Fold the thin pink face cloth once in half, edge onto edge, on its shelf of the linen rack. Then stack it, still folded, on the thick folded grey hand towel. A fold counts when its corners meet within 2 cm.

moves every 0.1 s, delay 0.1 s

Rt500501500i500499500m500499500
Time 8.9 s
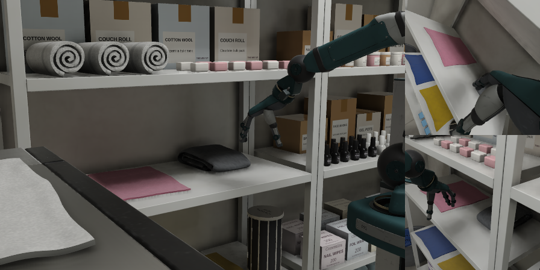C511 R543563573501600500420500559096t515488623i521606624m504606625e636484508

R495501500500500501500t500512501i500488501m500488500
R486504501500500503500t500512501i500486501
R475507501500500505500t500514501i500487500m500488500
R467509500500500506500t500512500i500488500m500488500
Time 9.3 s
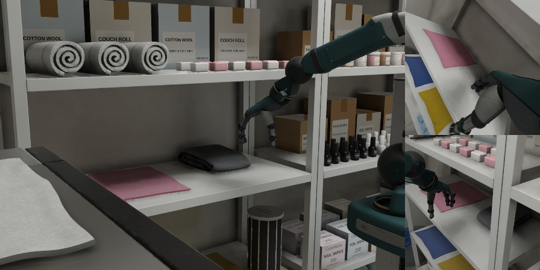C511 R538564574497600500420497559077t515501624i521591625m504594625e633484511

R461511498499499507500t500512500i500488500m500488500
R457514495499499508500t500512500i500488500m500488500
R457515494499499508500t500511500i500488500m500488500
R460514492499499508500t500510500i500490500m500488500
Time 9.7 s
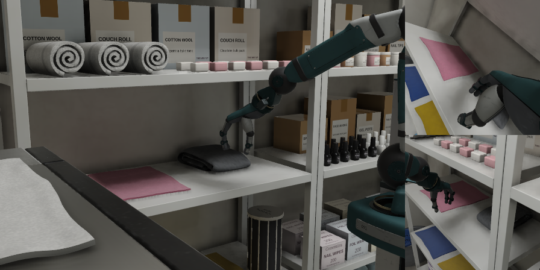C511 R519570572486599499420490559043t515517625i521574625m504576625e622483519

R465513491498500508500t500509500i500495500m500495500
R470512490498500507500t500503500i500497500m500495500
R479509492499499505500t500503500
R490504496t500503499i500496499m500497499
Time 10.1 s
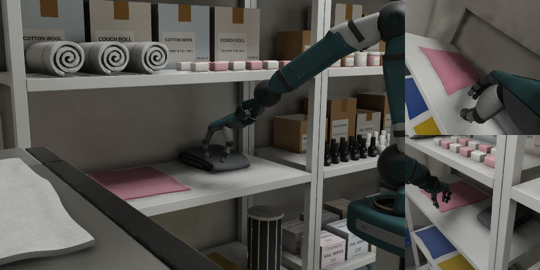C511 R508574569479598497420484558032t515523625i521569625m504570625e613483523

Rt501511497i500492498m500496498
R500499499t500501500i500501500m500499500
Rm500501501
hold
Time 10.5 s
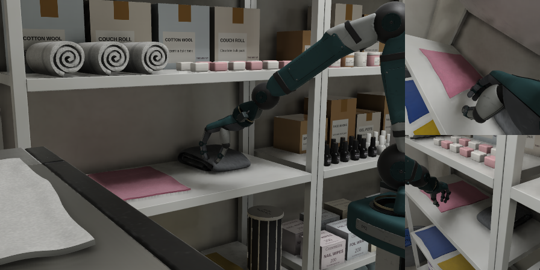C511 R508574569478598497420484558029t515526624i521569625m504569625e613483523

hold
Rt500499500
Rt500499500e502504499
R500499500e504508498
Re506511497
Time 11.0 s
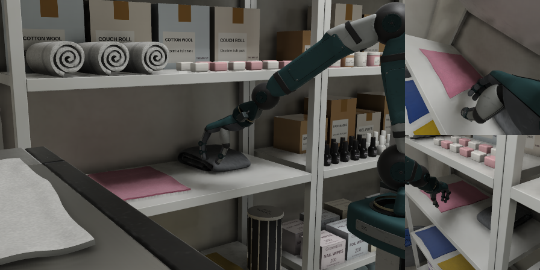C511 R508574569478598497420484558030t515525624i521569625m504569625e613485523

Re507513497
Re507515496
Re508517496
Re508519496
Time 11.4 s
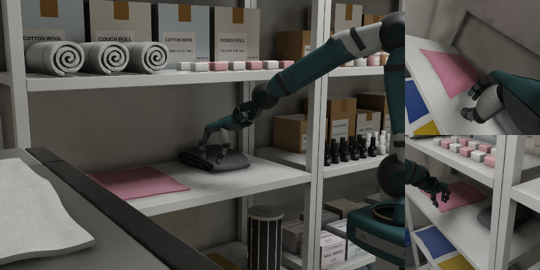C511 R508574569478598497420484558030t515525624i521569625m504569625e616491522

Re508521496
Re508522496
Re507522496
Re507522497
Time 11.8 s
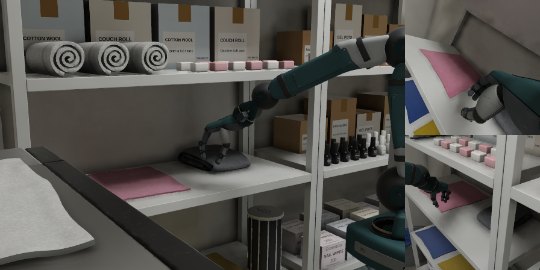C511 R508574569478598497420484558030t515525624i521569625m504569625e619500520

Re506522497
Re505522497
Re505521498
Re504519498
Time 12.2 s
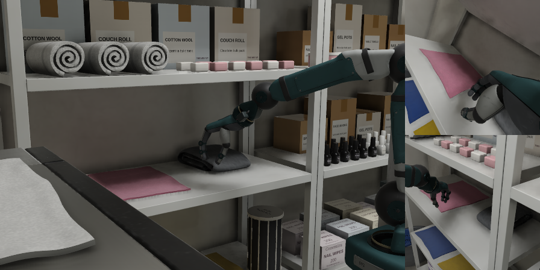C511 R508574569478598497420484558030t515525624i521569625m504569625e622509519

Re503517498
R500501500e502515499
Re502513499
Re501510499
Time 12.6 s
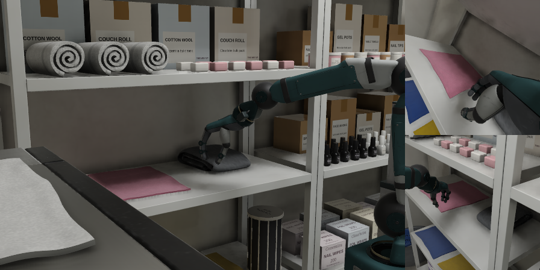C511 R508574569478598497420484558030t515525624i521569625m504569625e623515518

hold
hold
hold
hold
R489504505499501500500
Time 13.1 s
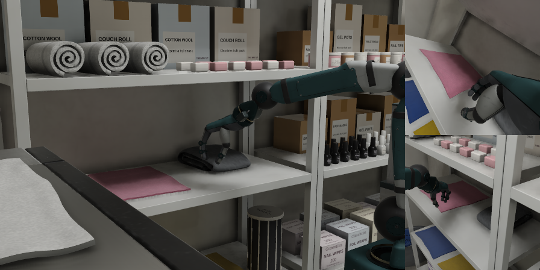C511 R508574569478598497420484558030t515525624i521569625m504569625e623516518

R476506510498501501500
R463510515498502502500
R458511517499502504500
R453512519498503504500
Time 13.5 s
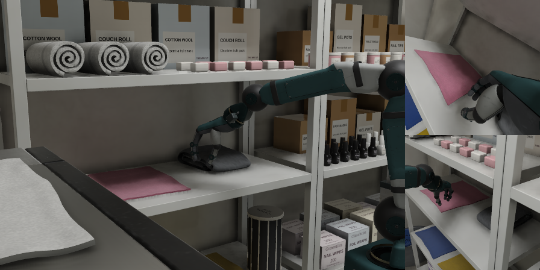C511 R497577573477597495422484560030t515525624i521569625m504569625e610517524

R451512520497503503500
R451512521497503501500
R452512520496502499500
R457514517496502498500
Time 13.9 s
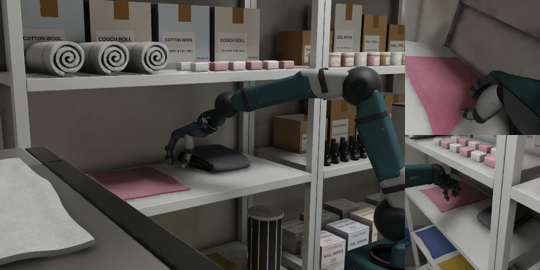C511 R475582583475596491425487564030t515525624i521569625m504569625e591524534

R464517514496502498500
R477520510497502499500
R488522505
R496520502500500500500
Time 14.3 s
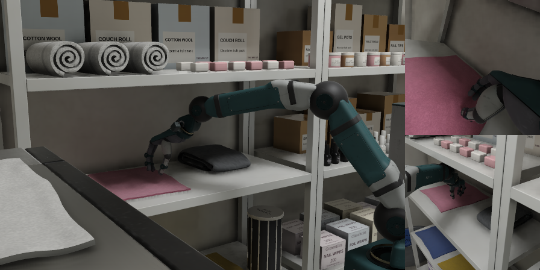C511 R464589587478597487426492566030t515525624i521569625m504569625e579531539

R499516500
R500509500
hold
hold
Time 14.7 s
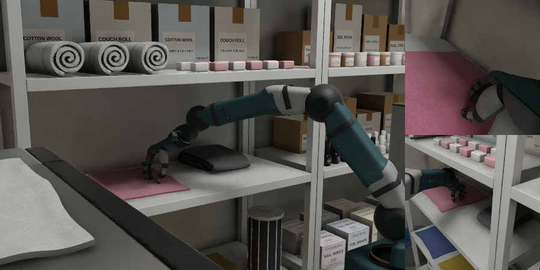C511 R464594587478597487426491566029t515525624i521569625m504569625e578532540

R510504502501500499500
R521504505502499497500
R531504507503499496500t499498501
R533504508503499495500t498497501
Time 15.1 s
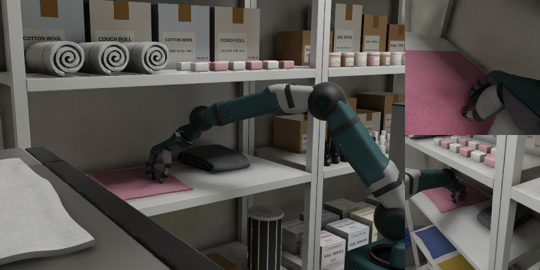C511 R471594588480597490425492565028t517527624i521569625m504570625e583529539

R535504508503499495500t497496501
R535504508503499495500t497495501
R536504509503499495500t496495501
R535504508503499495500t496494500
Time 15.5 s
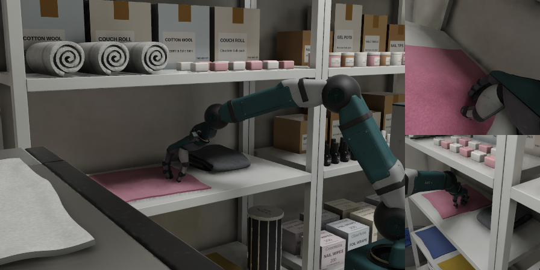C511 R485594591486599493423493564028t517526624i521569625m504570625e591524536

R531505508502499496500
R525505506502499496500m500499500
R516504504t497495501
Rt497495501
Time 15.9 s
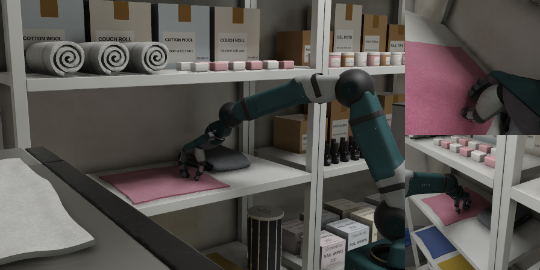C511 R495594594490599496422494563030t515525624i521569625m504569625e597522535

hold
hold
R502493500m499500500
R504483499500501500500
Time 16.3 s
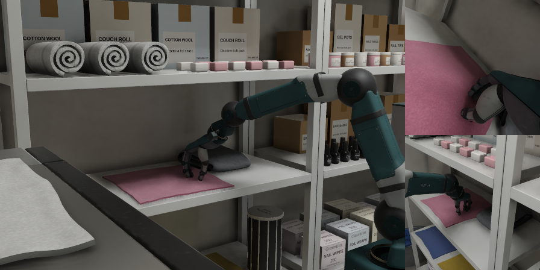C511 R495594594490599496422495563030t515524624i521569625m504569625e597522534

R515479493500502502500t499498500m500501500
R526483486499503502500t502506500i500497500m501498500
R533490481498504503500t503512498i500495499m501497499
R534496481498504503500t502506500i500497500m500498500
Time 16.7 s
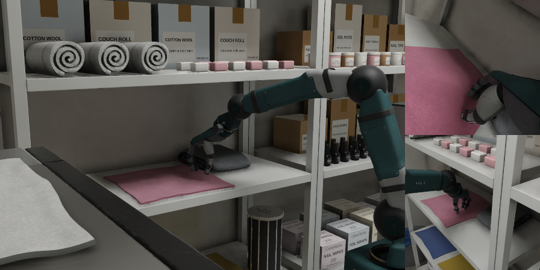C511 R502587590488599495425494565029t514524625i521568625m504568625e607518528

R532499483498504502500t502512497i500493499m500496499
R528499485499503502500t500498500i500502500m500501500
R523500488499503501500t500497501i500502501m500500501
R518499491499502501500i500503501m500501501
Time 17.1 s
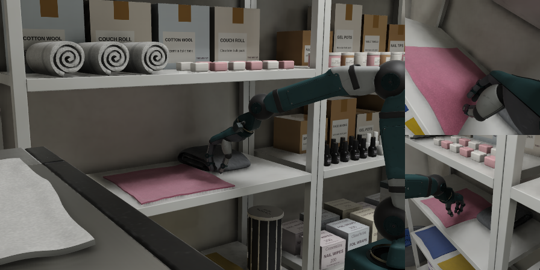C511 R515586583483598494428492569019t515531623i521565625m504566625e619516521

R510500495
hold
hold
hold
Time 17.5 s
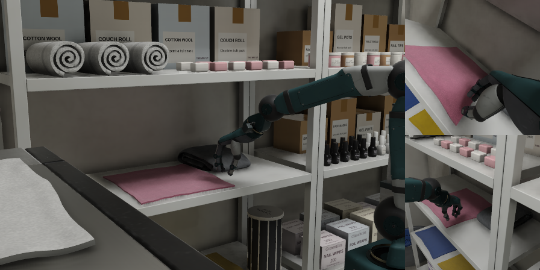C511 R518586581483598494430492570024t515527625i521566626m504566625e622516519

R501510497
R503520494499501501500
R503523495
R502518497
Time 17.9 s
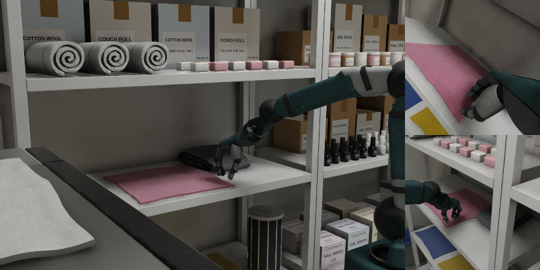C511 R519591580482598493430492571024t515527625i521566626m504566625e622516519

R500511499
hold
Rt500504499i500497499m500499499
Rt501510498i500494499m500497499
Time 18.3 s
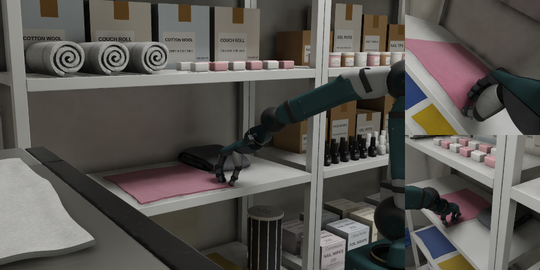C511 R519594579482598493430492571019t516531624i521565625m504565625e621516519

Rt501514496i500491498m500495499
Rt501516495i499490497m500494499
Rt500509497i499494498m500496499
Rt500502500i500498500m500499500
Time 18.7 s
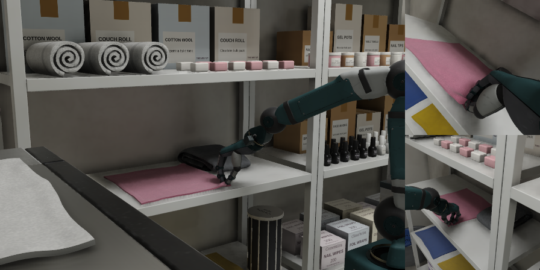C511 R519594579482598493430492571002t516542621i520558624m504560623e621516519

Rt500507498i500494498m500498500
Rt501508497m500497500
Rt502517493i499487495m500494499
Rt502520491i499485494m500493498
Rt503528484i499479490m500491496
Rt504530482i500477489m500490496
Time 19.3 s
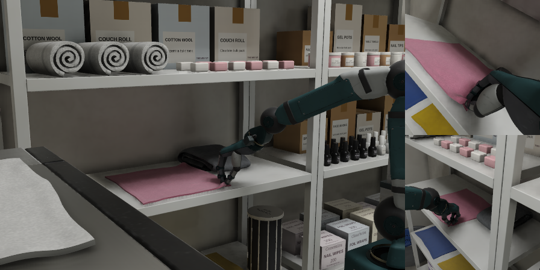C511 R519594579482598493430492571000t517544621i521558624m504557623e621516519

Rt504530482i498476489m501490496
Rm501490496
Rt505529483i498475488m501490496
Rm500489495
R500500499
R499495499500499500500t505530482i498474487m501488495
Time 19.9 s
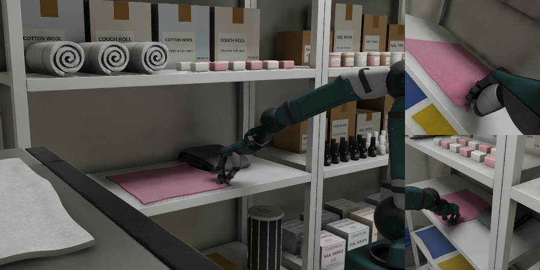C511 R519594579482598493430492571000t516546621i521557625m503556623e621516519

R498490498
R496485497500499500500
R497486498t505531481i498474486m501488494
Rm501487494
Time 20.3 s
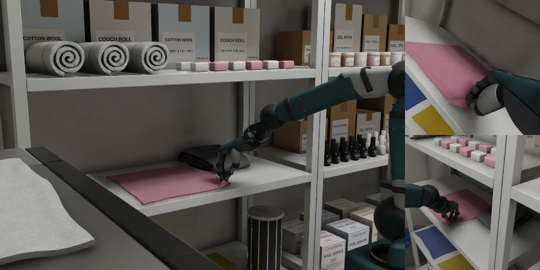C511 R518590579482598493429492570000t516546621i521556625m504556624e622516519

hold
hold
Ri497473486
Rt505526483i498479488
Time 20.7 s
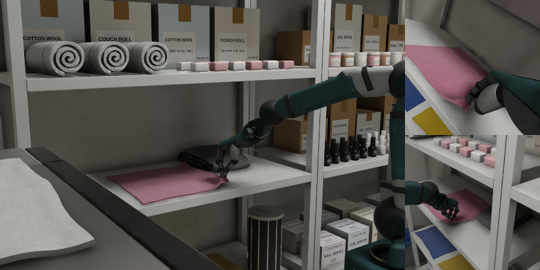C511 R518589579482598493429492570000t515551619i522551623m505557625e622516519

Rm500485493
hold
R495494497500499500500t506526483i498478488
R487485492501497501500
R480477487502495503500
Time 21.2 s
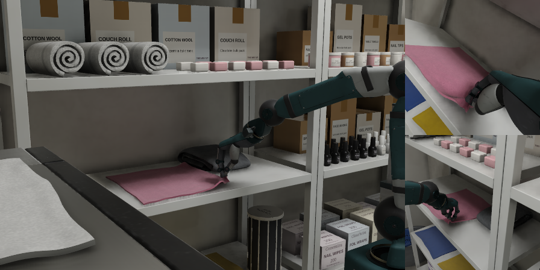C511 R517587578482598493428492569000t513552619i521550623m502556625e622516519

R475473483502494504500t507526483
R471473480502493505500
R467476478503492506500
R465482476503492507500
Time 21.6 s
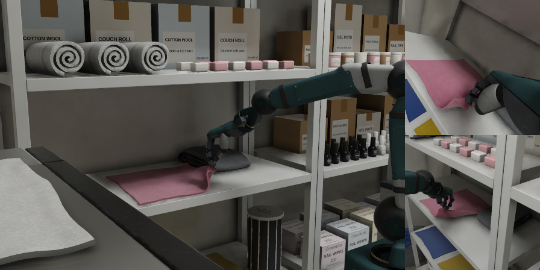C511 R506577571477597494423485562000t513552619i521550623m502556625e620516520

R463487474503492508500
R462493474503492508500
R462499473503492509500
R462507473502493509500
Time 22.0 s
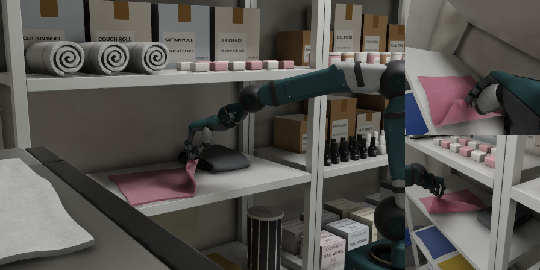C511 R491572562468595496419474552000t513552619i521550623m502556625e614517521

R463513474502493510500
R465519476502494509500
R468523477502494508500
R471525479501495507500
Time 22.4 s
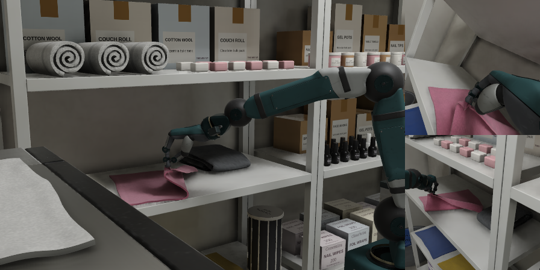C511 R476577552457590495418463544000t513552619i521550623m502556625e604518523

R475525482501496505500
R480521486501497504500
R484517489500497503500
R490511493500499503500i498479488
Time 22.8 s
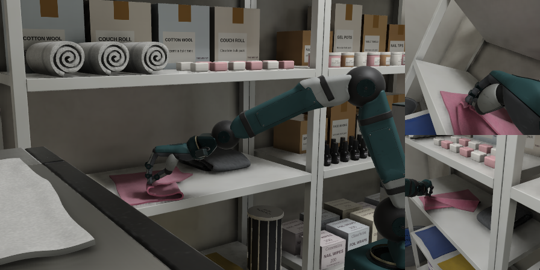C511 R466587545451587494418457538000t513552619i521550623m502556625e595521524

R496505497
hold
R500500499500500500500
hold
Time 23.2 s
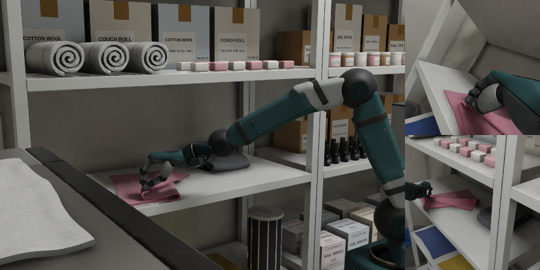C511 R464589544450586494419455538000t513552619i521550623m502556625e594521524

hold
hold
R499490499500500499500
R497481499500500498500
R494475498500499498500
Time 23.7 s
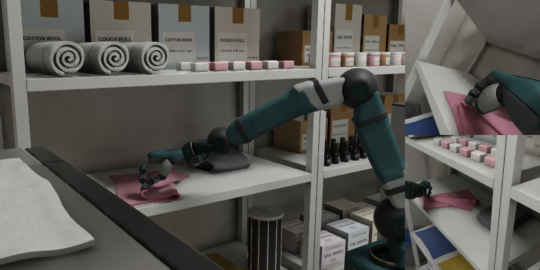C511 R463585544451587494418456538000t513552619i521550623m502556625e595521524

R491478497500499498500
R486490495500499499500
R482505493500498501500
R483517493
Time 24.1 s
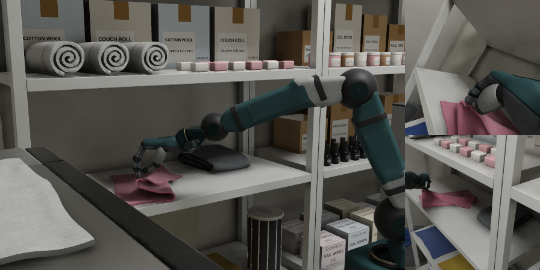C511 R458581542452587493417457536000t513552619i521550623m502556625e591522524

R486520494500499502500
R490519496500499502500
R492516497
R496509498
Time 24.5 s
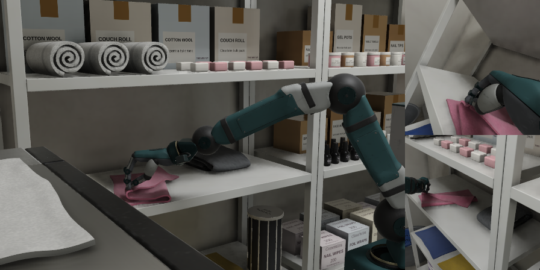C511 R453588540451587492417456535000t513552619i521550623m502556625e585525525

R499503499500500501500
hold
hold
Rt507525485i498480489
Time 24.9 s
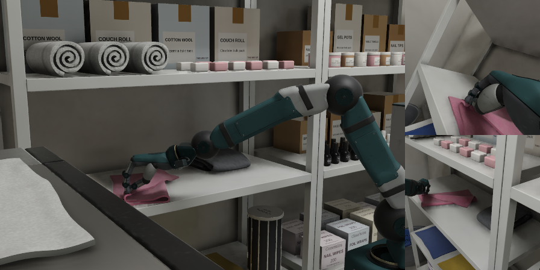C511 R453589540450586492418455535000t513552619i521550623m502556625e585525525

R500499499t505513493i499490495m502494496
Rt503487503i500510501m502509499
Rt502467505i500523502m502518500
Rt501463505m502519500
Rt501475503i499516501m501513501
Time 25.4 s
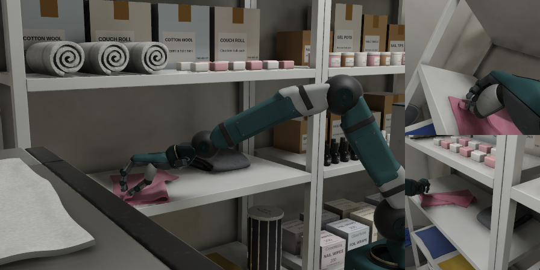C511 R453589540450586492418455535036t515521624i522571625m504574625e585525524

Rt500491500m500505500
hold
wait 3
R500499500
hold
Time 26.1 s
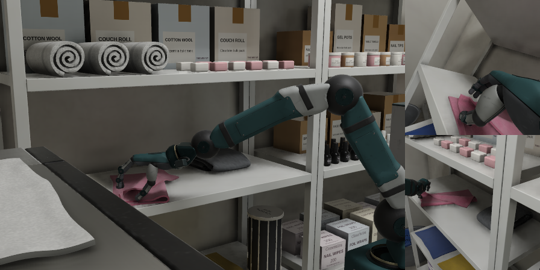C511 R453589540450586492418455535044t515517624i521576625m504577625e585525524

R500498500
R500497500
R500496500
R500496500
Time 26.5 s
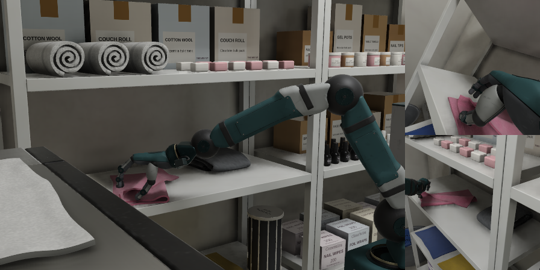C511 R453588540450586492418455535044t515517624i521576625m504577625e585525524

R500496500
R500496500
R500495500
R500494500500500499500
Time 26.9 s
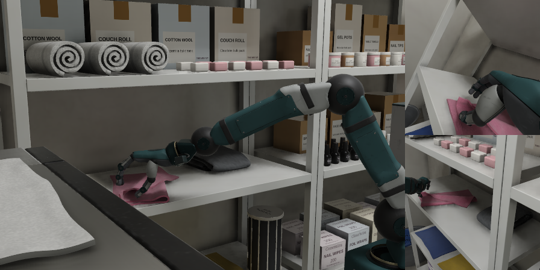C511 R453586540450586492418455535044t515517624i521576625m504577625e586525524

R501490501500500497500
R501487503500500495500
R502483504500500493500
R502482504500500493500
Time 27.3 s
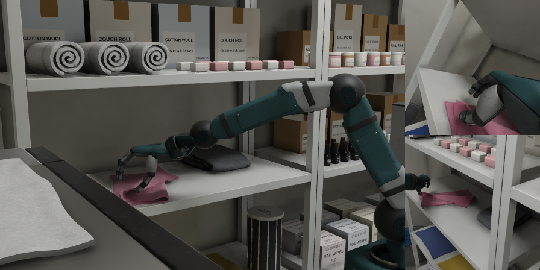C511 R454581541456589492415461535044t515517624i521576625m504577625e587524524

R501487503500500495500
hold
hold
hold
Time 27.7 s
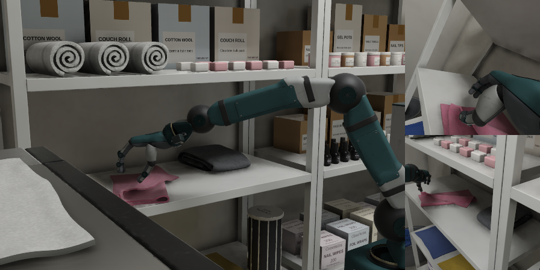C511 R454578542460591492413465535044t515517624i521576625m504577625e587524525

R504501510500502499500t500505500i500495500m500495500
R508501522501503499500m500490500
R513501533501505498500i500495500m500496500
R515500538501506497500t500504500i500495500m500495500
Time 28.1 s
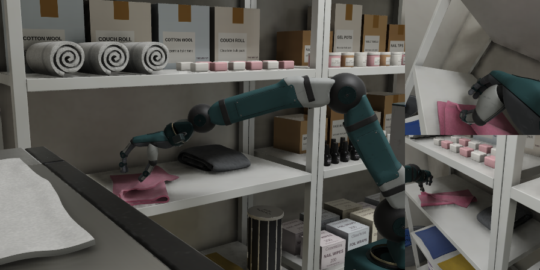C511 R457578549461592494414466538034t515522624i521571625m504569625e588524526

R516500543502506497500i500495500m500497500
R516501544502506497500t500503500
R516503545501507497500t500503500
R516503545501507496500t500501500i500498500
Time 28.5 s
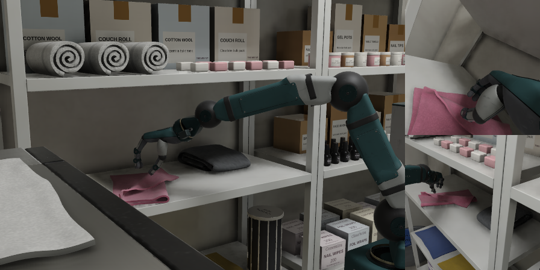C511 R463579564464593499416468544027t515525624i521566625m504567625e590523529

R516505545501507496500t500510498i500493498m500496499
R517506544500507495500t500503500i500498500m500499500
R516508543500506495500t501510498i500495498m500497499
R515508540500506495500t500497501i500505501m500502501
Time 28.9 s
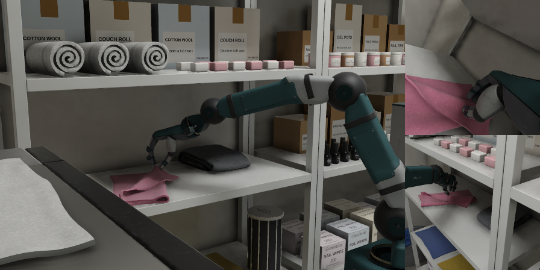C511 R469581582470595502419473552018t515530623i521562625m504565625e590524534

R513509535499505495500
R512508530499505496500i500505501
R510506525500504497500
R508505520500503497500
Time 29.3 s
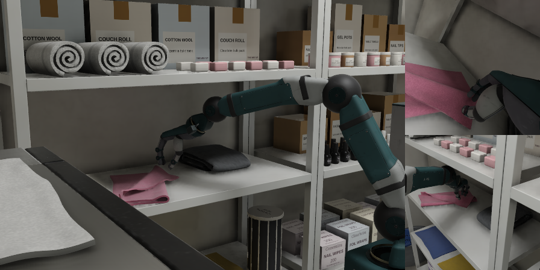C511 R474585595476597503421479558023t515528624i521566625m504566625e588526538

R504503511
hold
R501500501
hold
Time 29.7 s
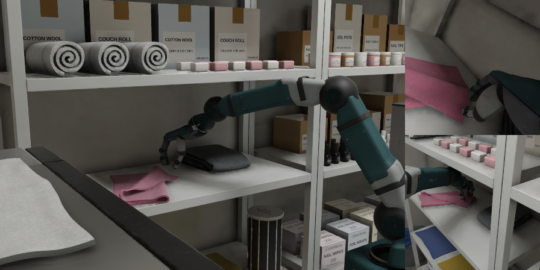C511 R476586599478598503422481559024t515528624i521566625m504566625e587526539

hold
hold
R498506500498499495500
R496514500496499491500
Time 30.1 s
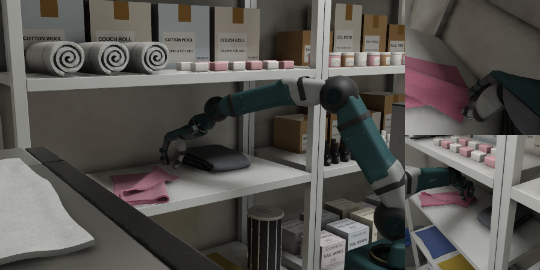C511 R476586599480598502421483559024t515528624i521566625m504566625e587527540

R495519500495499491500
R497517500496499493500
R499513500
R500511500
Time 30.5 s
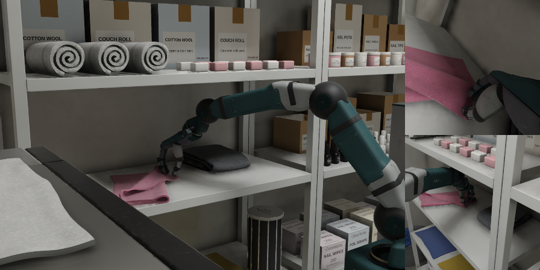C511 R475593599490599497419494559024t515528624i521566625m504566625e581531543

R500507500500500500500
hold
hold
Rt501510498i500494499m500496499
Rt502521493i499487496m500492497
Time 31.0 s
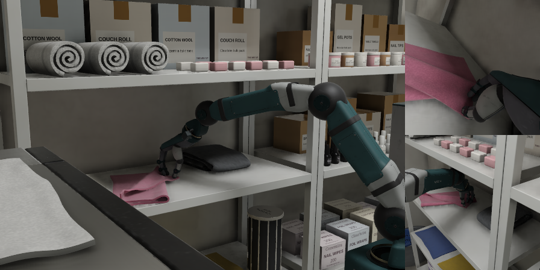C511 R475594599490599497419494559020t516530624i521565625m504565625e581531543

Rt503528489i499482494m500490496
Rt501518493i499488496
R501502500t500510497i500493498m500496499
Rt501517493i500488496m501494499
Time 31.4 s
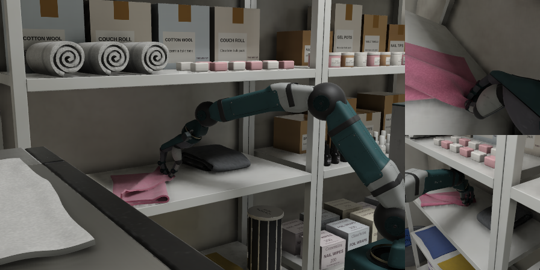C511 R475595599490599497419494559001t517542621i520558623m504558622e581531543

Rt501516494i500488496
Rt501517492i499486495m500494499
R500502500t501518492
Rt502522490i499483493m500493498
Rt503527486i499479491m501491497
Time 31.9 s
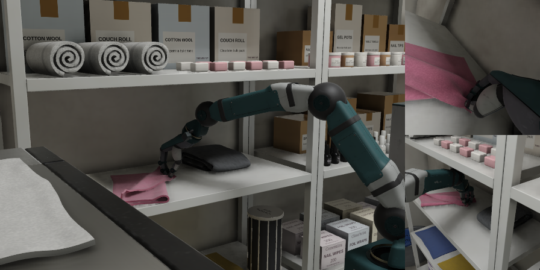C511 R475594599490599497419494559000t517543622i521558624m504555623e581531543

Rt503529484i499477490m501490496
Rt503531481i496476488m501489495
Rt503532481i493479490
Rt504532481i495478489m500489495
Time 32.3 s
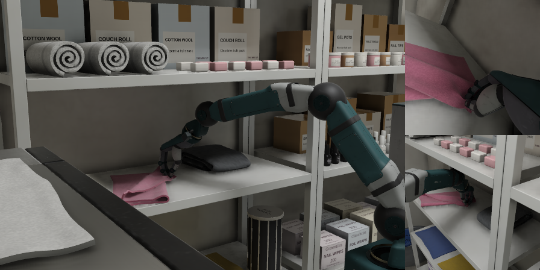C511 R475595599490599497419494559000t516544622i523555624m505554623e581531543

R500501500i496477488
R500498500500500500500t505533480i497476487m500488494
R500493499501500502500
R499487499502500503500m502488495
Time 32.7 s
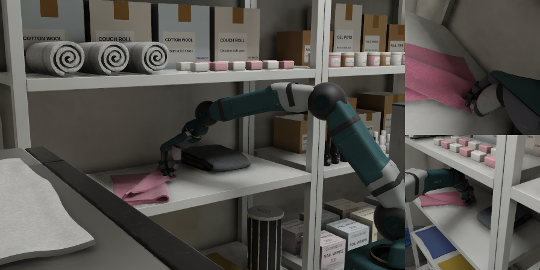C511 R475593599489599497419493559000t515544622i521555624m502554623e582531542

R499484499502500503500i498475487
R499489499
R500496499501500501500
Rt506534480m502488494
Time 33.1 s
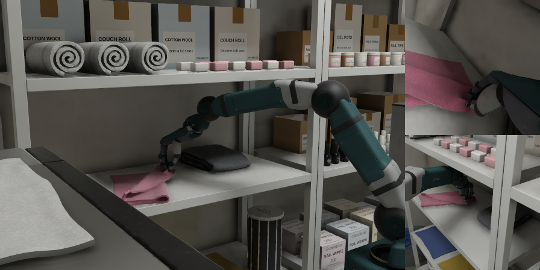C511 R475589599486599499419489558000t515544622i522555624m503554624e583529541

hold
R499498500500500501500
R496491500502500504500t505534479i497474486
R492482500505499509500m500487493
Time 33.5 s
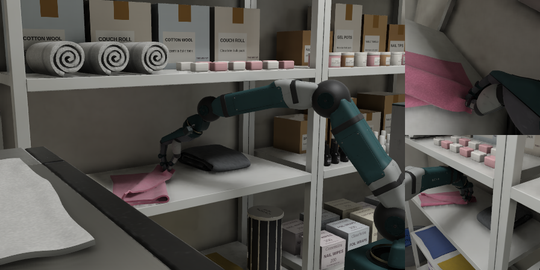C511 R474588599484599500420487558000t516544622i522555625m505554624e584529541

R489477500507499512500
R485476501508499514500
R479479502507499513500m501487494
R474481503507498512500
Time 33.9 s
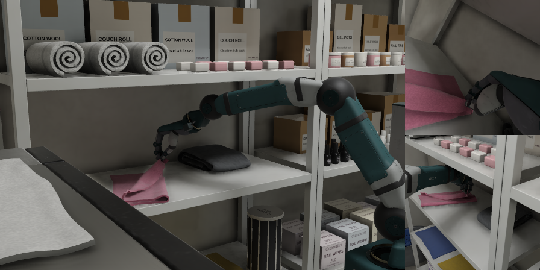C511 R467578600467594510423467555000t515544622i522555625m503554624e585528539

R469486504506498510500
R467492504504498508500
R465500503503498506500
R466507502502498504500
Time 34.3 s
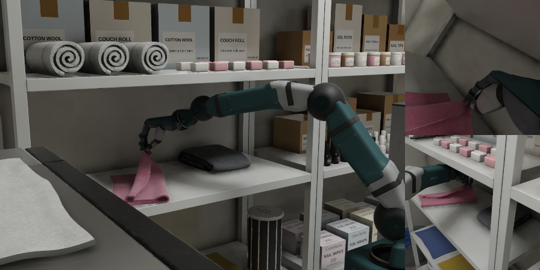C511 R453574602456589515426455550000t515544622i522555625m502554624e577533542

R467514501501498502500t506534479
R470519501500498500500
R474521500
R479522499499499500500
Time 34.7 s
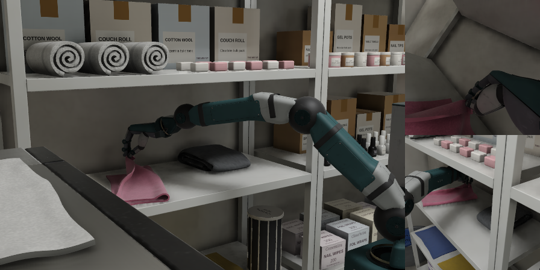C511 R441581602455588514425455548000t515544622i522555625m502554624e567543546

R485519499
R489515499500499500500
R494508499
hold
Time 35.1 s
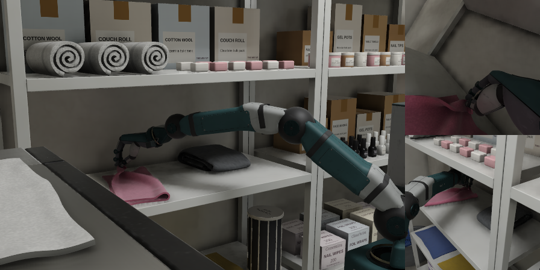C511 R436588602456589513424455547000t515544622i522555625m502554624e562548547

hold
R500499500
Rt506534480
Rt504521489i498485492m503495497
Rt501493500i499507499m501511500
Rt500473502i500522500m501522501
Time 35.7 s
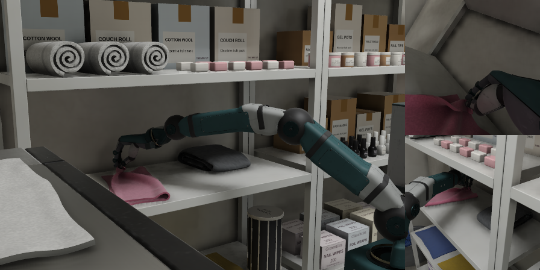C511 R436588602455589513424455547000t515544622i521556625m503555624e562548547

Rt500468503i500523501m501520501
Rm501516501
Rt500490500i500506500m501507500
Rt500498500i500501500
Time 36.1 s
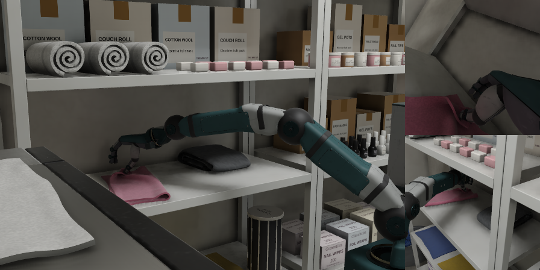C511 R436588602455589513424455547051t515514625i521580625m504579625e562548547

hold
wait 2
R499500500
R498499501
R497499501
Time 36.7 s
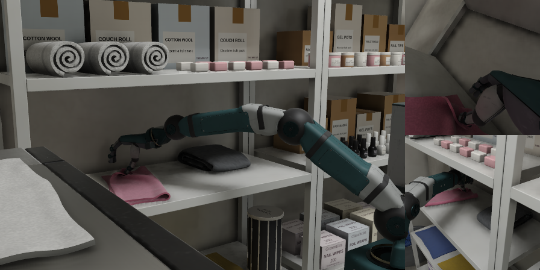C511 R435587602455589513424455547051t515514625i521580625m504580625e562548547

R497498501
R496499501
R495498502
R494497502
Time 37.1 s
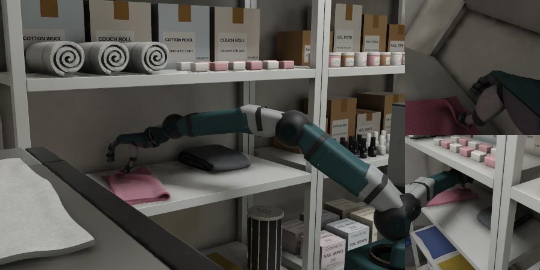C511 R434587602455589513424455547051t515514625i521580625m504580625e561551548

R494496502
R495496501
R497494501
R502489498498501501500
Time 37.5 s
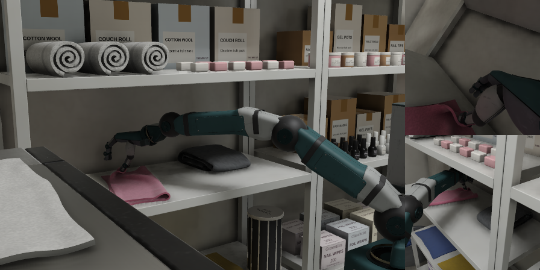C511 R432584603455589513424455547051t515514625i521580625m504580625e559553548

R507486496497502503500
R511483493496502503500
R511483493496502503500
R507489496497502502500
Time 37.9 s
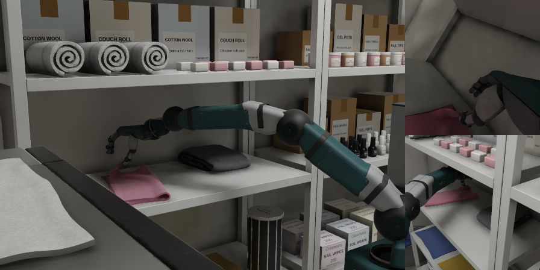C511 R435578601452587510427455551051t515514625i521580625m504580625e563547546

hold
hold
R500500499
hold
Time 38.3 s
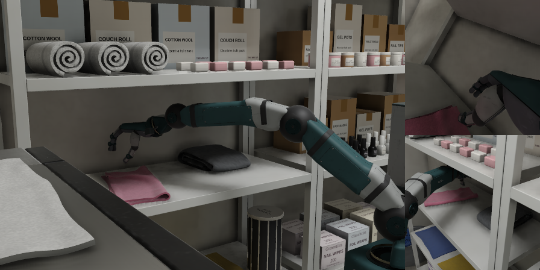C511 R436578600452587509428455552051t515514625i521580625m504580625e564546546

hold
R503503503495503501500t500497500i500502500m500503500
R507506505489506501500
R509508506485509501500i500502500
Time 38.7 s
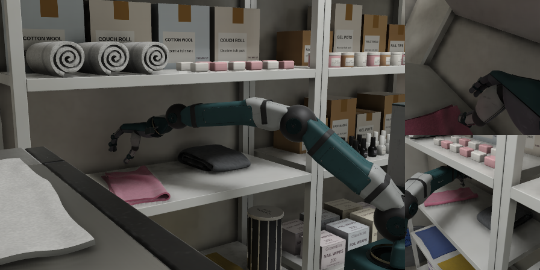C511 R437579601451587505431458559054t515512625i521581625m504582625e564546546

R509509506484509501500
R509510507485510501500
R510510507485510501500
R510509506485510502500
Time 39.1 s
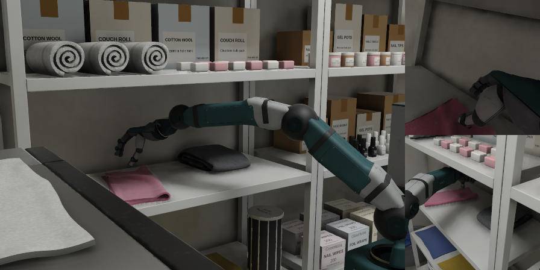C511 R441583603449586492441472575056t515511625i521582625m504582625e565545548

R509509506486510502500
R509511505486510501500
R508513504487509501500
R505515500492506501500
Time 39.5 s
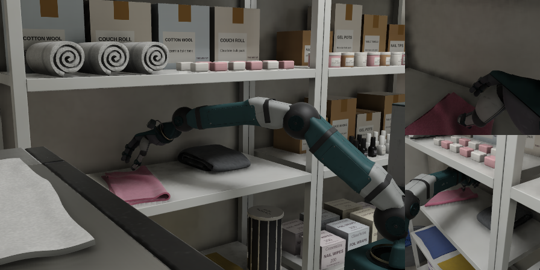C511 R444588604445582482454488588056t515511625i521582625m504582625e567544548

R502515497496502500500
R499510494
R498504494500499500500
R497500493
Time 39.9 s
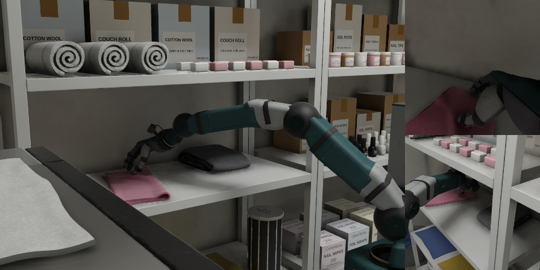C511 R444591603445581481454490588056t515511625i521582625m504582625e567544548

R497500493500499500500
R497500492500499500500
R497500493500499500500
R498500495
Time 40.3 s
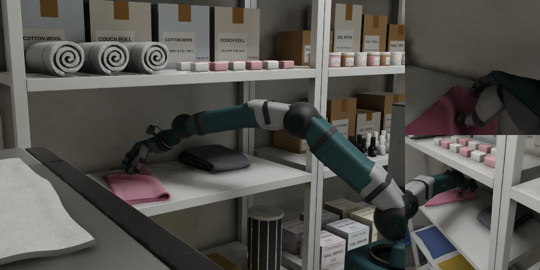C511 R443591600445581480453490588056t515511625i521582625m504582625e566544547

hold
hold
hold
R502497497499501503500
R503495494498503507500
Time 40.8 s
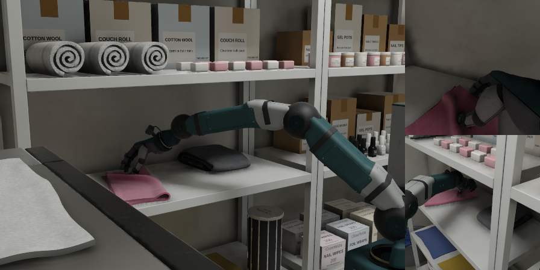C511 R443591599445581480453490588056t515511625i521582625m504582625e567543546

R505497491497504511500
R505502492496505511500
R503507495497503507500
R501509498
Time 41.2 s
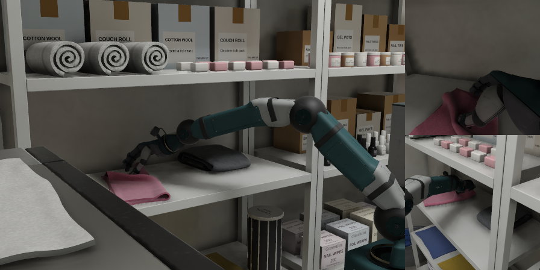C511 R444591596433571480460488591056t515511625i521582625m504582625e570539544

R500509499
R500507499
R500505500
hold
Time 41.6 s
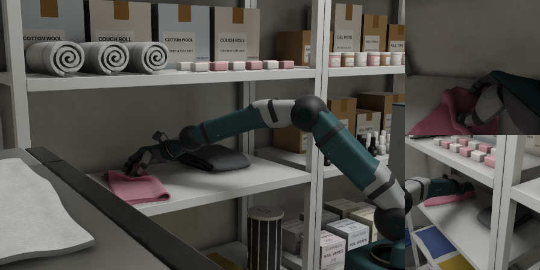C511 R444593596432571480460488591055t517512625i521582625m504582625e570539544

hold
R499499501t497499499
R499496502
R499496504
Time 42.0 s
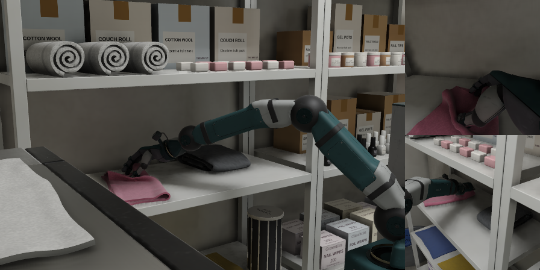C511 R444593596433571479460488591056t515511624i521582625m504582625e570539544

R499498506500501500500t498499500
R498499507
R498499507t500500501
R498499506
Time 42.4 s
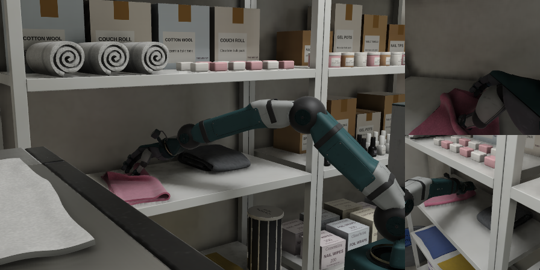C511 R443592598432571480461488591057t514510624i521582625m504582625e569540545

R498499506500501500500
Rt500501500
Rt501501500
R500500500
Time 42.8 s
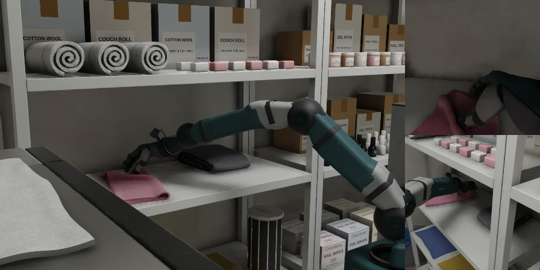C511 R443592600432571480461488591056t515511625i521582625m504582625e569541546

hold
R500499500
R500495500
R500490500
R500486499
R500484497
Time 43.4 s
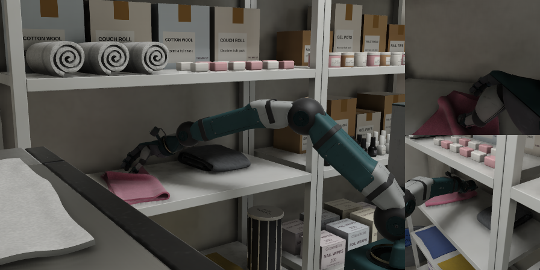C511 R443588600432571480461488591056t515511625i521582625m504582625e569541546

R502487490500499500500
R503490486500498500500
R502494489
hold
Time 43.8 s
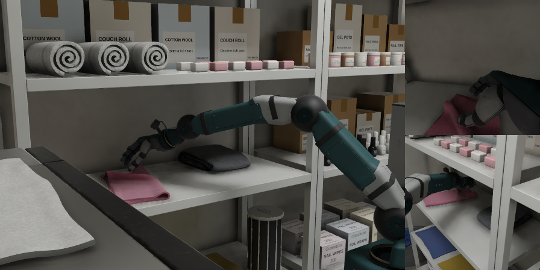C511 R443584596433571479460488591056t515511625i521582625m504582625e571538543

R500500499
hold
R500501499
R499506499
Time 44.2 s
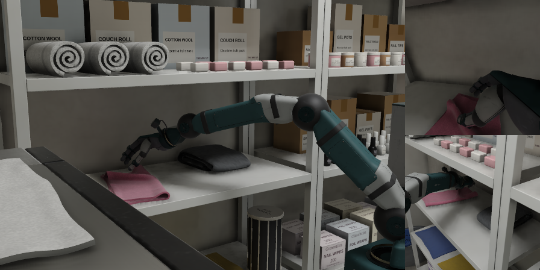C511 R443584595433571479460488591056t515511625i521582625m504582625e571538543

R499510499
R499512500
R500511501
R500510502
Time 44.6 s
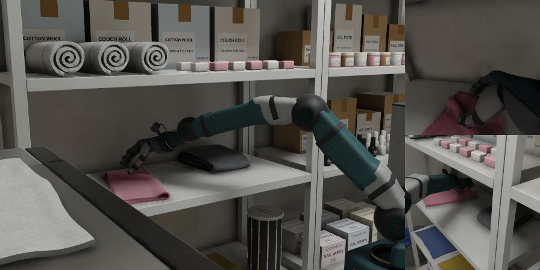C511 R443588595433571479459488591056t515511625i521582625m504582625e570539544

R499509502
R499506501
R500503500
hold
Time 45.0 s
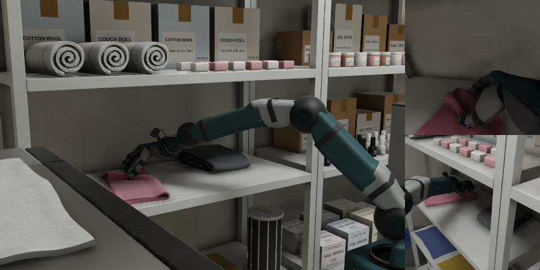C511 R443591596433571479460488591056t515511625i521582625m504582625e570540544

hold
R501500499
R501500497
R502500495
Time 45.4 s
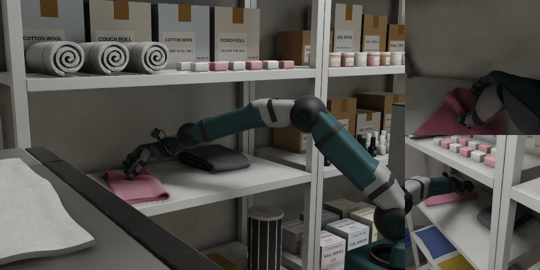C511 R443591595433571479460488591056t515511625i521582625m504582625e570539544

R502500495
R501500497
R500501499
R500504500
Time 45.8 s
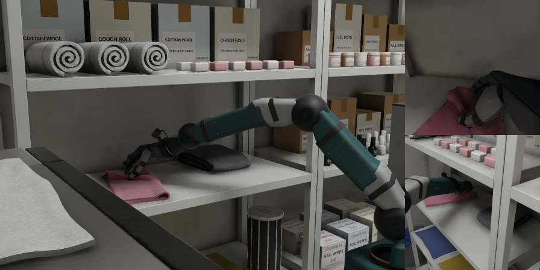C511 R444591594433571479459489591056t515511625i521582625m504582625e570539543

R500506500
R500507500
R500507500
hold
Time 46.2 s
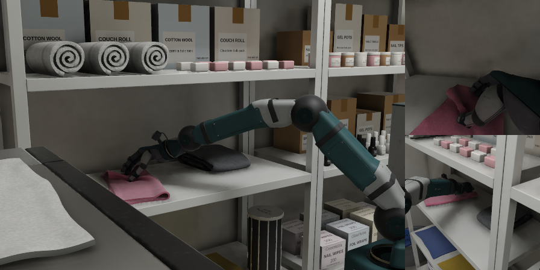C511 R444593594432571479459488591056t517512625i521582625m504583625e570539543

Rt497499499
R499504500
hold
R500504501501499499500t496499500m499499500
R505503502502498496500t495499500
R510503504503497492500
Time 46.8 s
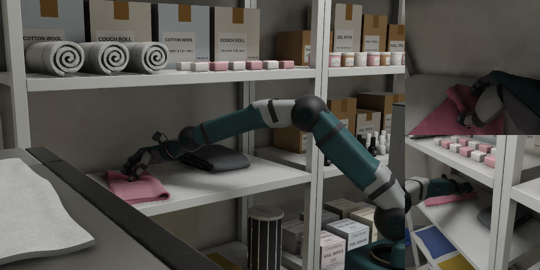C511 R444593594433571479459488590055t517512624i521582625m504583625e570539543

R516502506504496488500
R520502508505495486500t494498501
R523503509506494485500
R525503510506494486500t494498500m500499501
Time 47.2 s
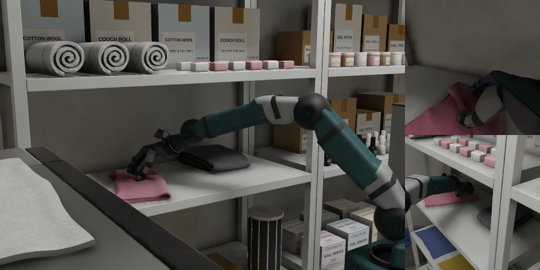C511 R451593596446582480452490587055t517512625i521582625m504582625e573537544

R525504510506494487500t493497500
R526504510506494487500
R526504510505493488500t493497499
R525505509505494489500m499500500
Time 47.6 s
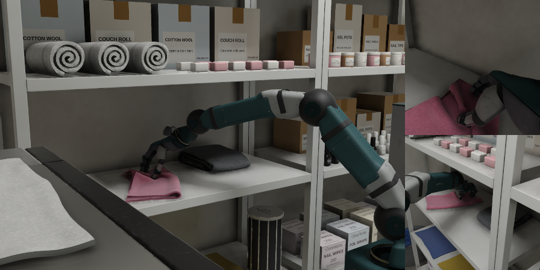C511 R462593600463591483443492582055t516512625i521582625m504581626e577534544

R522505509505495491500m499501500
R518505507504495493500
R511505504m500501500
Rt496498500
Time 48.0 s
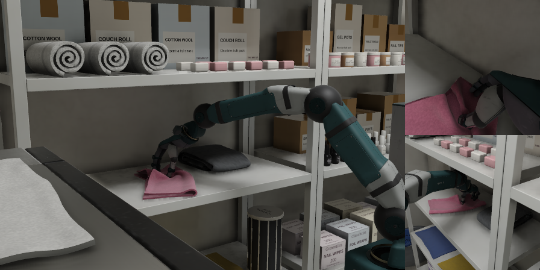C511 R471593603474596487437494577056t513511624i521582625m504582626e580532544

Rt497498500
hold
R501505500t498498500
R502505492499501502500
R504505483497503504500
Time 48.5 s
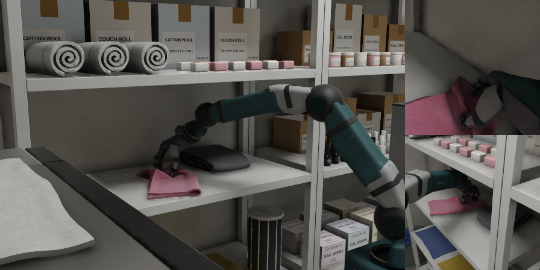C511 R471593602474595486437494577055t513512624i521582625m504583625e581532544

R506505475496504506500
R506505472496504508500t500496501
R507505471496504509500
R507505470495504508500t501496501
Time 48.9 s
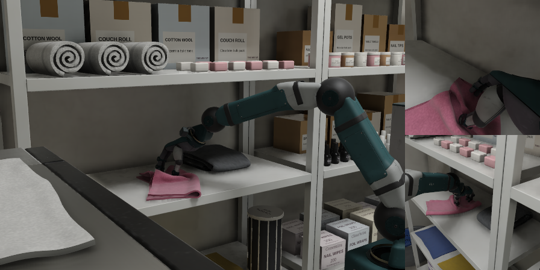C511 R474593590461590483443491582055t514512625i521582625m504583625e587526538

R508505470496502506500t500496500
R510505471497500505500
R511505472499498502500
R512505474500497500500t498495500
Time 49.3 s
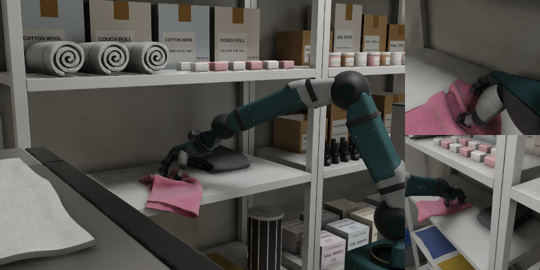C511 R477593580456587480444491582056t516512625i521582625m504583625e594522532

R511504477500496498500m500499500
R510504480500497498500t497495499m500499499
R506505488500498499500
R502504495t496496499
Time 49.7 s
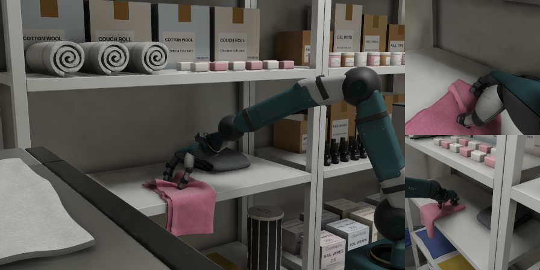C511 R481593572458588478441491580057t516510624i521582625m504582625e598520529

R500504498
Rt496497500
Rm500500501
R500504500
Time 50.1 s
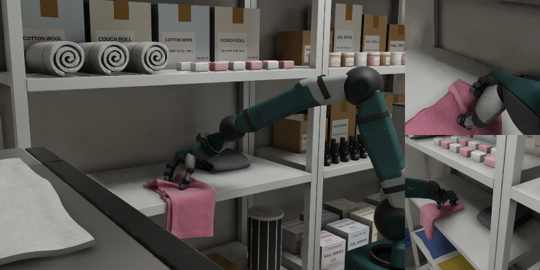C511 R481593572458588478441491580057t515510624i521582625m504582625e598520529

Rt496498500
hold
Rm500501501
Rt496498501
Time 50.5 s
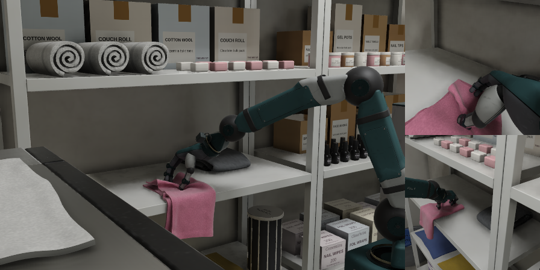C511 R481593572458588478441491580057t515510624i521582625m504582625e598520529

hold
hold
Rt496498500m500501500
Rt497497500m500499500
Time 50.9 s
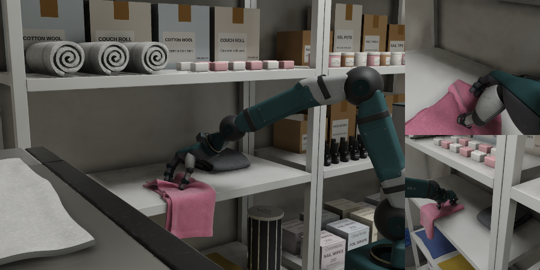C511 R481593572458588478441491580056t515511625i521582625m504582626e599520529

Rt499503500i500497500m500498500
Rt500508499i500493499m500496499
Rt500512498i500491499m500495499
Rt500509499m500495500
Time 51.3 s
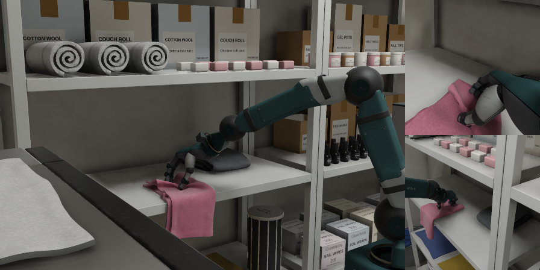C511 R481593572458588478441491580045t517517624i521575625m504579625e598520529

Rm500495500
Rt499501500m500495500
Rt498500500
Rt498499500
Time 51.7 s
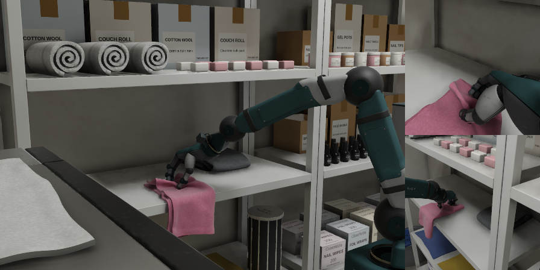C511 R481593572458588478440491580038t517521624i521573625m505575625e598520529

hold
Rt498499500
Ri500500501
Rt498498501
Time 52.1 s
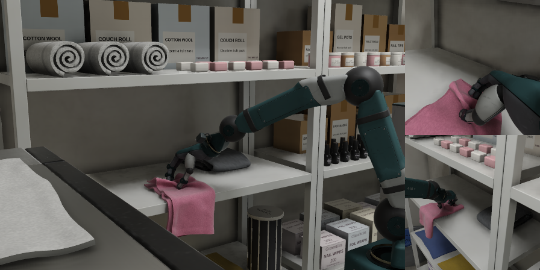C511 R481593572458588478441491580039t517520624i521573625m505574625e598520529

hold
Rt498499500m499498501
Ri500499500
hold
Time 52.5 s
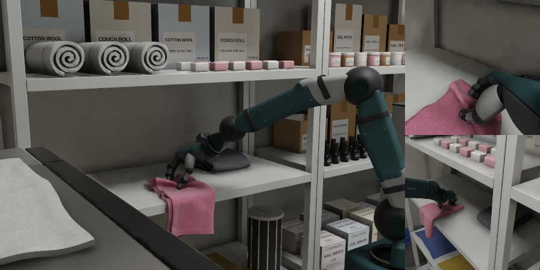C511 R481593572458588478441491580038t517520624i521572625m504573625e599520529

Rm500498500
hold
hold
hold
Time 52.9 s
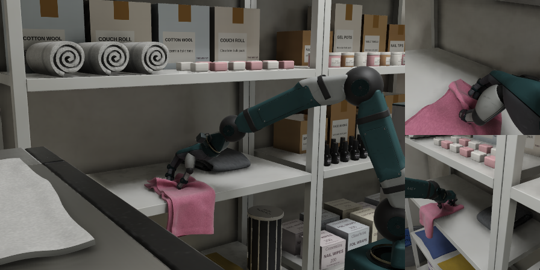C511 R481593572458588478441491580038t517520624i521572625m505573625e599520529

hold
hold
Ri500501500m499500500
R500504499500500500500t498498500i500503500m499502500
R500504499501500501500t498500500i500499500m499500500
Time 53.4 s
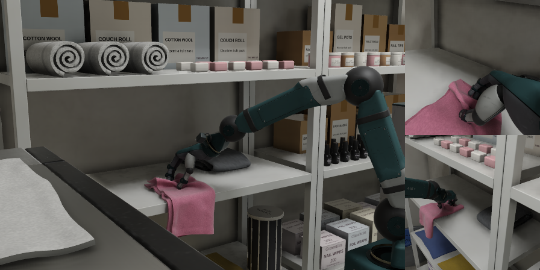C511 R481593572457588479441490580039t517520624i521574626m504574625e599520529

Rt498501501i500499500
R500504500501500501500t499506500i500495499m500499500
R500504500501500501500t500520496i500487497m500493499
R500504500501500502500t502534488i499478493m500488497
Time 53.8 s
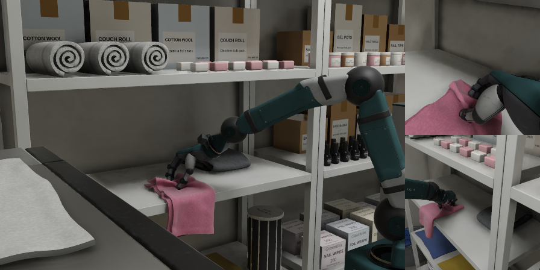C511 R481593572456587480440488579028t517527624i521567624m504572625e599520529

R500503500501500502500t503537483i499475490m500484495
R500503499501500503500t503528486i499480492m500487496
R500502499501500503500i500480492m500490498
R501502499501500502500t503527487i500479492m500491498
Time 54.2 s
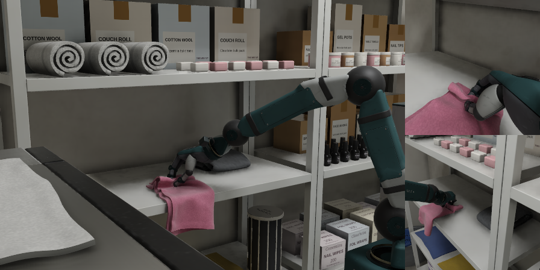C511 R481594572452586481441484579007t517540620i521560623m504562622e600520528

R500502500500500501500t502525488i499479492
Rt501521491i497482494m501492498
Rt501515494i499485495m501494499
R500503499t501513495i500486496
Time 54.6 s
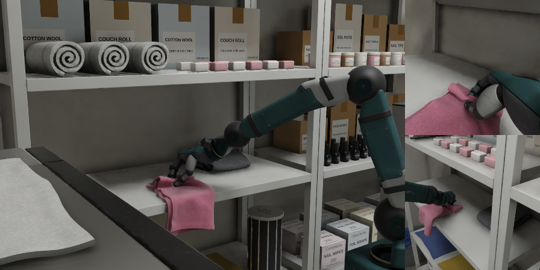C511 R481593572451585482441483579007t517539622i520560624m505561623e600520528

R500503499t501514495
Rt501518493i500484494m500493498
Rt503531485i499476489m500488496
Rt504534482i499474488m500487495
Rt503534481i497474487
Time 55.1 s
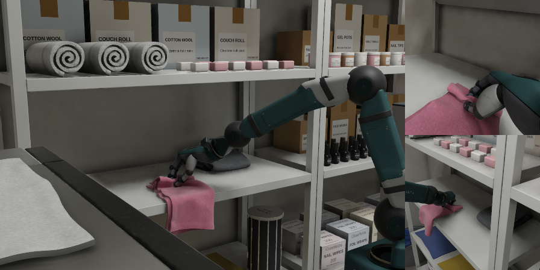C511 R481593572451585482441483579005t518539622i522559625m504559624e600520528

Rt503534481i497474487m500487494
Ri498473487
Rt503535481
Rm501486494
Rt504535480i499472486
R501500498500499499500
R502495497501499499500i499471486
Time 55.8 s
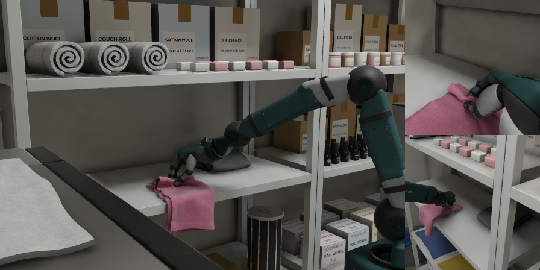C511 R481593572451585482441483579005t517539622i521559625m504559624e600520528

R503490495502498499500
R503486495502497499500t504536480m501486494
R503484495503497499500i498471485
R503485495503497499500m500486493
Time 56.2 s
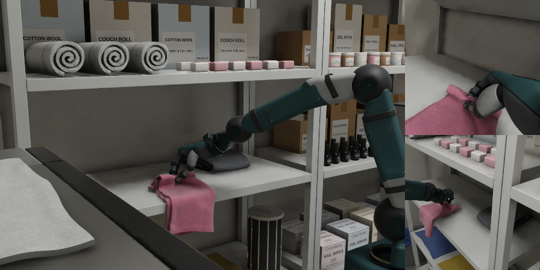C511 R483587570453587483438481576005t518539623i521558626m506558625e604519527

R503490496t503537479m499485493
Rt503537479
hold
Ri497470485
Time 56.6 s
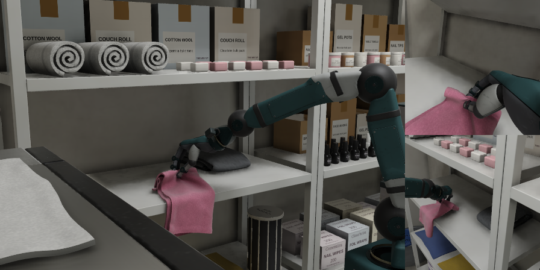C511 R483586569454587484437480575004t518538623i522558626m502557625e605518526

hold
R500499500t504538479
R504492496500499498500
R509484491500498497500t504539478
R516476488501498496500i497470484m503485493
R521472489501497495500
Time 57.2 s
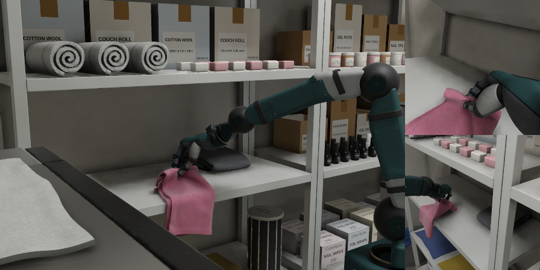C511 R487580566457589483435482573004t518538623i522558626m503557625e610517524

R528474495502499495500
R533479503502500496500m499485492
R536485510502502496500
R536489515503503496500
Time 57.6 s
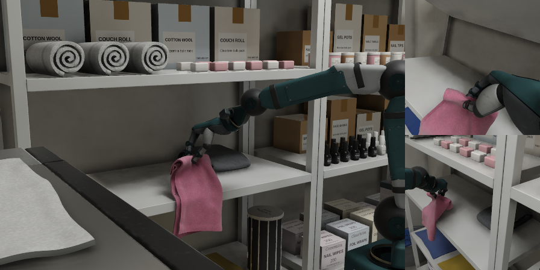C511 R500571567462591486434484573004t518538623i522558626m504556625e621516519

R536492518503503496500
R536493520503504496500
R537494521503504496500
R536495523503504496500
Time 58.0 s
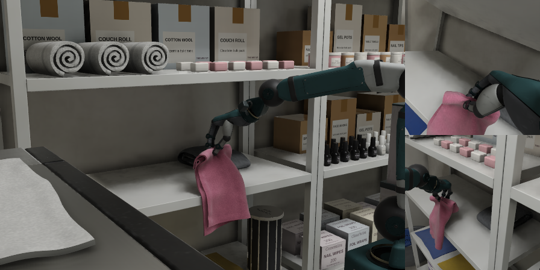C511 R515568574466594492437484576004t518538623i522558626m503557626e630517514

R535497524503505495500
R535499525503505494500
R535500526503504493500
R534499526502504492500
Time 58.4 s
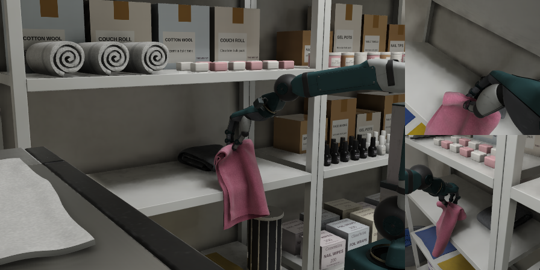C511 R527567582471596497440485579004t517538623i522558626m503557626e633517510

R531500525501505493500
R527500522501504494500
R523500518501503496500
R518499515501503497500
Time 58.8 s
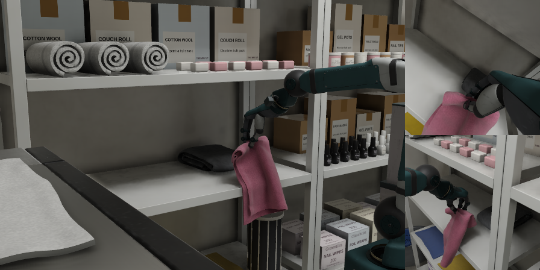C511 R539568591480598500443489582004t517538623i522558626m503557626e633517508

R512500509501502498500
Ri497470484
R502500502
hold
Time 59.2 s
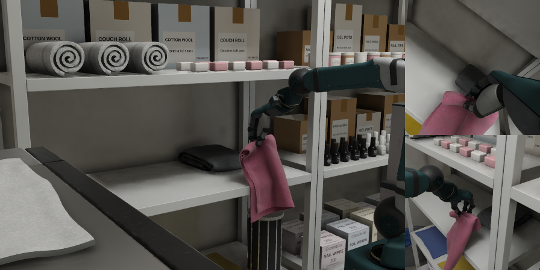C511 R543568594482598501445489583004t517538623i522558626m503557626e633518508

hold
hold
hold
hold
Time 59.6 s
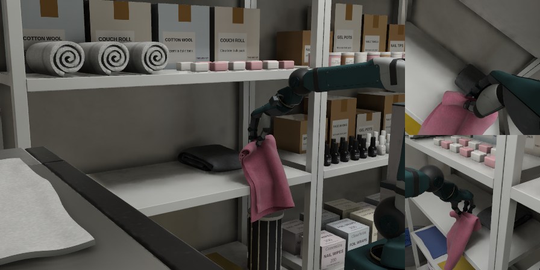C511 R543568594482598501445489583004t517538623i522558626m503557626e633518508

hold
R500500502
R495500509503501502500
R490500517507501505500
R487500524509501507500
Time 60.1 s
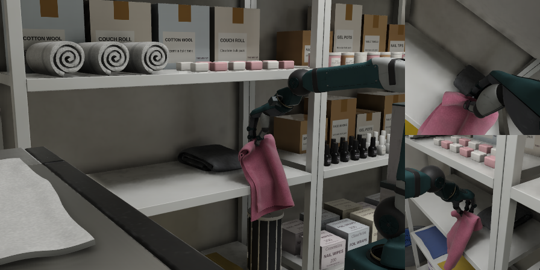C511 R541567598478598505445484582004t517538623i522558626m503557626e631517509

R485500527510501507500
R484501528511500507500
R484501529511500507500i497469484
R484501529509501506500
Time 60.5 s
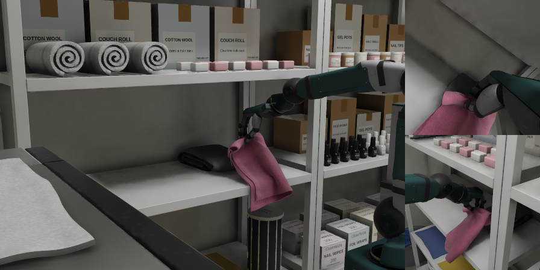C511 R533567611468593520448465578004t517539623i522559626m503557626e626516514

R483501529507501505500t504539478
R483502529507501504500
R483502528507501504500
R483502528507501504500i497468483m502483491
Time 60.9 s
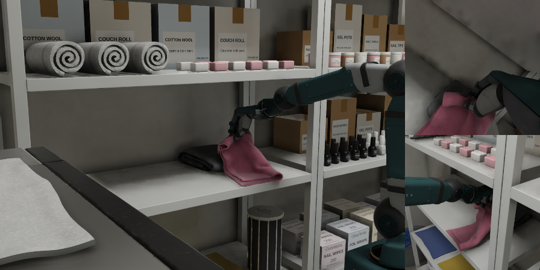C511 R525568623463589528451456575004t517540623i522559627m503558626e619516522

R483502529507501504500
R483502529506501503500i497467483
R483502528505501503500
R482502528
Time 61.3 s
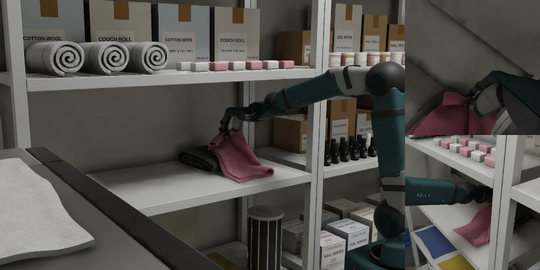C511 R518569635460585534453449572003t516540623i521559627m500557626e611518531

R482502529503501502500
R483502530503501502500
R483502529503501502500
R483502529503501501500
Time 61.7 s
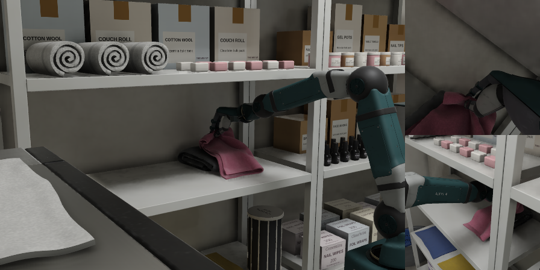C511 R511570645459583537455446571003t516540623i521559627m500557626e603522541

R483505527
R488511520497501497500
R494517511493500494500
R498517504492500493500
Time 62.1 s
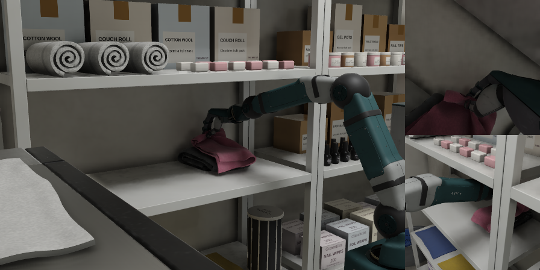C511 R506574653463586534453451573003t516540623i521559627m500557626e597526550

R501514500494500495500t505539478
R501508499497500497500
Rt505539477
hold
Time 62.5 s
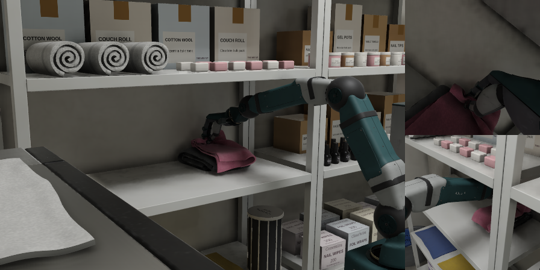C511 R506578653467590529450458576003t516540624i521559627m500557626e596527551

hold
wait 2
R501500500
R501495500502501502500
R501489499504500504500
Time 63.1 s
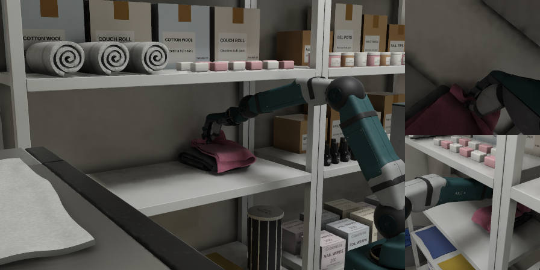C511 R506577653466589530451457575003t516540623i521559627m500557626e596527551

R501486498505500505500
R501487498505500504500t505539477
R501492499504500503500
hold
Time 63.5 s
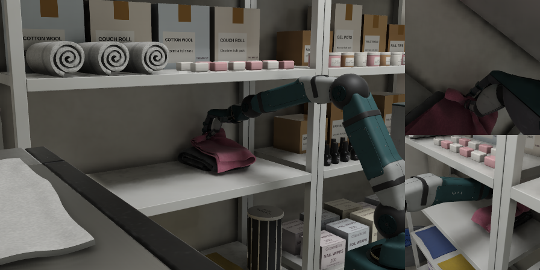C511 R506572653461585535453449572003t516540623i521559627m500557626e598526548

hold
Ri497466482
R501500500
R503502496499500498500
R506504491498499496500
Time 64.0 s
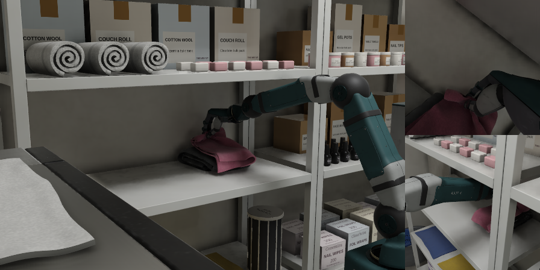C511 R506572652461585535453449572003t516540623i522559627m500557626e598525548

R508506488498499495500
R509507487498498494500
R508508487498498494500
R507508488498498494500
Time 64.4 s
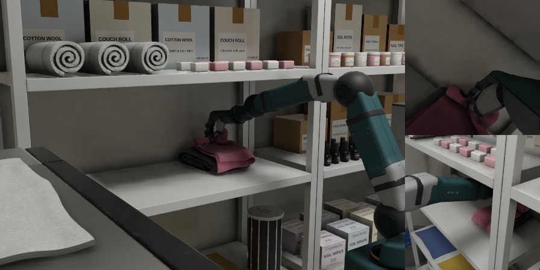C511 R510575647467589532448455572003t516540623i522559627m500557626e600524545

R507508489498498494500
R506508491498499495500
R504506494498499497500
hold
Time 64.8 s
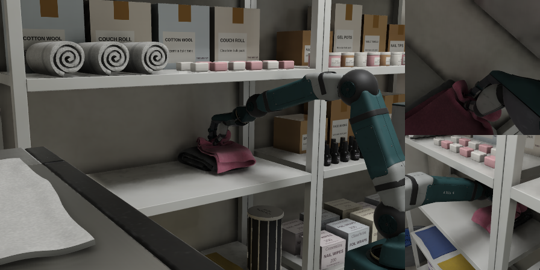C511 R512578643472591529444460572004t517540624i522559627m500557626e602523543

hold
R500503500
R500503501
R497500505500500500500
R494498509500501501500
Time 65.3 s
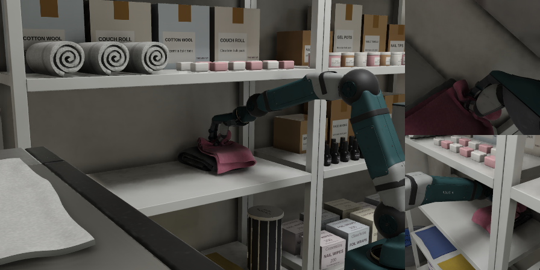C511 R512577643473592529443460572003t517540624i522559627m500557626e601523544

R491499514
R490502516
R490503517499501500500
R491503517
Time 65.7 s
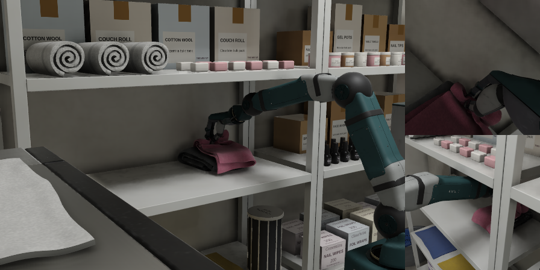C511 R508577650473592528444461573003t517540624i522559627m500557626e597526548

R491503516
R492503514500501501500
R495502509
hold
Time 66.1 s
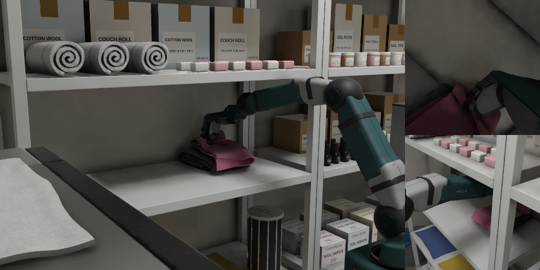C511 R505578654472592528445461574003t517540624i522559627m500557626e594529553

R499501502500500500500
hold
hold
hold
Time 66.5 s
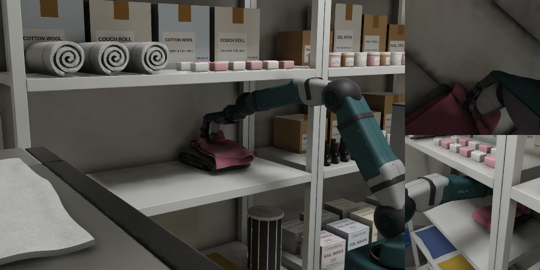C511 R505578654472592528445461574003t517540624i522559627m500557626e594529553

Ri497467483
Rt502525488i498479491m504492495
Rt499496499i499504498m502509499
Rt498474501i499521499m502521499
R500501500t498470501i499524498m502519499
Rt499470500i500521498m502518499
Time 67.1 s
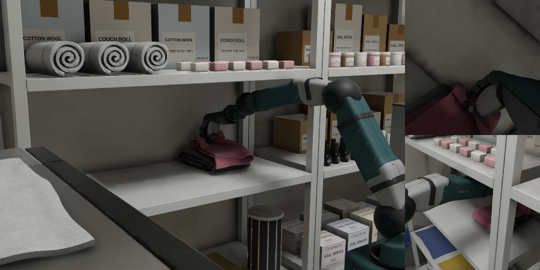C511 R505578655472592528445461574026t516531623i521571626m503571625e594529553

Rt499472499i500507499m501508500
Rt499474499
Rt499475499i500498501
R500504500t499477499m500499500
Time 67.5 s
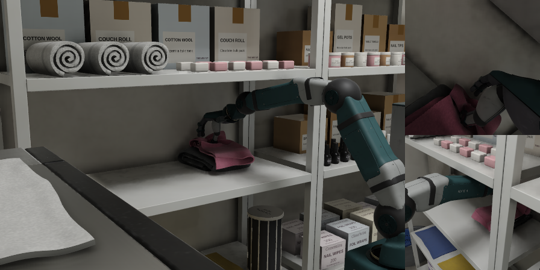C511 R505577655472592529445460574052t516516623i521584625m504583625e594529553

R500504500t499478499
R500504501500500500500i500499500
R499504501
R499503501501500500500
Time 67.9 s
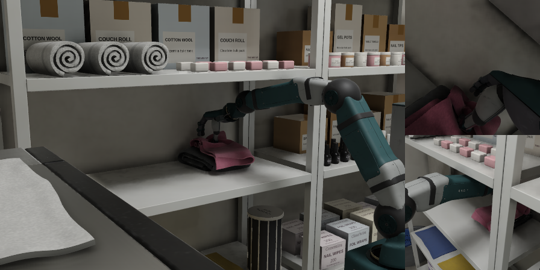C511 R505576655472592529445460574058t516510623i521583625m504582625e594529553

R499502501501500501500t498486499
R499501501501500501500t499489499
R499501502501500501500t499493499
R499500502t499496499
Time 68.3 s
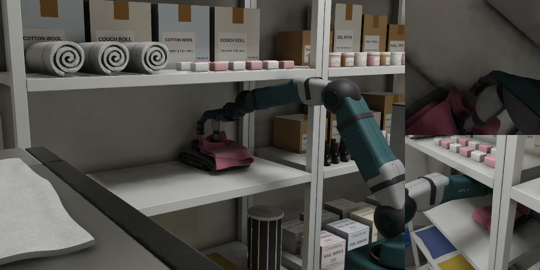C511 R504575656471591530446459573062t516505623i521582625m504582625e594529554

R499499502501500501500
R499498501502500501500
R500497500503500502500t499499499
R502494496504500503500t499501500
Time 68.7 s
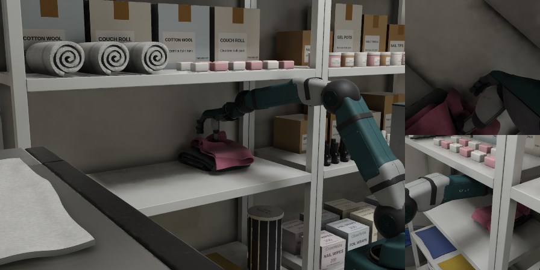C511 R504574656470590531446457573064t515503622i521582625m504582625e594529553

R504492491505500504500
R506489487506499505500t499502500
R507489486507499506500t500506502
R507490487507499506500t500507502
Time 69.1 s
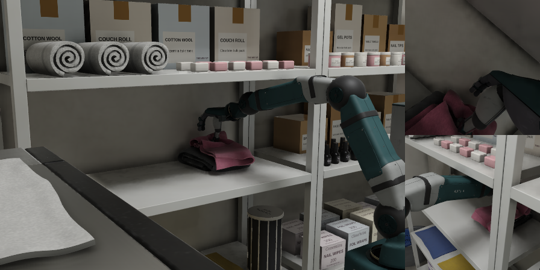C511 R505571653465586537449449569062t515505622i521582625m504582625e598525548

R506491488506499505500
R503495493
R501498497
hold
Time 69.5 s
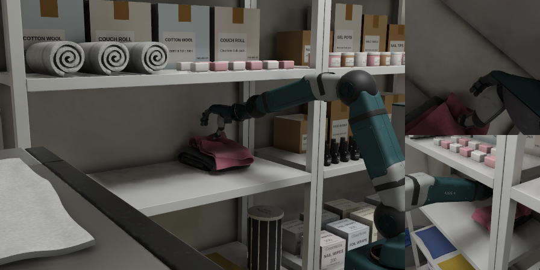C511 R507567649460581543451441565056t515511624i521582625m504582625e601523544

R500500500500500500500
R501500499
R505500490499500500500
R511500479497500500500
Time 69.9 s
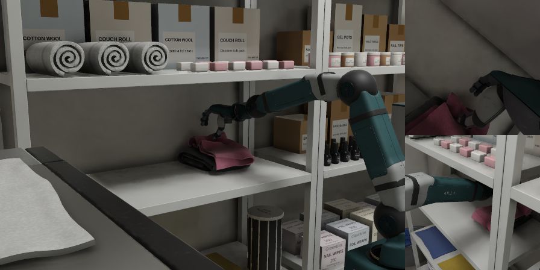C511 R508568648460581543451442565056t515511624i521582625m504582625e602523543

R516499469496500500500
R519500465496499499500
R520500463496499499500
R520501462495499499500
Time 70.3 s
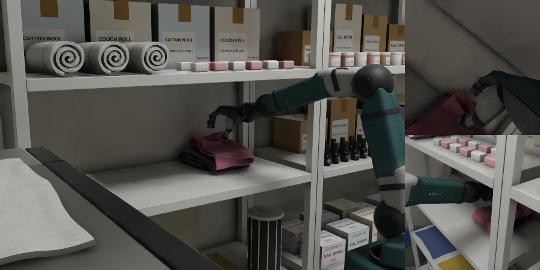C511 R516568634460583538451445567056t515511624i521582625m504582625e610518532

R519503463495499499500
R518505464495499498500
R517505468495499498500
R514505472496499498500
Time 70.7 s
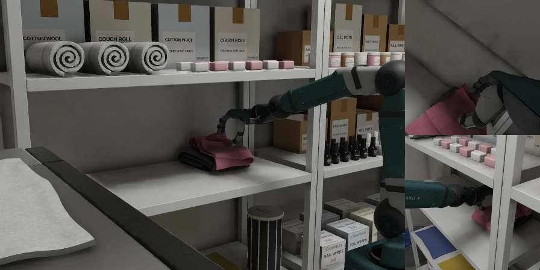C511 R523569619460586532449450570056t515511624i521582625m504582625e620516522

R511505477496499499500
R508504482497499499500
R505502490
hold
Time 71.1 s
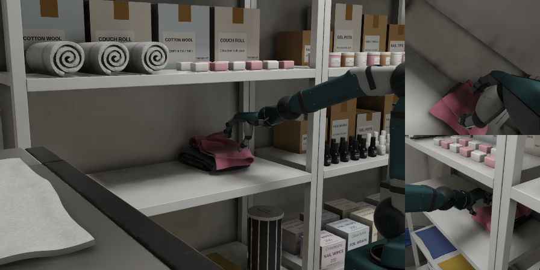C511 R527571611461587529448453571056t515511624i521582625m504582625e624516516

hold
hold
R498508503500500501500t500501500
R497515507501501501500t501506500i500497500m500498500
R496519510502501502500t500501500i500499500m499500500
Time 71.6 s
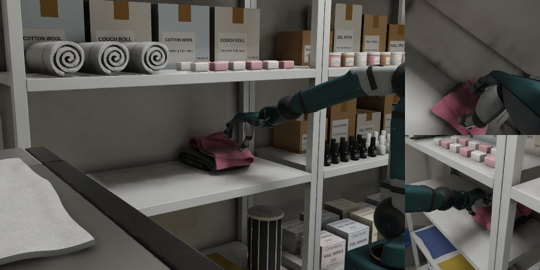C511 R527574613461587529448453571054t515513624i521582625m504582625e623516518

R496518509t500506500i500495500m500497500
R496519509501501501500t500498500i500501500m500499500
R496518509501501501500i500501500
R496514507m500501500
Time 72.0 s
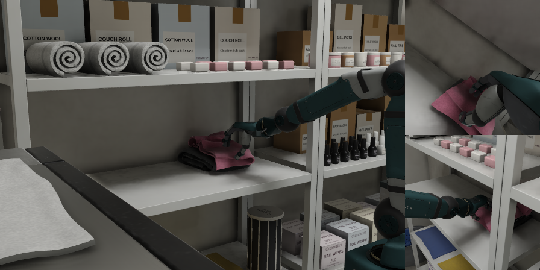C511 R525581616459586531450451571050t515515624i521580625m504580625e619516523

R497510505
R498506503
hold
hold
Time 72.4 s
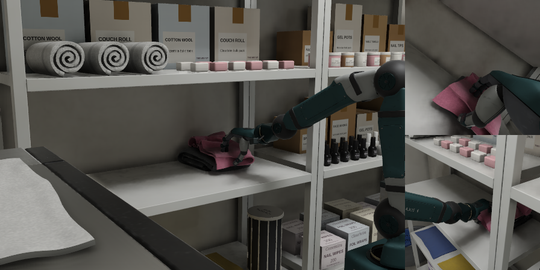C511 R524584618459585532450449571053t515513624i521581625m504580625e617517525

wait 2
R499501502t500504500i500498500m500499500
R498500503t501513499i500492499m500496500
Rt500505500i500495500
R499499501t500503501i500495501m500496501
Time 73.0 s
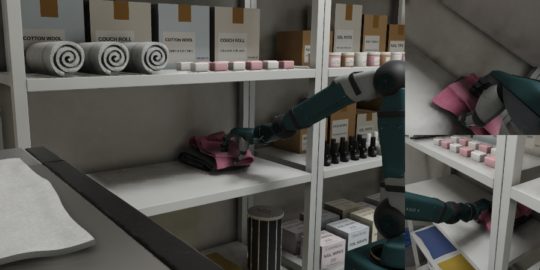C511 R524584619459585532450449571042t516520624i521576625m504577624e616517525

Rt499501501i500496501m500496501
R500499500t500503500i500495500
R501499499t500505500i500494499m500495500
R501499498t500505500i500493500m500494500
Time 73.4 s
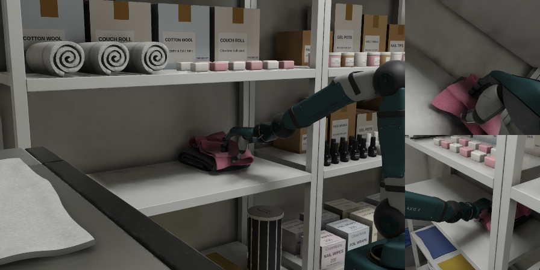C511 R524583619459585532450450571038t515520625i521573626m504575626e617517525

R501499498t500505500i500494500
R501499498t500505500i500494500m500494500
R501499497t500505499i500494499m500494499
R501499497t500506499i500493499m500493499
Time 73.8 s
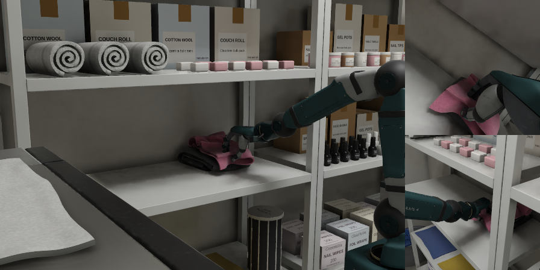C511 R524582618459585532450450571028t515526625i521566626m505570626e617517524

R501499498t500505500m500493499
R501499498t500509501i500494500m500489500
R501499498t500503500i500495500m500494499
R501499498t500505500i500494500m500498499
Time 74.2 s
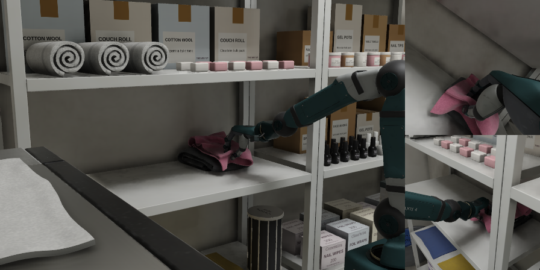C511 R525581617459585532450450571014t516534625i521560626m504564627e618516523

Rt500506499i500493499
R501499499i500493499
Rt499505499i500492499
Rt499505500i500497499
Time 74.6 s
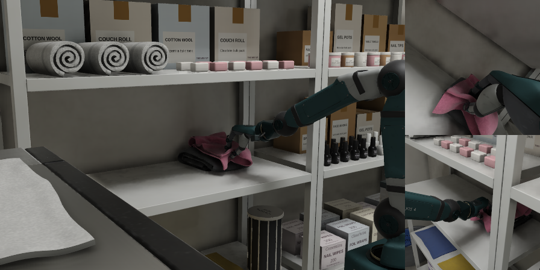C511 R525581617459585532450450571009t516536625i522557626m504564626e619516522

Rt500506500
R500500499t500507499
R501497498t500509499i499497499
R501495497499500499500t501515495i498488496m500495498
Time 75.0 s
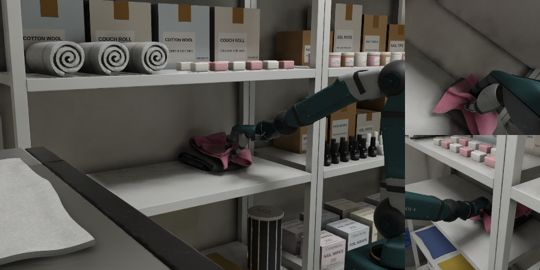C511 R525581616459586532450450571007t515539626i522559627m504564626e619516522

R502494496t503529486i498477491m500490496
R502495496499500498500t506541474i497467483m500485493
R502497497t507542474i500467483
hold
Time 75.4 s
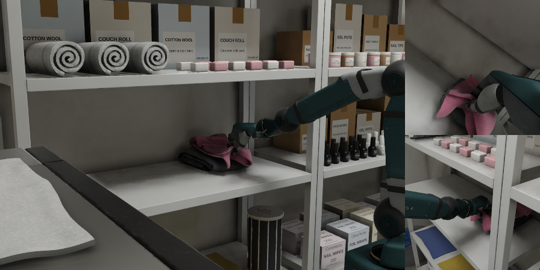C511 R526579615460587530449452571002t514541625i519557626m504560624e620516521

R500500500500500500500
Rm501488495
R500500499
R503500494498500498500
R507499488496499496500
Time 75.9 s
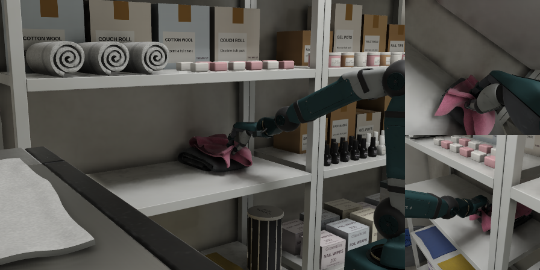C511 R526579614461587529449453572002t515541625i521557626m504559624e621516520

R510499484494499495500
R511499482494499494500
R511500482494499494500t506543474
R511499482494499494500
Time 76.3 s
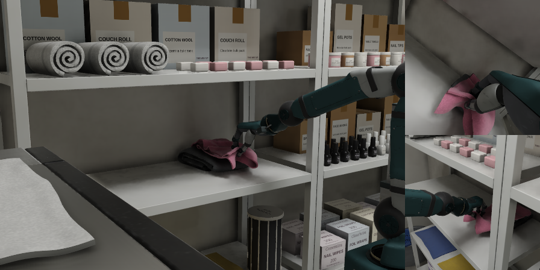C511 R532579606468593521444464575002t515541625i521557626m504559624e625516515

R510499484494499495500
R508500487495499495500
R504500492
hold
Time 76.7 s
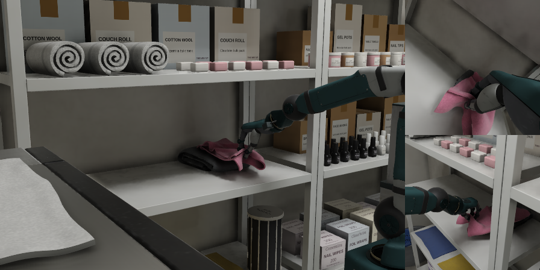C511 R535579601473595516442471576002t515541625i521557626m504559624e628517512

hold
hold
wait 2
R503498495497500497500
R506496489494499494500
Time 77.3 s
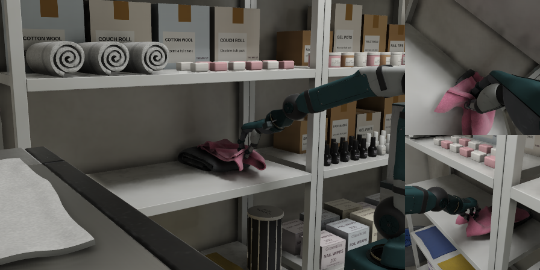C511 R535579601474596514441473576002t515541625i521557626m504559624e629517512

R508494486493499493500
R508494486493499493500i497468483
R508494487493499493500
R507495488493499493500
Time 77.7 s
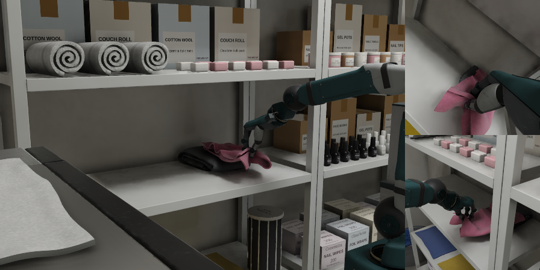C511 R539577595484599504438486577002t515541625i522556626m504559624e630517511

R504497492
hold
hold
hold
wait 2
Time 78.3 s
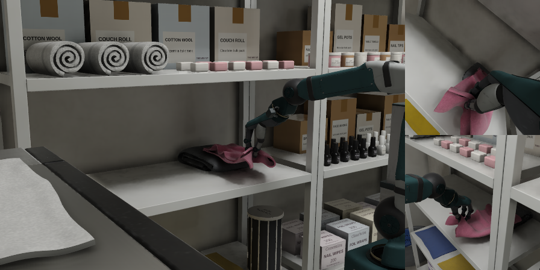C511 R540576593487599501437491578002t515541625i522556626m504559624e631517510

R499507501
R498515503
R497520504
R497520505
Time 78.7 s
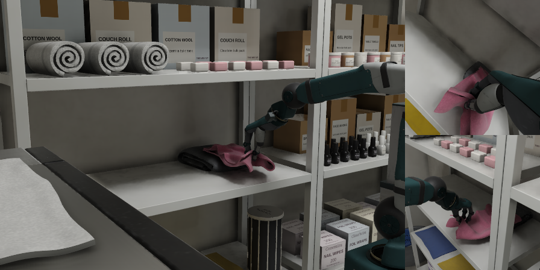C511 R539582594487599501438491578002t515541625i522556626m504559624e629517512

R496520506501500501500
R495519507
R496516507501501502500
R497512505501501502500t506543474
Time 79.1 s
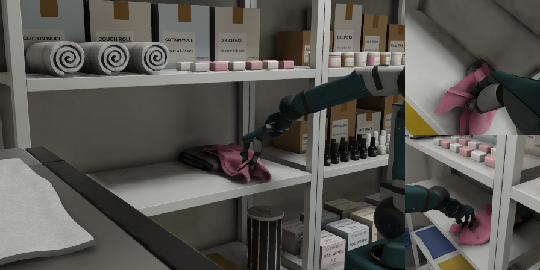C511 R538589597485599502439489578002t515541625i522556626m504559624e626516515

R498506503501500501500t504529484i498480490m500496497
Rt501500497i499503498m500509500
R500500500t501478500i501519499m500518501
Rt503475500i503521500m500518502
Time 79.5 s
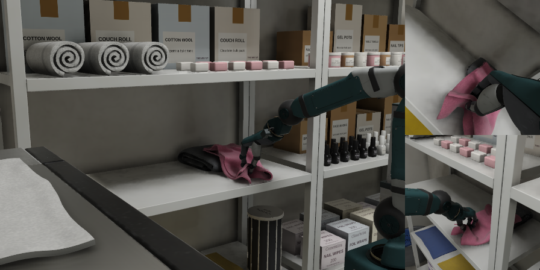C511 R537590597485599503438488578014t514536624i520562625m504567624e625516515

Rt502476500i502519500m500511501
Rt500491500i501507500m500503500
Ri500501500
Rt500502500i500498500
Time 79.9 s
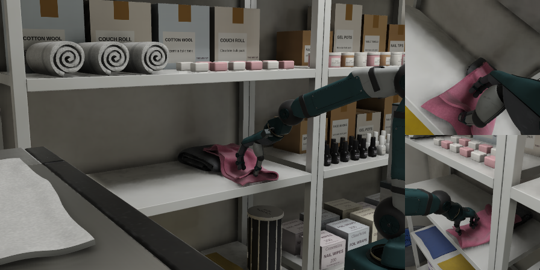C511 R537590597485599503438488578048t515515624i521579625m504578625e625516515

R500499500
Rt500501500
R500498500
R500498500
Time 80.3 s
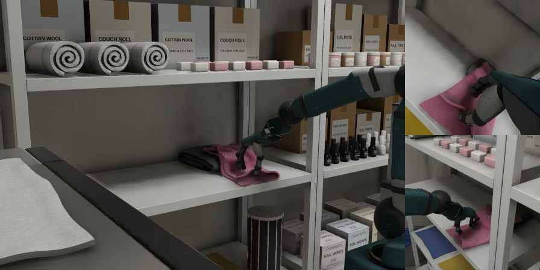C511 R537590597485599503438488578046t515516624i521578625m504577625e625516515

R500497500
R500497500
R500496500
R500496500
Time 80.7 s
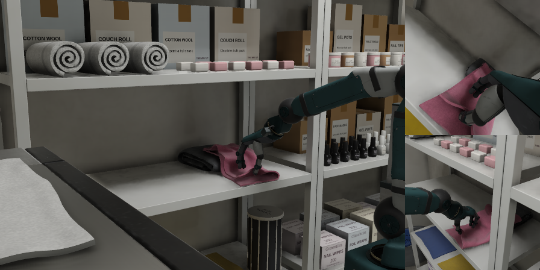C511 R537588597485599503438488578046t515516624i521577625m504577625e626516515

R500496500
R500495501
R499492501501500501500
R499488502502500502500
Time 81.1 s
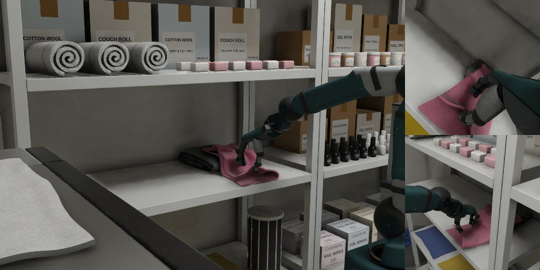C511 R537585597484599504439487578046t515516624i521577625m504577625e626516515

R498482503503500503500
R498479504503500503500
R498480504503500503500
R498483504503501503500
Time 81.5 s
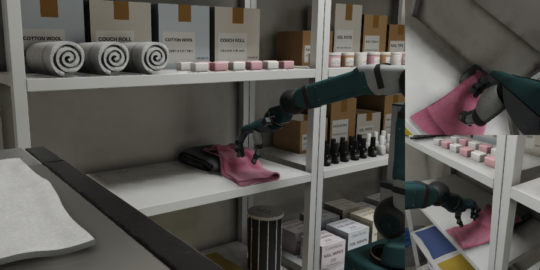C511 R536578599481598508439482577046t515516624i521577625m504577625e628517513

R498490503
R499496501
R500500500500500500500
hold
R500500501t500506500i500494500m500494500
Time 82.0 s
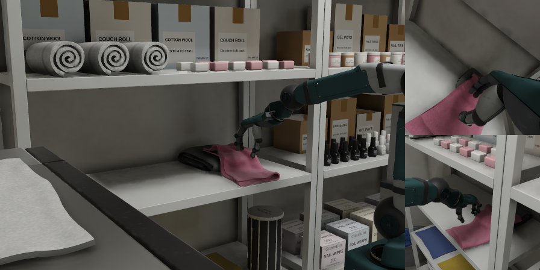C511 R536576600479597509440480577046t515516624i521577625m504577625e628517513

R497496510503501503500t500512500i500488500m500488500
R493492520507502506500t500511500i500488500m500488500
R489489530509503509500t500511500i500490500m500490500
R487489536510503509500t500509498i499494499m500497499
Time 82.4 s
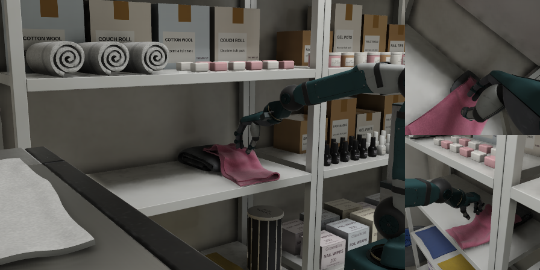C511 R532572609471594519445467577018t516530624i521563625m504563625e626516515

R485492538510503508500t500502500i500497500m500497500
R484496538509502506500t500508497i500494498m500497499
R484498535507501504500t502520492i499485494m500492497
R485499531506501502500t500503500i500498500m500499500
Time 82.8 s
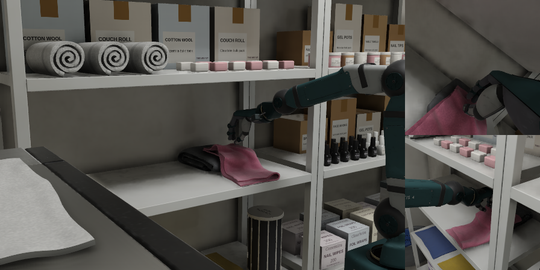C511 R526570623465589529449456574002t516540621i521555623m504559624e618516523

R488500525504501502500t501507498i500496499m500498499
R491500519503501502500t499490503i501506502m500503502
R495500511t499491503i500506502m500503502
Ri500506502
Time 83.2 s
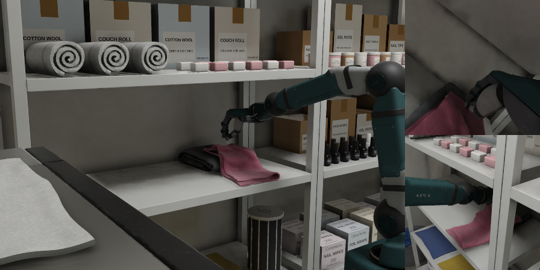C511 R521570631464587533451452573008t515536623i521559624m504560625e613517529

R500500500501500500500
hold
R500500500499500501500
R500501503496503504500
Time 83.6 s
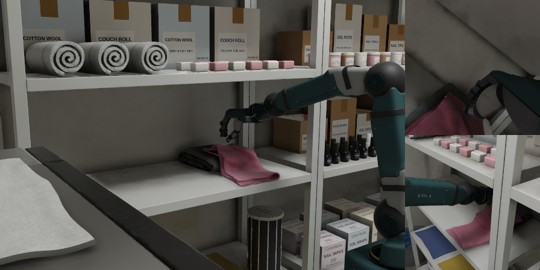C511 R521570631463587533451452573014t515532624i521561625m504562626e613517530

R500503507492506508500
R499505509490508510500
R499505508489508510500
R499505508489508510500
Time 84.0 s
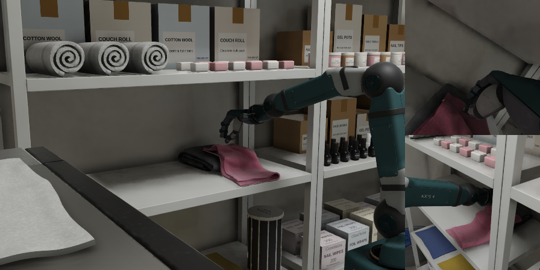C511 R521572634456586526464457583014t515532624i521561625m504562626e611518532

R500504508489509511500
R500505509489509511500
R500507509489509510500
R500510508489508509500
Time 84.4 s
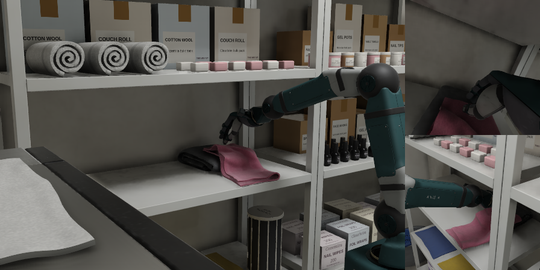C511 R520574637444581517483468593014t515532624i521561625m504562626e610519535

R499513507490507507500
R499514504493504504500
R500513502497502501500
R501508500
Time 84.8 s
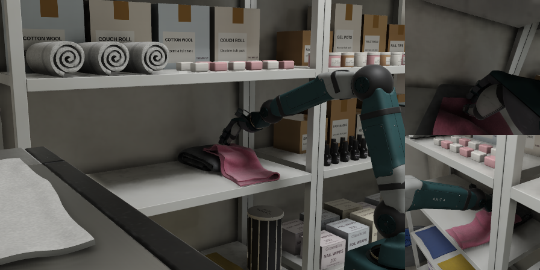C511 R520579638441580514490475596013t516533624i521561625m504562626e608520537

hold
Rt499499500
Rm500499499
R499503501
R494503507t498498500
R489502512
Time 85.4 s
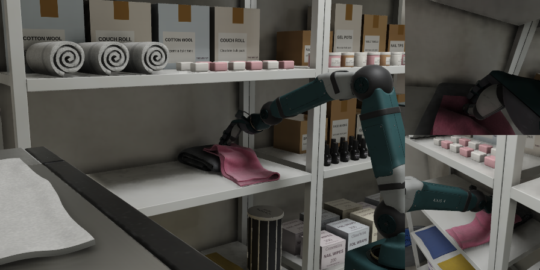C511 R519579639441580514490476596014t516532624i521561625m504561625e607520538

R485503516500500500500
R484503517500500501500m499501501
R485503517
R487503515
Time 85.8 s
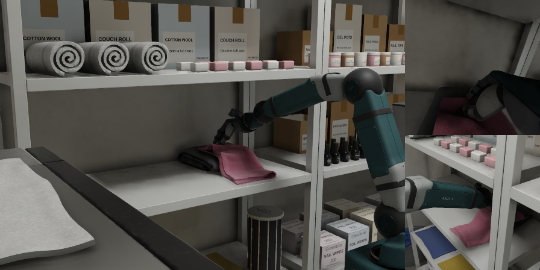C511 R513579645441579513490476597014t515531624i521561625m504560625e602523544

R492503510m500502501
Rt499501500
Rt499501501m500502501
R499503501
R498503502m500503501
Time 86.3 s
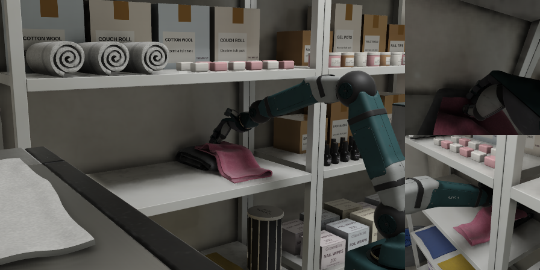C511 R511579648440579514490476597014t515532625i521561625m504560625e601524546

R494503506
R490502511
R488503514500500500500m500502501
R487503515500500501500
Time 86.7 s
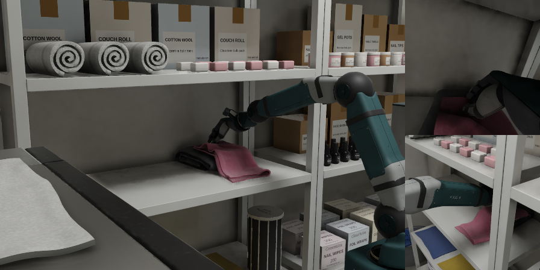C511 R508579651440579513490476597014t515533625i521561625m504562625e598526549

R486503516t499500499
R486503516
R487502514t499499499
R489502512501500501500m500501501
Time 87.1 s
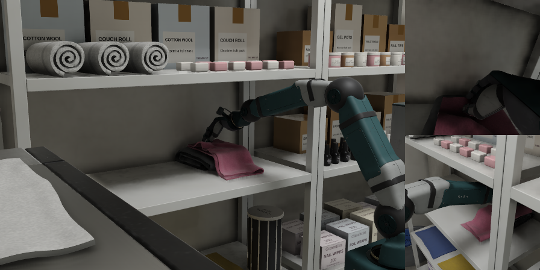C511 R504579656440579513490476597014t515533624i521561625m504562625e594530555

R493503508
hold
hold
hold
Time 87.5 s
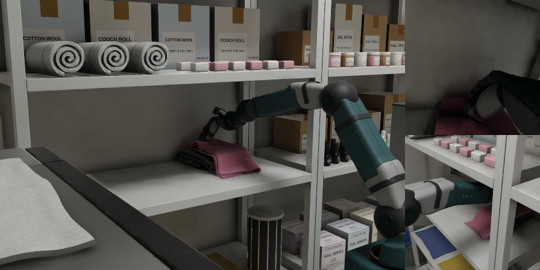C511 R501579658439578514490475596014t515532624i521561625m504561626e593531556

R495502506
R492502511
R490503514t499501501
R491502512
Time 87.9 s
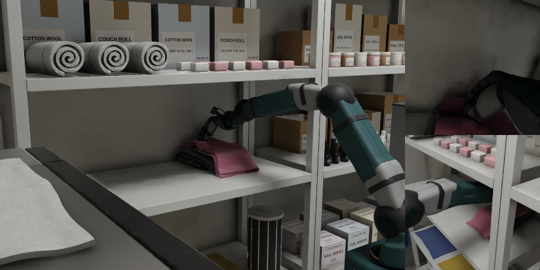C511 R499579662439578514490475596014t515532624i521561625m504561626e591533559

R494502508
R497503504
Rm500502500
hold
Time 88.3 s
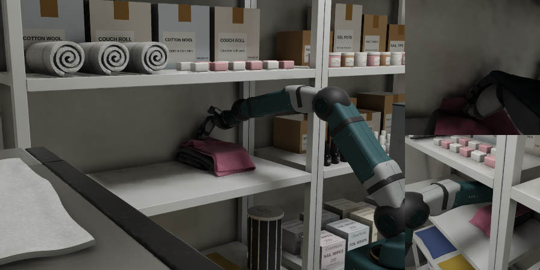C511 R498579663439578514491475596014t515532625i521561625m504562625e589535560

R499502501
R499498501t500500499
R500494501
R501492499504499501500
R503490496508499503500m500499500
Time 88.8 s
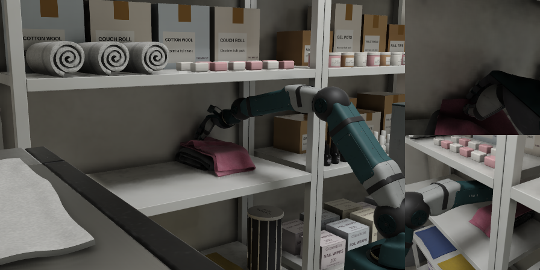C511 R498577664439578515490474596015t515532624i521561625m504563626e590535560

R504490493512498505500
R506489490513498504500t500493500i500507500m500505499
R509489481512496499500t500481500i500519500m500518500
R512488473511495493500t500475500i500525500m500521500
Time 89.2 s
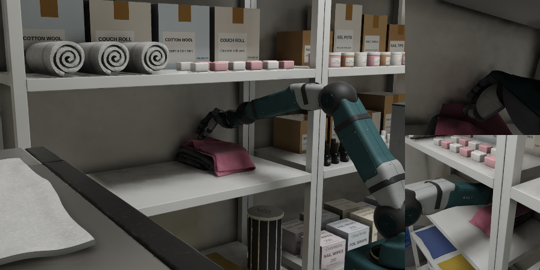C511 R500573659435572525488457590029t515525624i521569625m504569625e594529554

R513491468507494489500m500518500
R513494468504493486500m500510500
R513496466504493485500
R513496465506492486500
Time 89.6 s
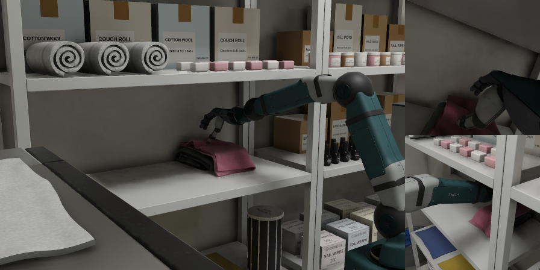C511 R506570646446580527472453584066t515506624i521587625m504587625e601523544

R514498463507492488500
R514499462507492488500
R514501461506492489500
R513502462504492489500
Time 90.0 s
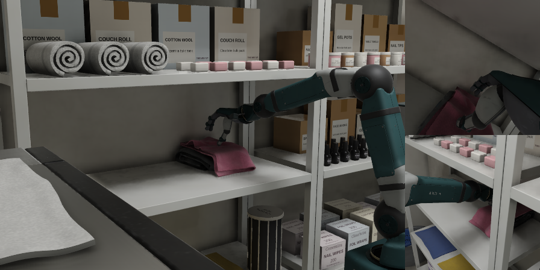C511 R513570631456585530455451574067t515506624i521587625m504587625e609518533

R512503466503493490500
R510502470503493491500
R508502475503494493500
R507501481502495495500
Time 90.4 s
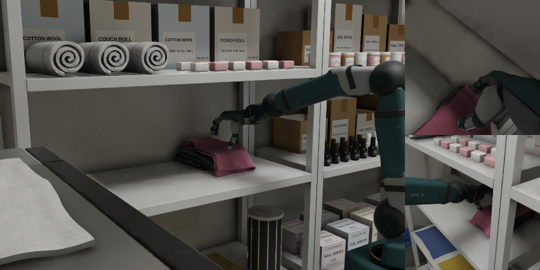C511 R518571618465588531441453566067t515506624i521587625m504587625e616517525

R504501489501497497500
hold
hold
hold
R498509503498500496500
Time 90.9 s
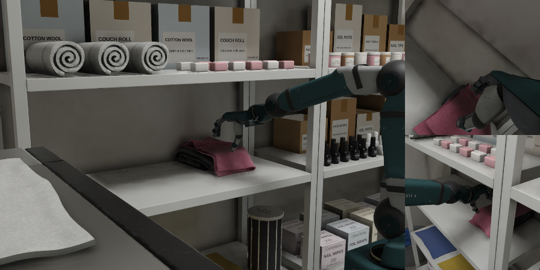C511 R519571616466589531439454565067t515506624i521587625m504587625e618516523

R496518507496499493500
R496522508496499493500
R498520506497500495500
R500516503
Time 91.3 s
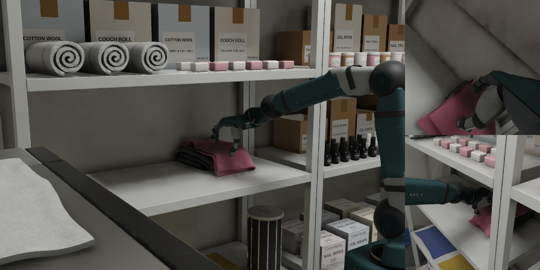C511 R518578618473593526435462566067t515506624i521587625m504587625e613517528

R500513501499500499500
R500507500
hold
R501500498
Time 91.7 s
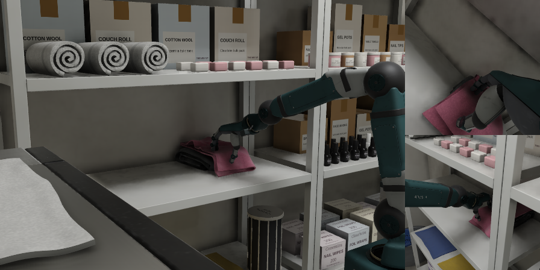C511 R518582619475593525435464567067t515506624i521587625m504587625e612517529

R502500495
R502500493500499500500
R502500493
R502500494
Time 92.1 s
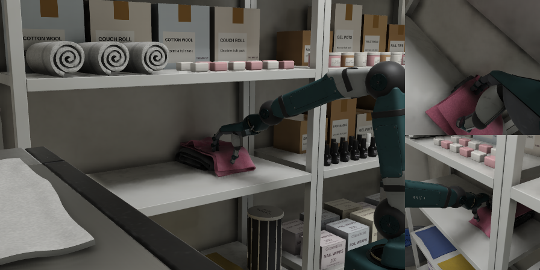C511 R519582617474593525434464566067t515506624i521587625m504588625e614517527

R502500494
hold
hold
hold
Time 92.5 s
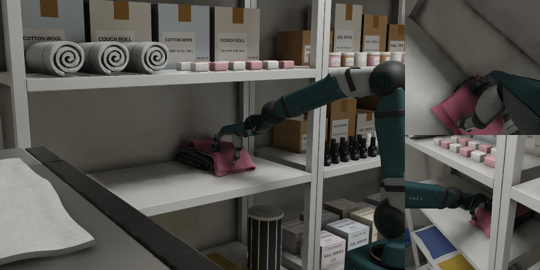C511 R519582615474593525434464566067t515506624i521587625m504588625e615517526

R500501500
hold
R500501500
hold
R501501498
R501500496500499500500
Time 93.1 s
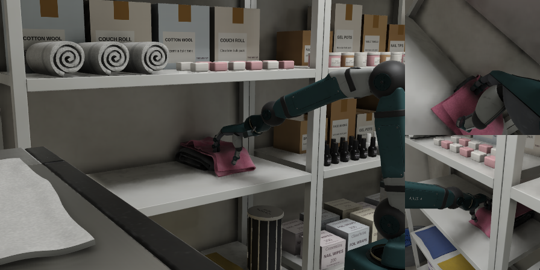C511 R520583615474593525434464566067t515506624i521588625m504588625e615517526

R502500494
R502500495
R502500495
R501500495m500499499
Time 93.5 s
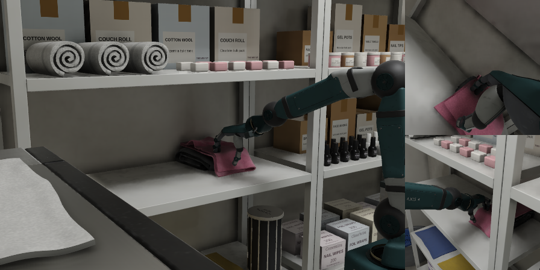C511 R520583613474593525433464565067t515506624i521588625m504588625e616517525

Ri500499500
hold
Rm500499500
hold
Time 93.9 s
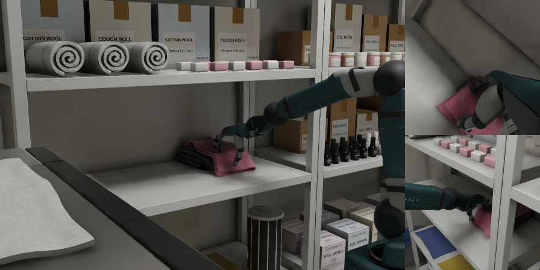C511 R521583612474593525433464565067t515506624i521587625m504587625e616517524

hold
R500497500m501499501
R500494501
R498493506
R495495513500501500500m499500500
R493499517500501500500
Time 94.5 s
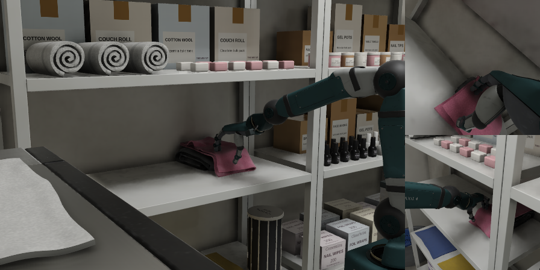C511 R520581613474593525434464566066t515506624i521587625m505587626e615517525

R494501517500501500500
R497504510
R499506504
R500505500
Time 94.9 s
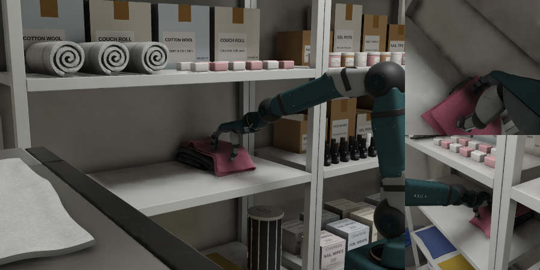C511 R518582619475594525434465567066t515506624i521587625m504587626e612517529

R500503500
R500502500m500501500
R500501500500500500500
R501501498
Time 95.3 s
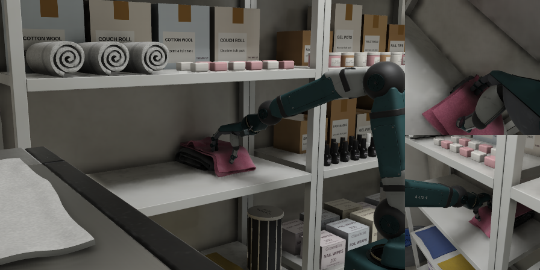C511 R518583619475593525434464567066t515506624i521587625m504587625e612518529

R501500496
R501500494500499500500
R500500494
R500500494m501499499
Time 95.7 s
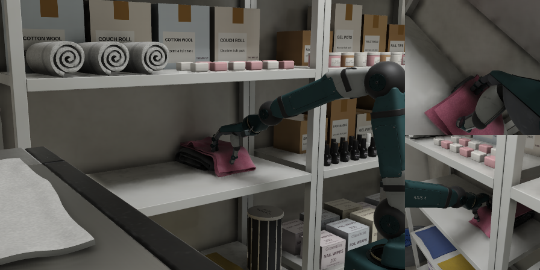C511 R518583617474593525434464566067t515506624i521587625m504588625e613517528

R501500495
R501500494500499500500m501499500
R501500494
Ri501500500
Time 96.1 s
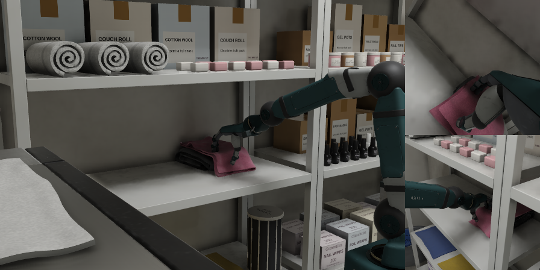C511 R519583615474593525433464565067t515506624i521587625m505588625e614517526

hold
Rm500499500
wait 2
R500496500m499499500
R500491500i499500500
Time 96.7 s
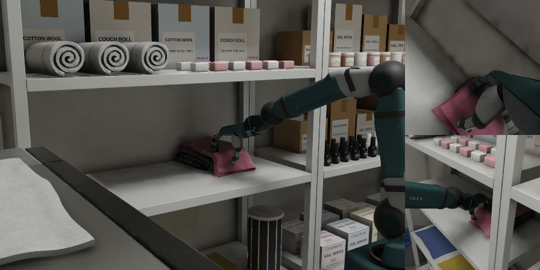C511 R519583614474593525433464565067t515506624i522587625m505588625e614517526

R500483500502501503500
R499477503503502507500t501507500i500493500m500494500
R495477513502505510500t501513500i500487500m500488500
R491481526499507512500t500513500i500488500m500488500
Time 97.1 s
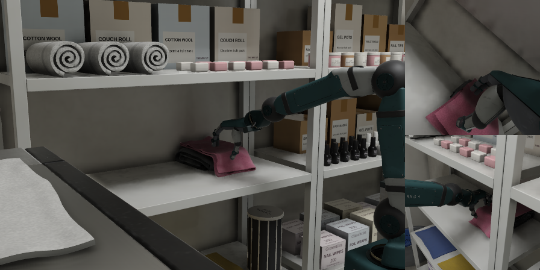C511 R518575615469591528437458566059t515509624i521583625m504584625e616517525

R487489535496509512500t500511500i500488500m500488500
R486495539494509512500t500509500i500488500m500488500
R486499541494509511500t500509500i500488500m500488500
R486500540493509511500t500509500i500495500m500495500
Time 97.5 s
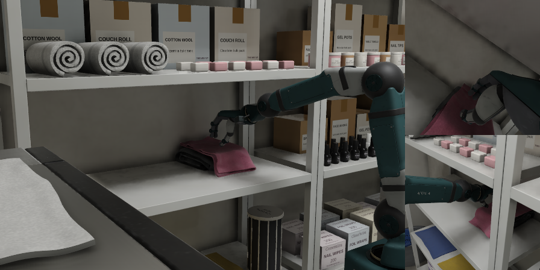C511 R512571629458587527453454575029t515523624i521567625m504567626e608519534

R487501537492509512500t500500501
R489503535491509512500t501509498i500492498m500495499
R489504532491509512500t500503500i500498500m500497500
R490504530491509511500t501511497i500494498m500496498
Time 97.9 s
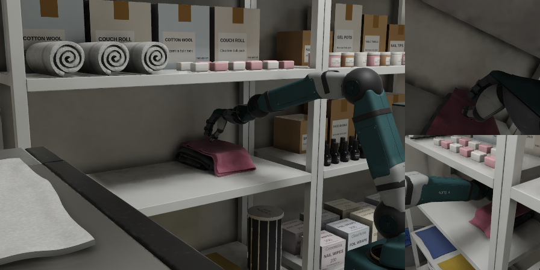C511 R506572646446581522473459587013t516532624i521559625m504561625e600523545

R490505529491508511500t502522492i499487495m501493497
R491505526491508510500t500502500i500499500m500499500
R495504517t500504499i500497500m500498500
R499501507498502503500t499489504i500507503m500505502
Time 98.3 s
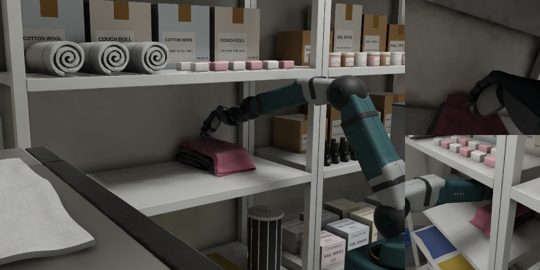C511 R502573655438577518487467593000t516541621i521555623m504557624e595528552

Ri500506502
hold
R500501501i500503500
R498506506497501500500m500501500
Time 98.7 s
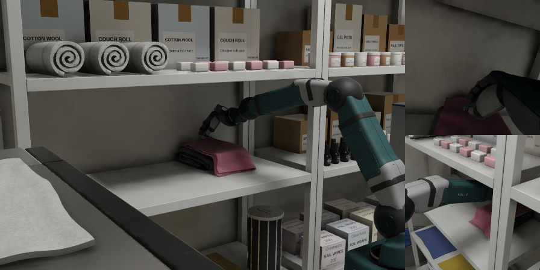C511 R502573656437576519488467594014t515532625i521561625m504561625e595528553

R495511511494503501500
R496513510494502500500
R498511504496501499500
R500508500498500499500
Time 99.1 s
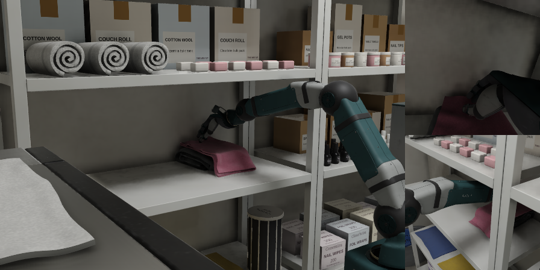C511 R500578659438577515490474596015t515532625i521562625m504562625e592531556

R500506500
hold
hold
R499502503t499499500
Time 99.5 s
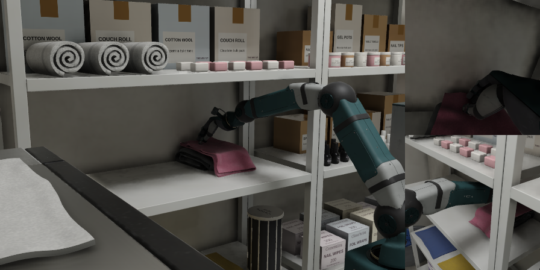C511 R500579659438578514490475596014t516533625i521562625m504562625e592532557

R497502505
R496502508500500499500
R496502509t499500499
Rt498500499m499500501
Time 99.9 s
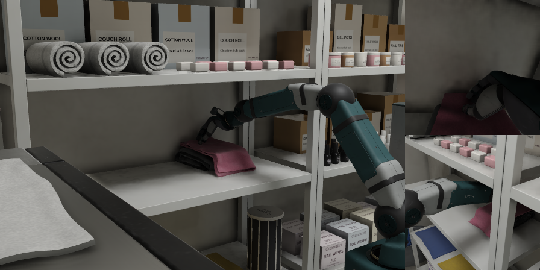C511 R499579661439578514490475596016t516531625i521562625m504561625e591533559

R499502503m499501501
Rt498501500
hold
Rt499503500i500498500m500499500
Rt500507498i500495498m501497499
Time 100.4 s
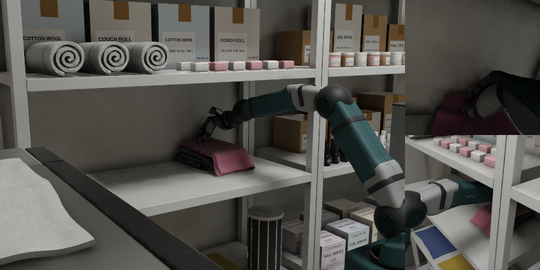C511 R499579662439578514490475596015t516531624i521561625m504561625e590534559

R499502501t500509498i500494498m501497499
R500498501t500505498i500497499
R500493500t499501500i500500501m500499500
R501489498503499501500t499497501i500502501
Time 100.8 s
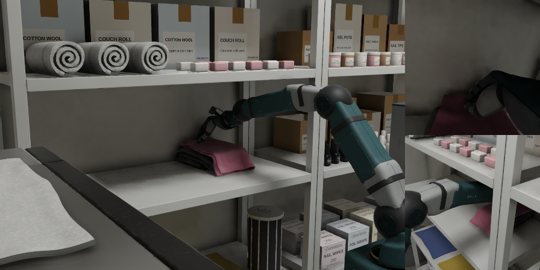C511 R499578662439578514490475596005t516538622i521557624m505558624e590534559

R503488494507498502500
R506486488511497503500t500495502i500504501m500504501
R509484481513496502500t500492501i500508501m500508501
R513485469514495498500t500481500i500519500m500518500
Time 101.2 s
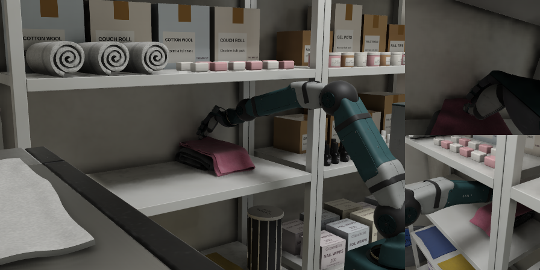C511 R501572658436574522488462592015t515532625i521562625m504562625e595529553

R517489458513493494500t500472500i500529500m500524500
R519492452511493492500t500465500i500534500m500529501
R519493450509493490500t500472499i500528499m500529501
R518494450507492489500t500483497m500521499
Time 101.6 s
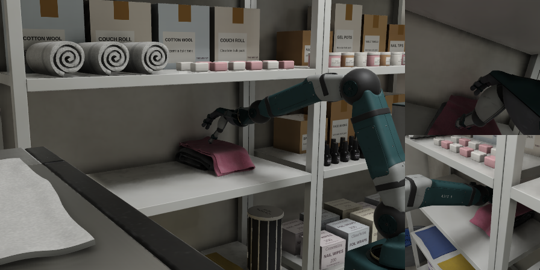C511 R510568638442576530473448581095t515492624i521604625m504600627e605520539

R518495449505492488500t500493498
R517496450501492488500
R517497450498492487500
R517497450497492487500
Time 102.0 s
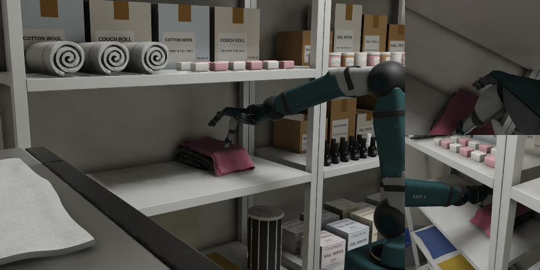C511 R517567620451583527458451576096t515488623i521604625m504607625e617517524

R517496450497492486500
R516497450495491486500
R514498451493491486500
R511499455492492486500
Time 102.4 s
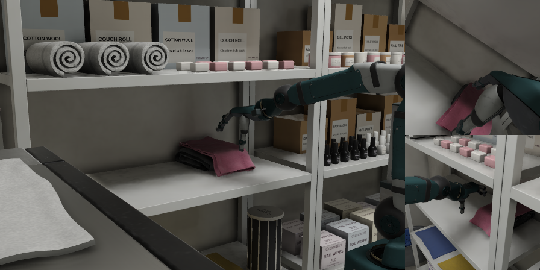C511 R525566600465592517441464572096t515488623i521604625m504607625e628517513

R509500460492493487500
R507500465492493488500
R506500469493494490500
R504500476494495492500
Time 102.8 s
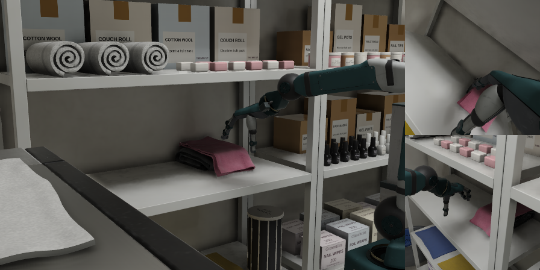C511 R529567584480598505429482569096t515488623i521604625m504607625e633517510

R503500481495497494500
R501500489497498496500
hold
hold
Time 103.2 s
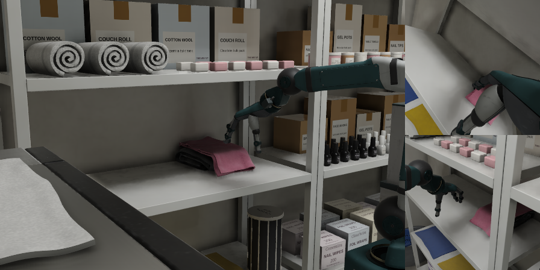C511 R530567580485599501427488567096t515488623i521604625m504607625e633517510

hold
hold
hold
hold
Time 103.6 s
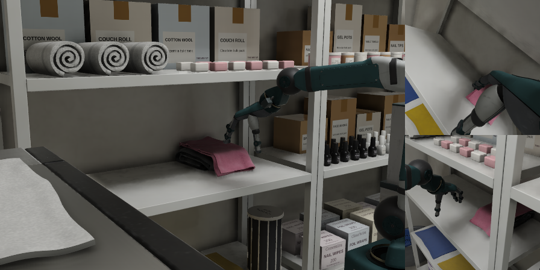C511 R530567580485599501427488567096t515488623i521604625m504607625e633517510

hold
hold
hold
hold
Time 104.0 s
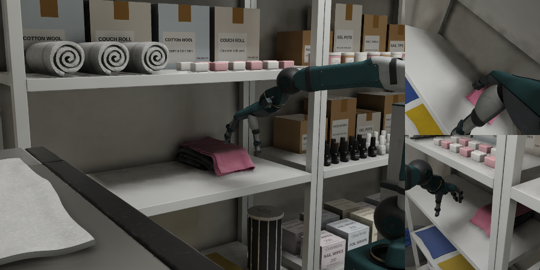C511 R530567580485599501427488567096t515488623i521604625m504607625e633517510

done
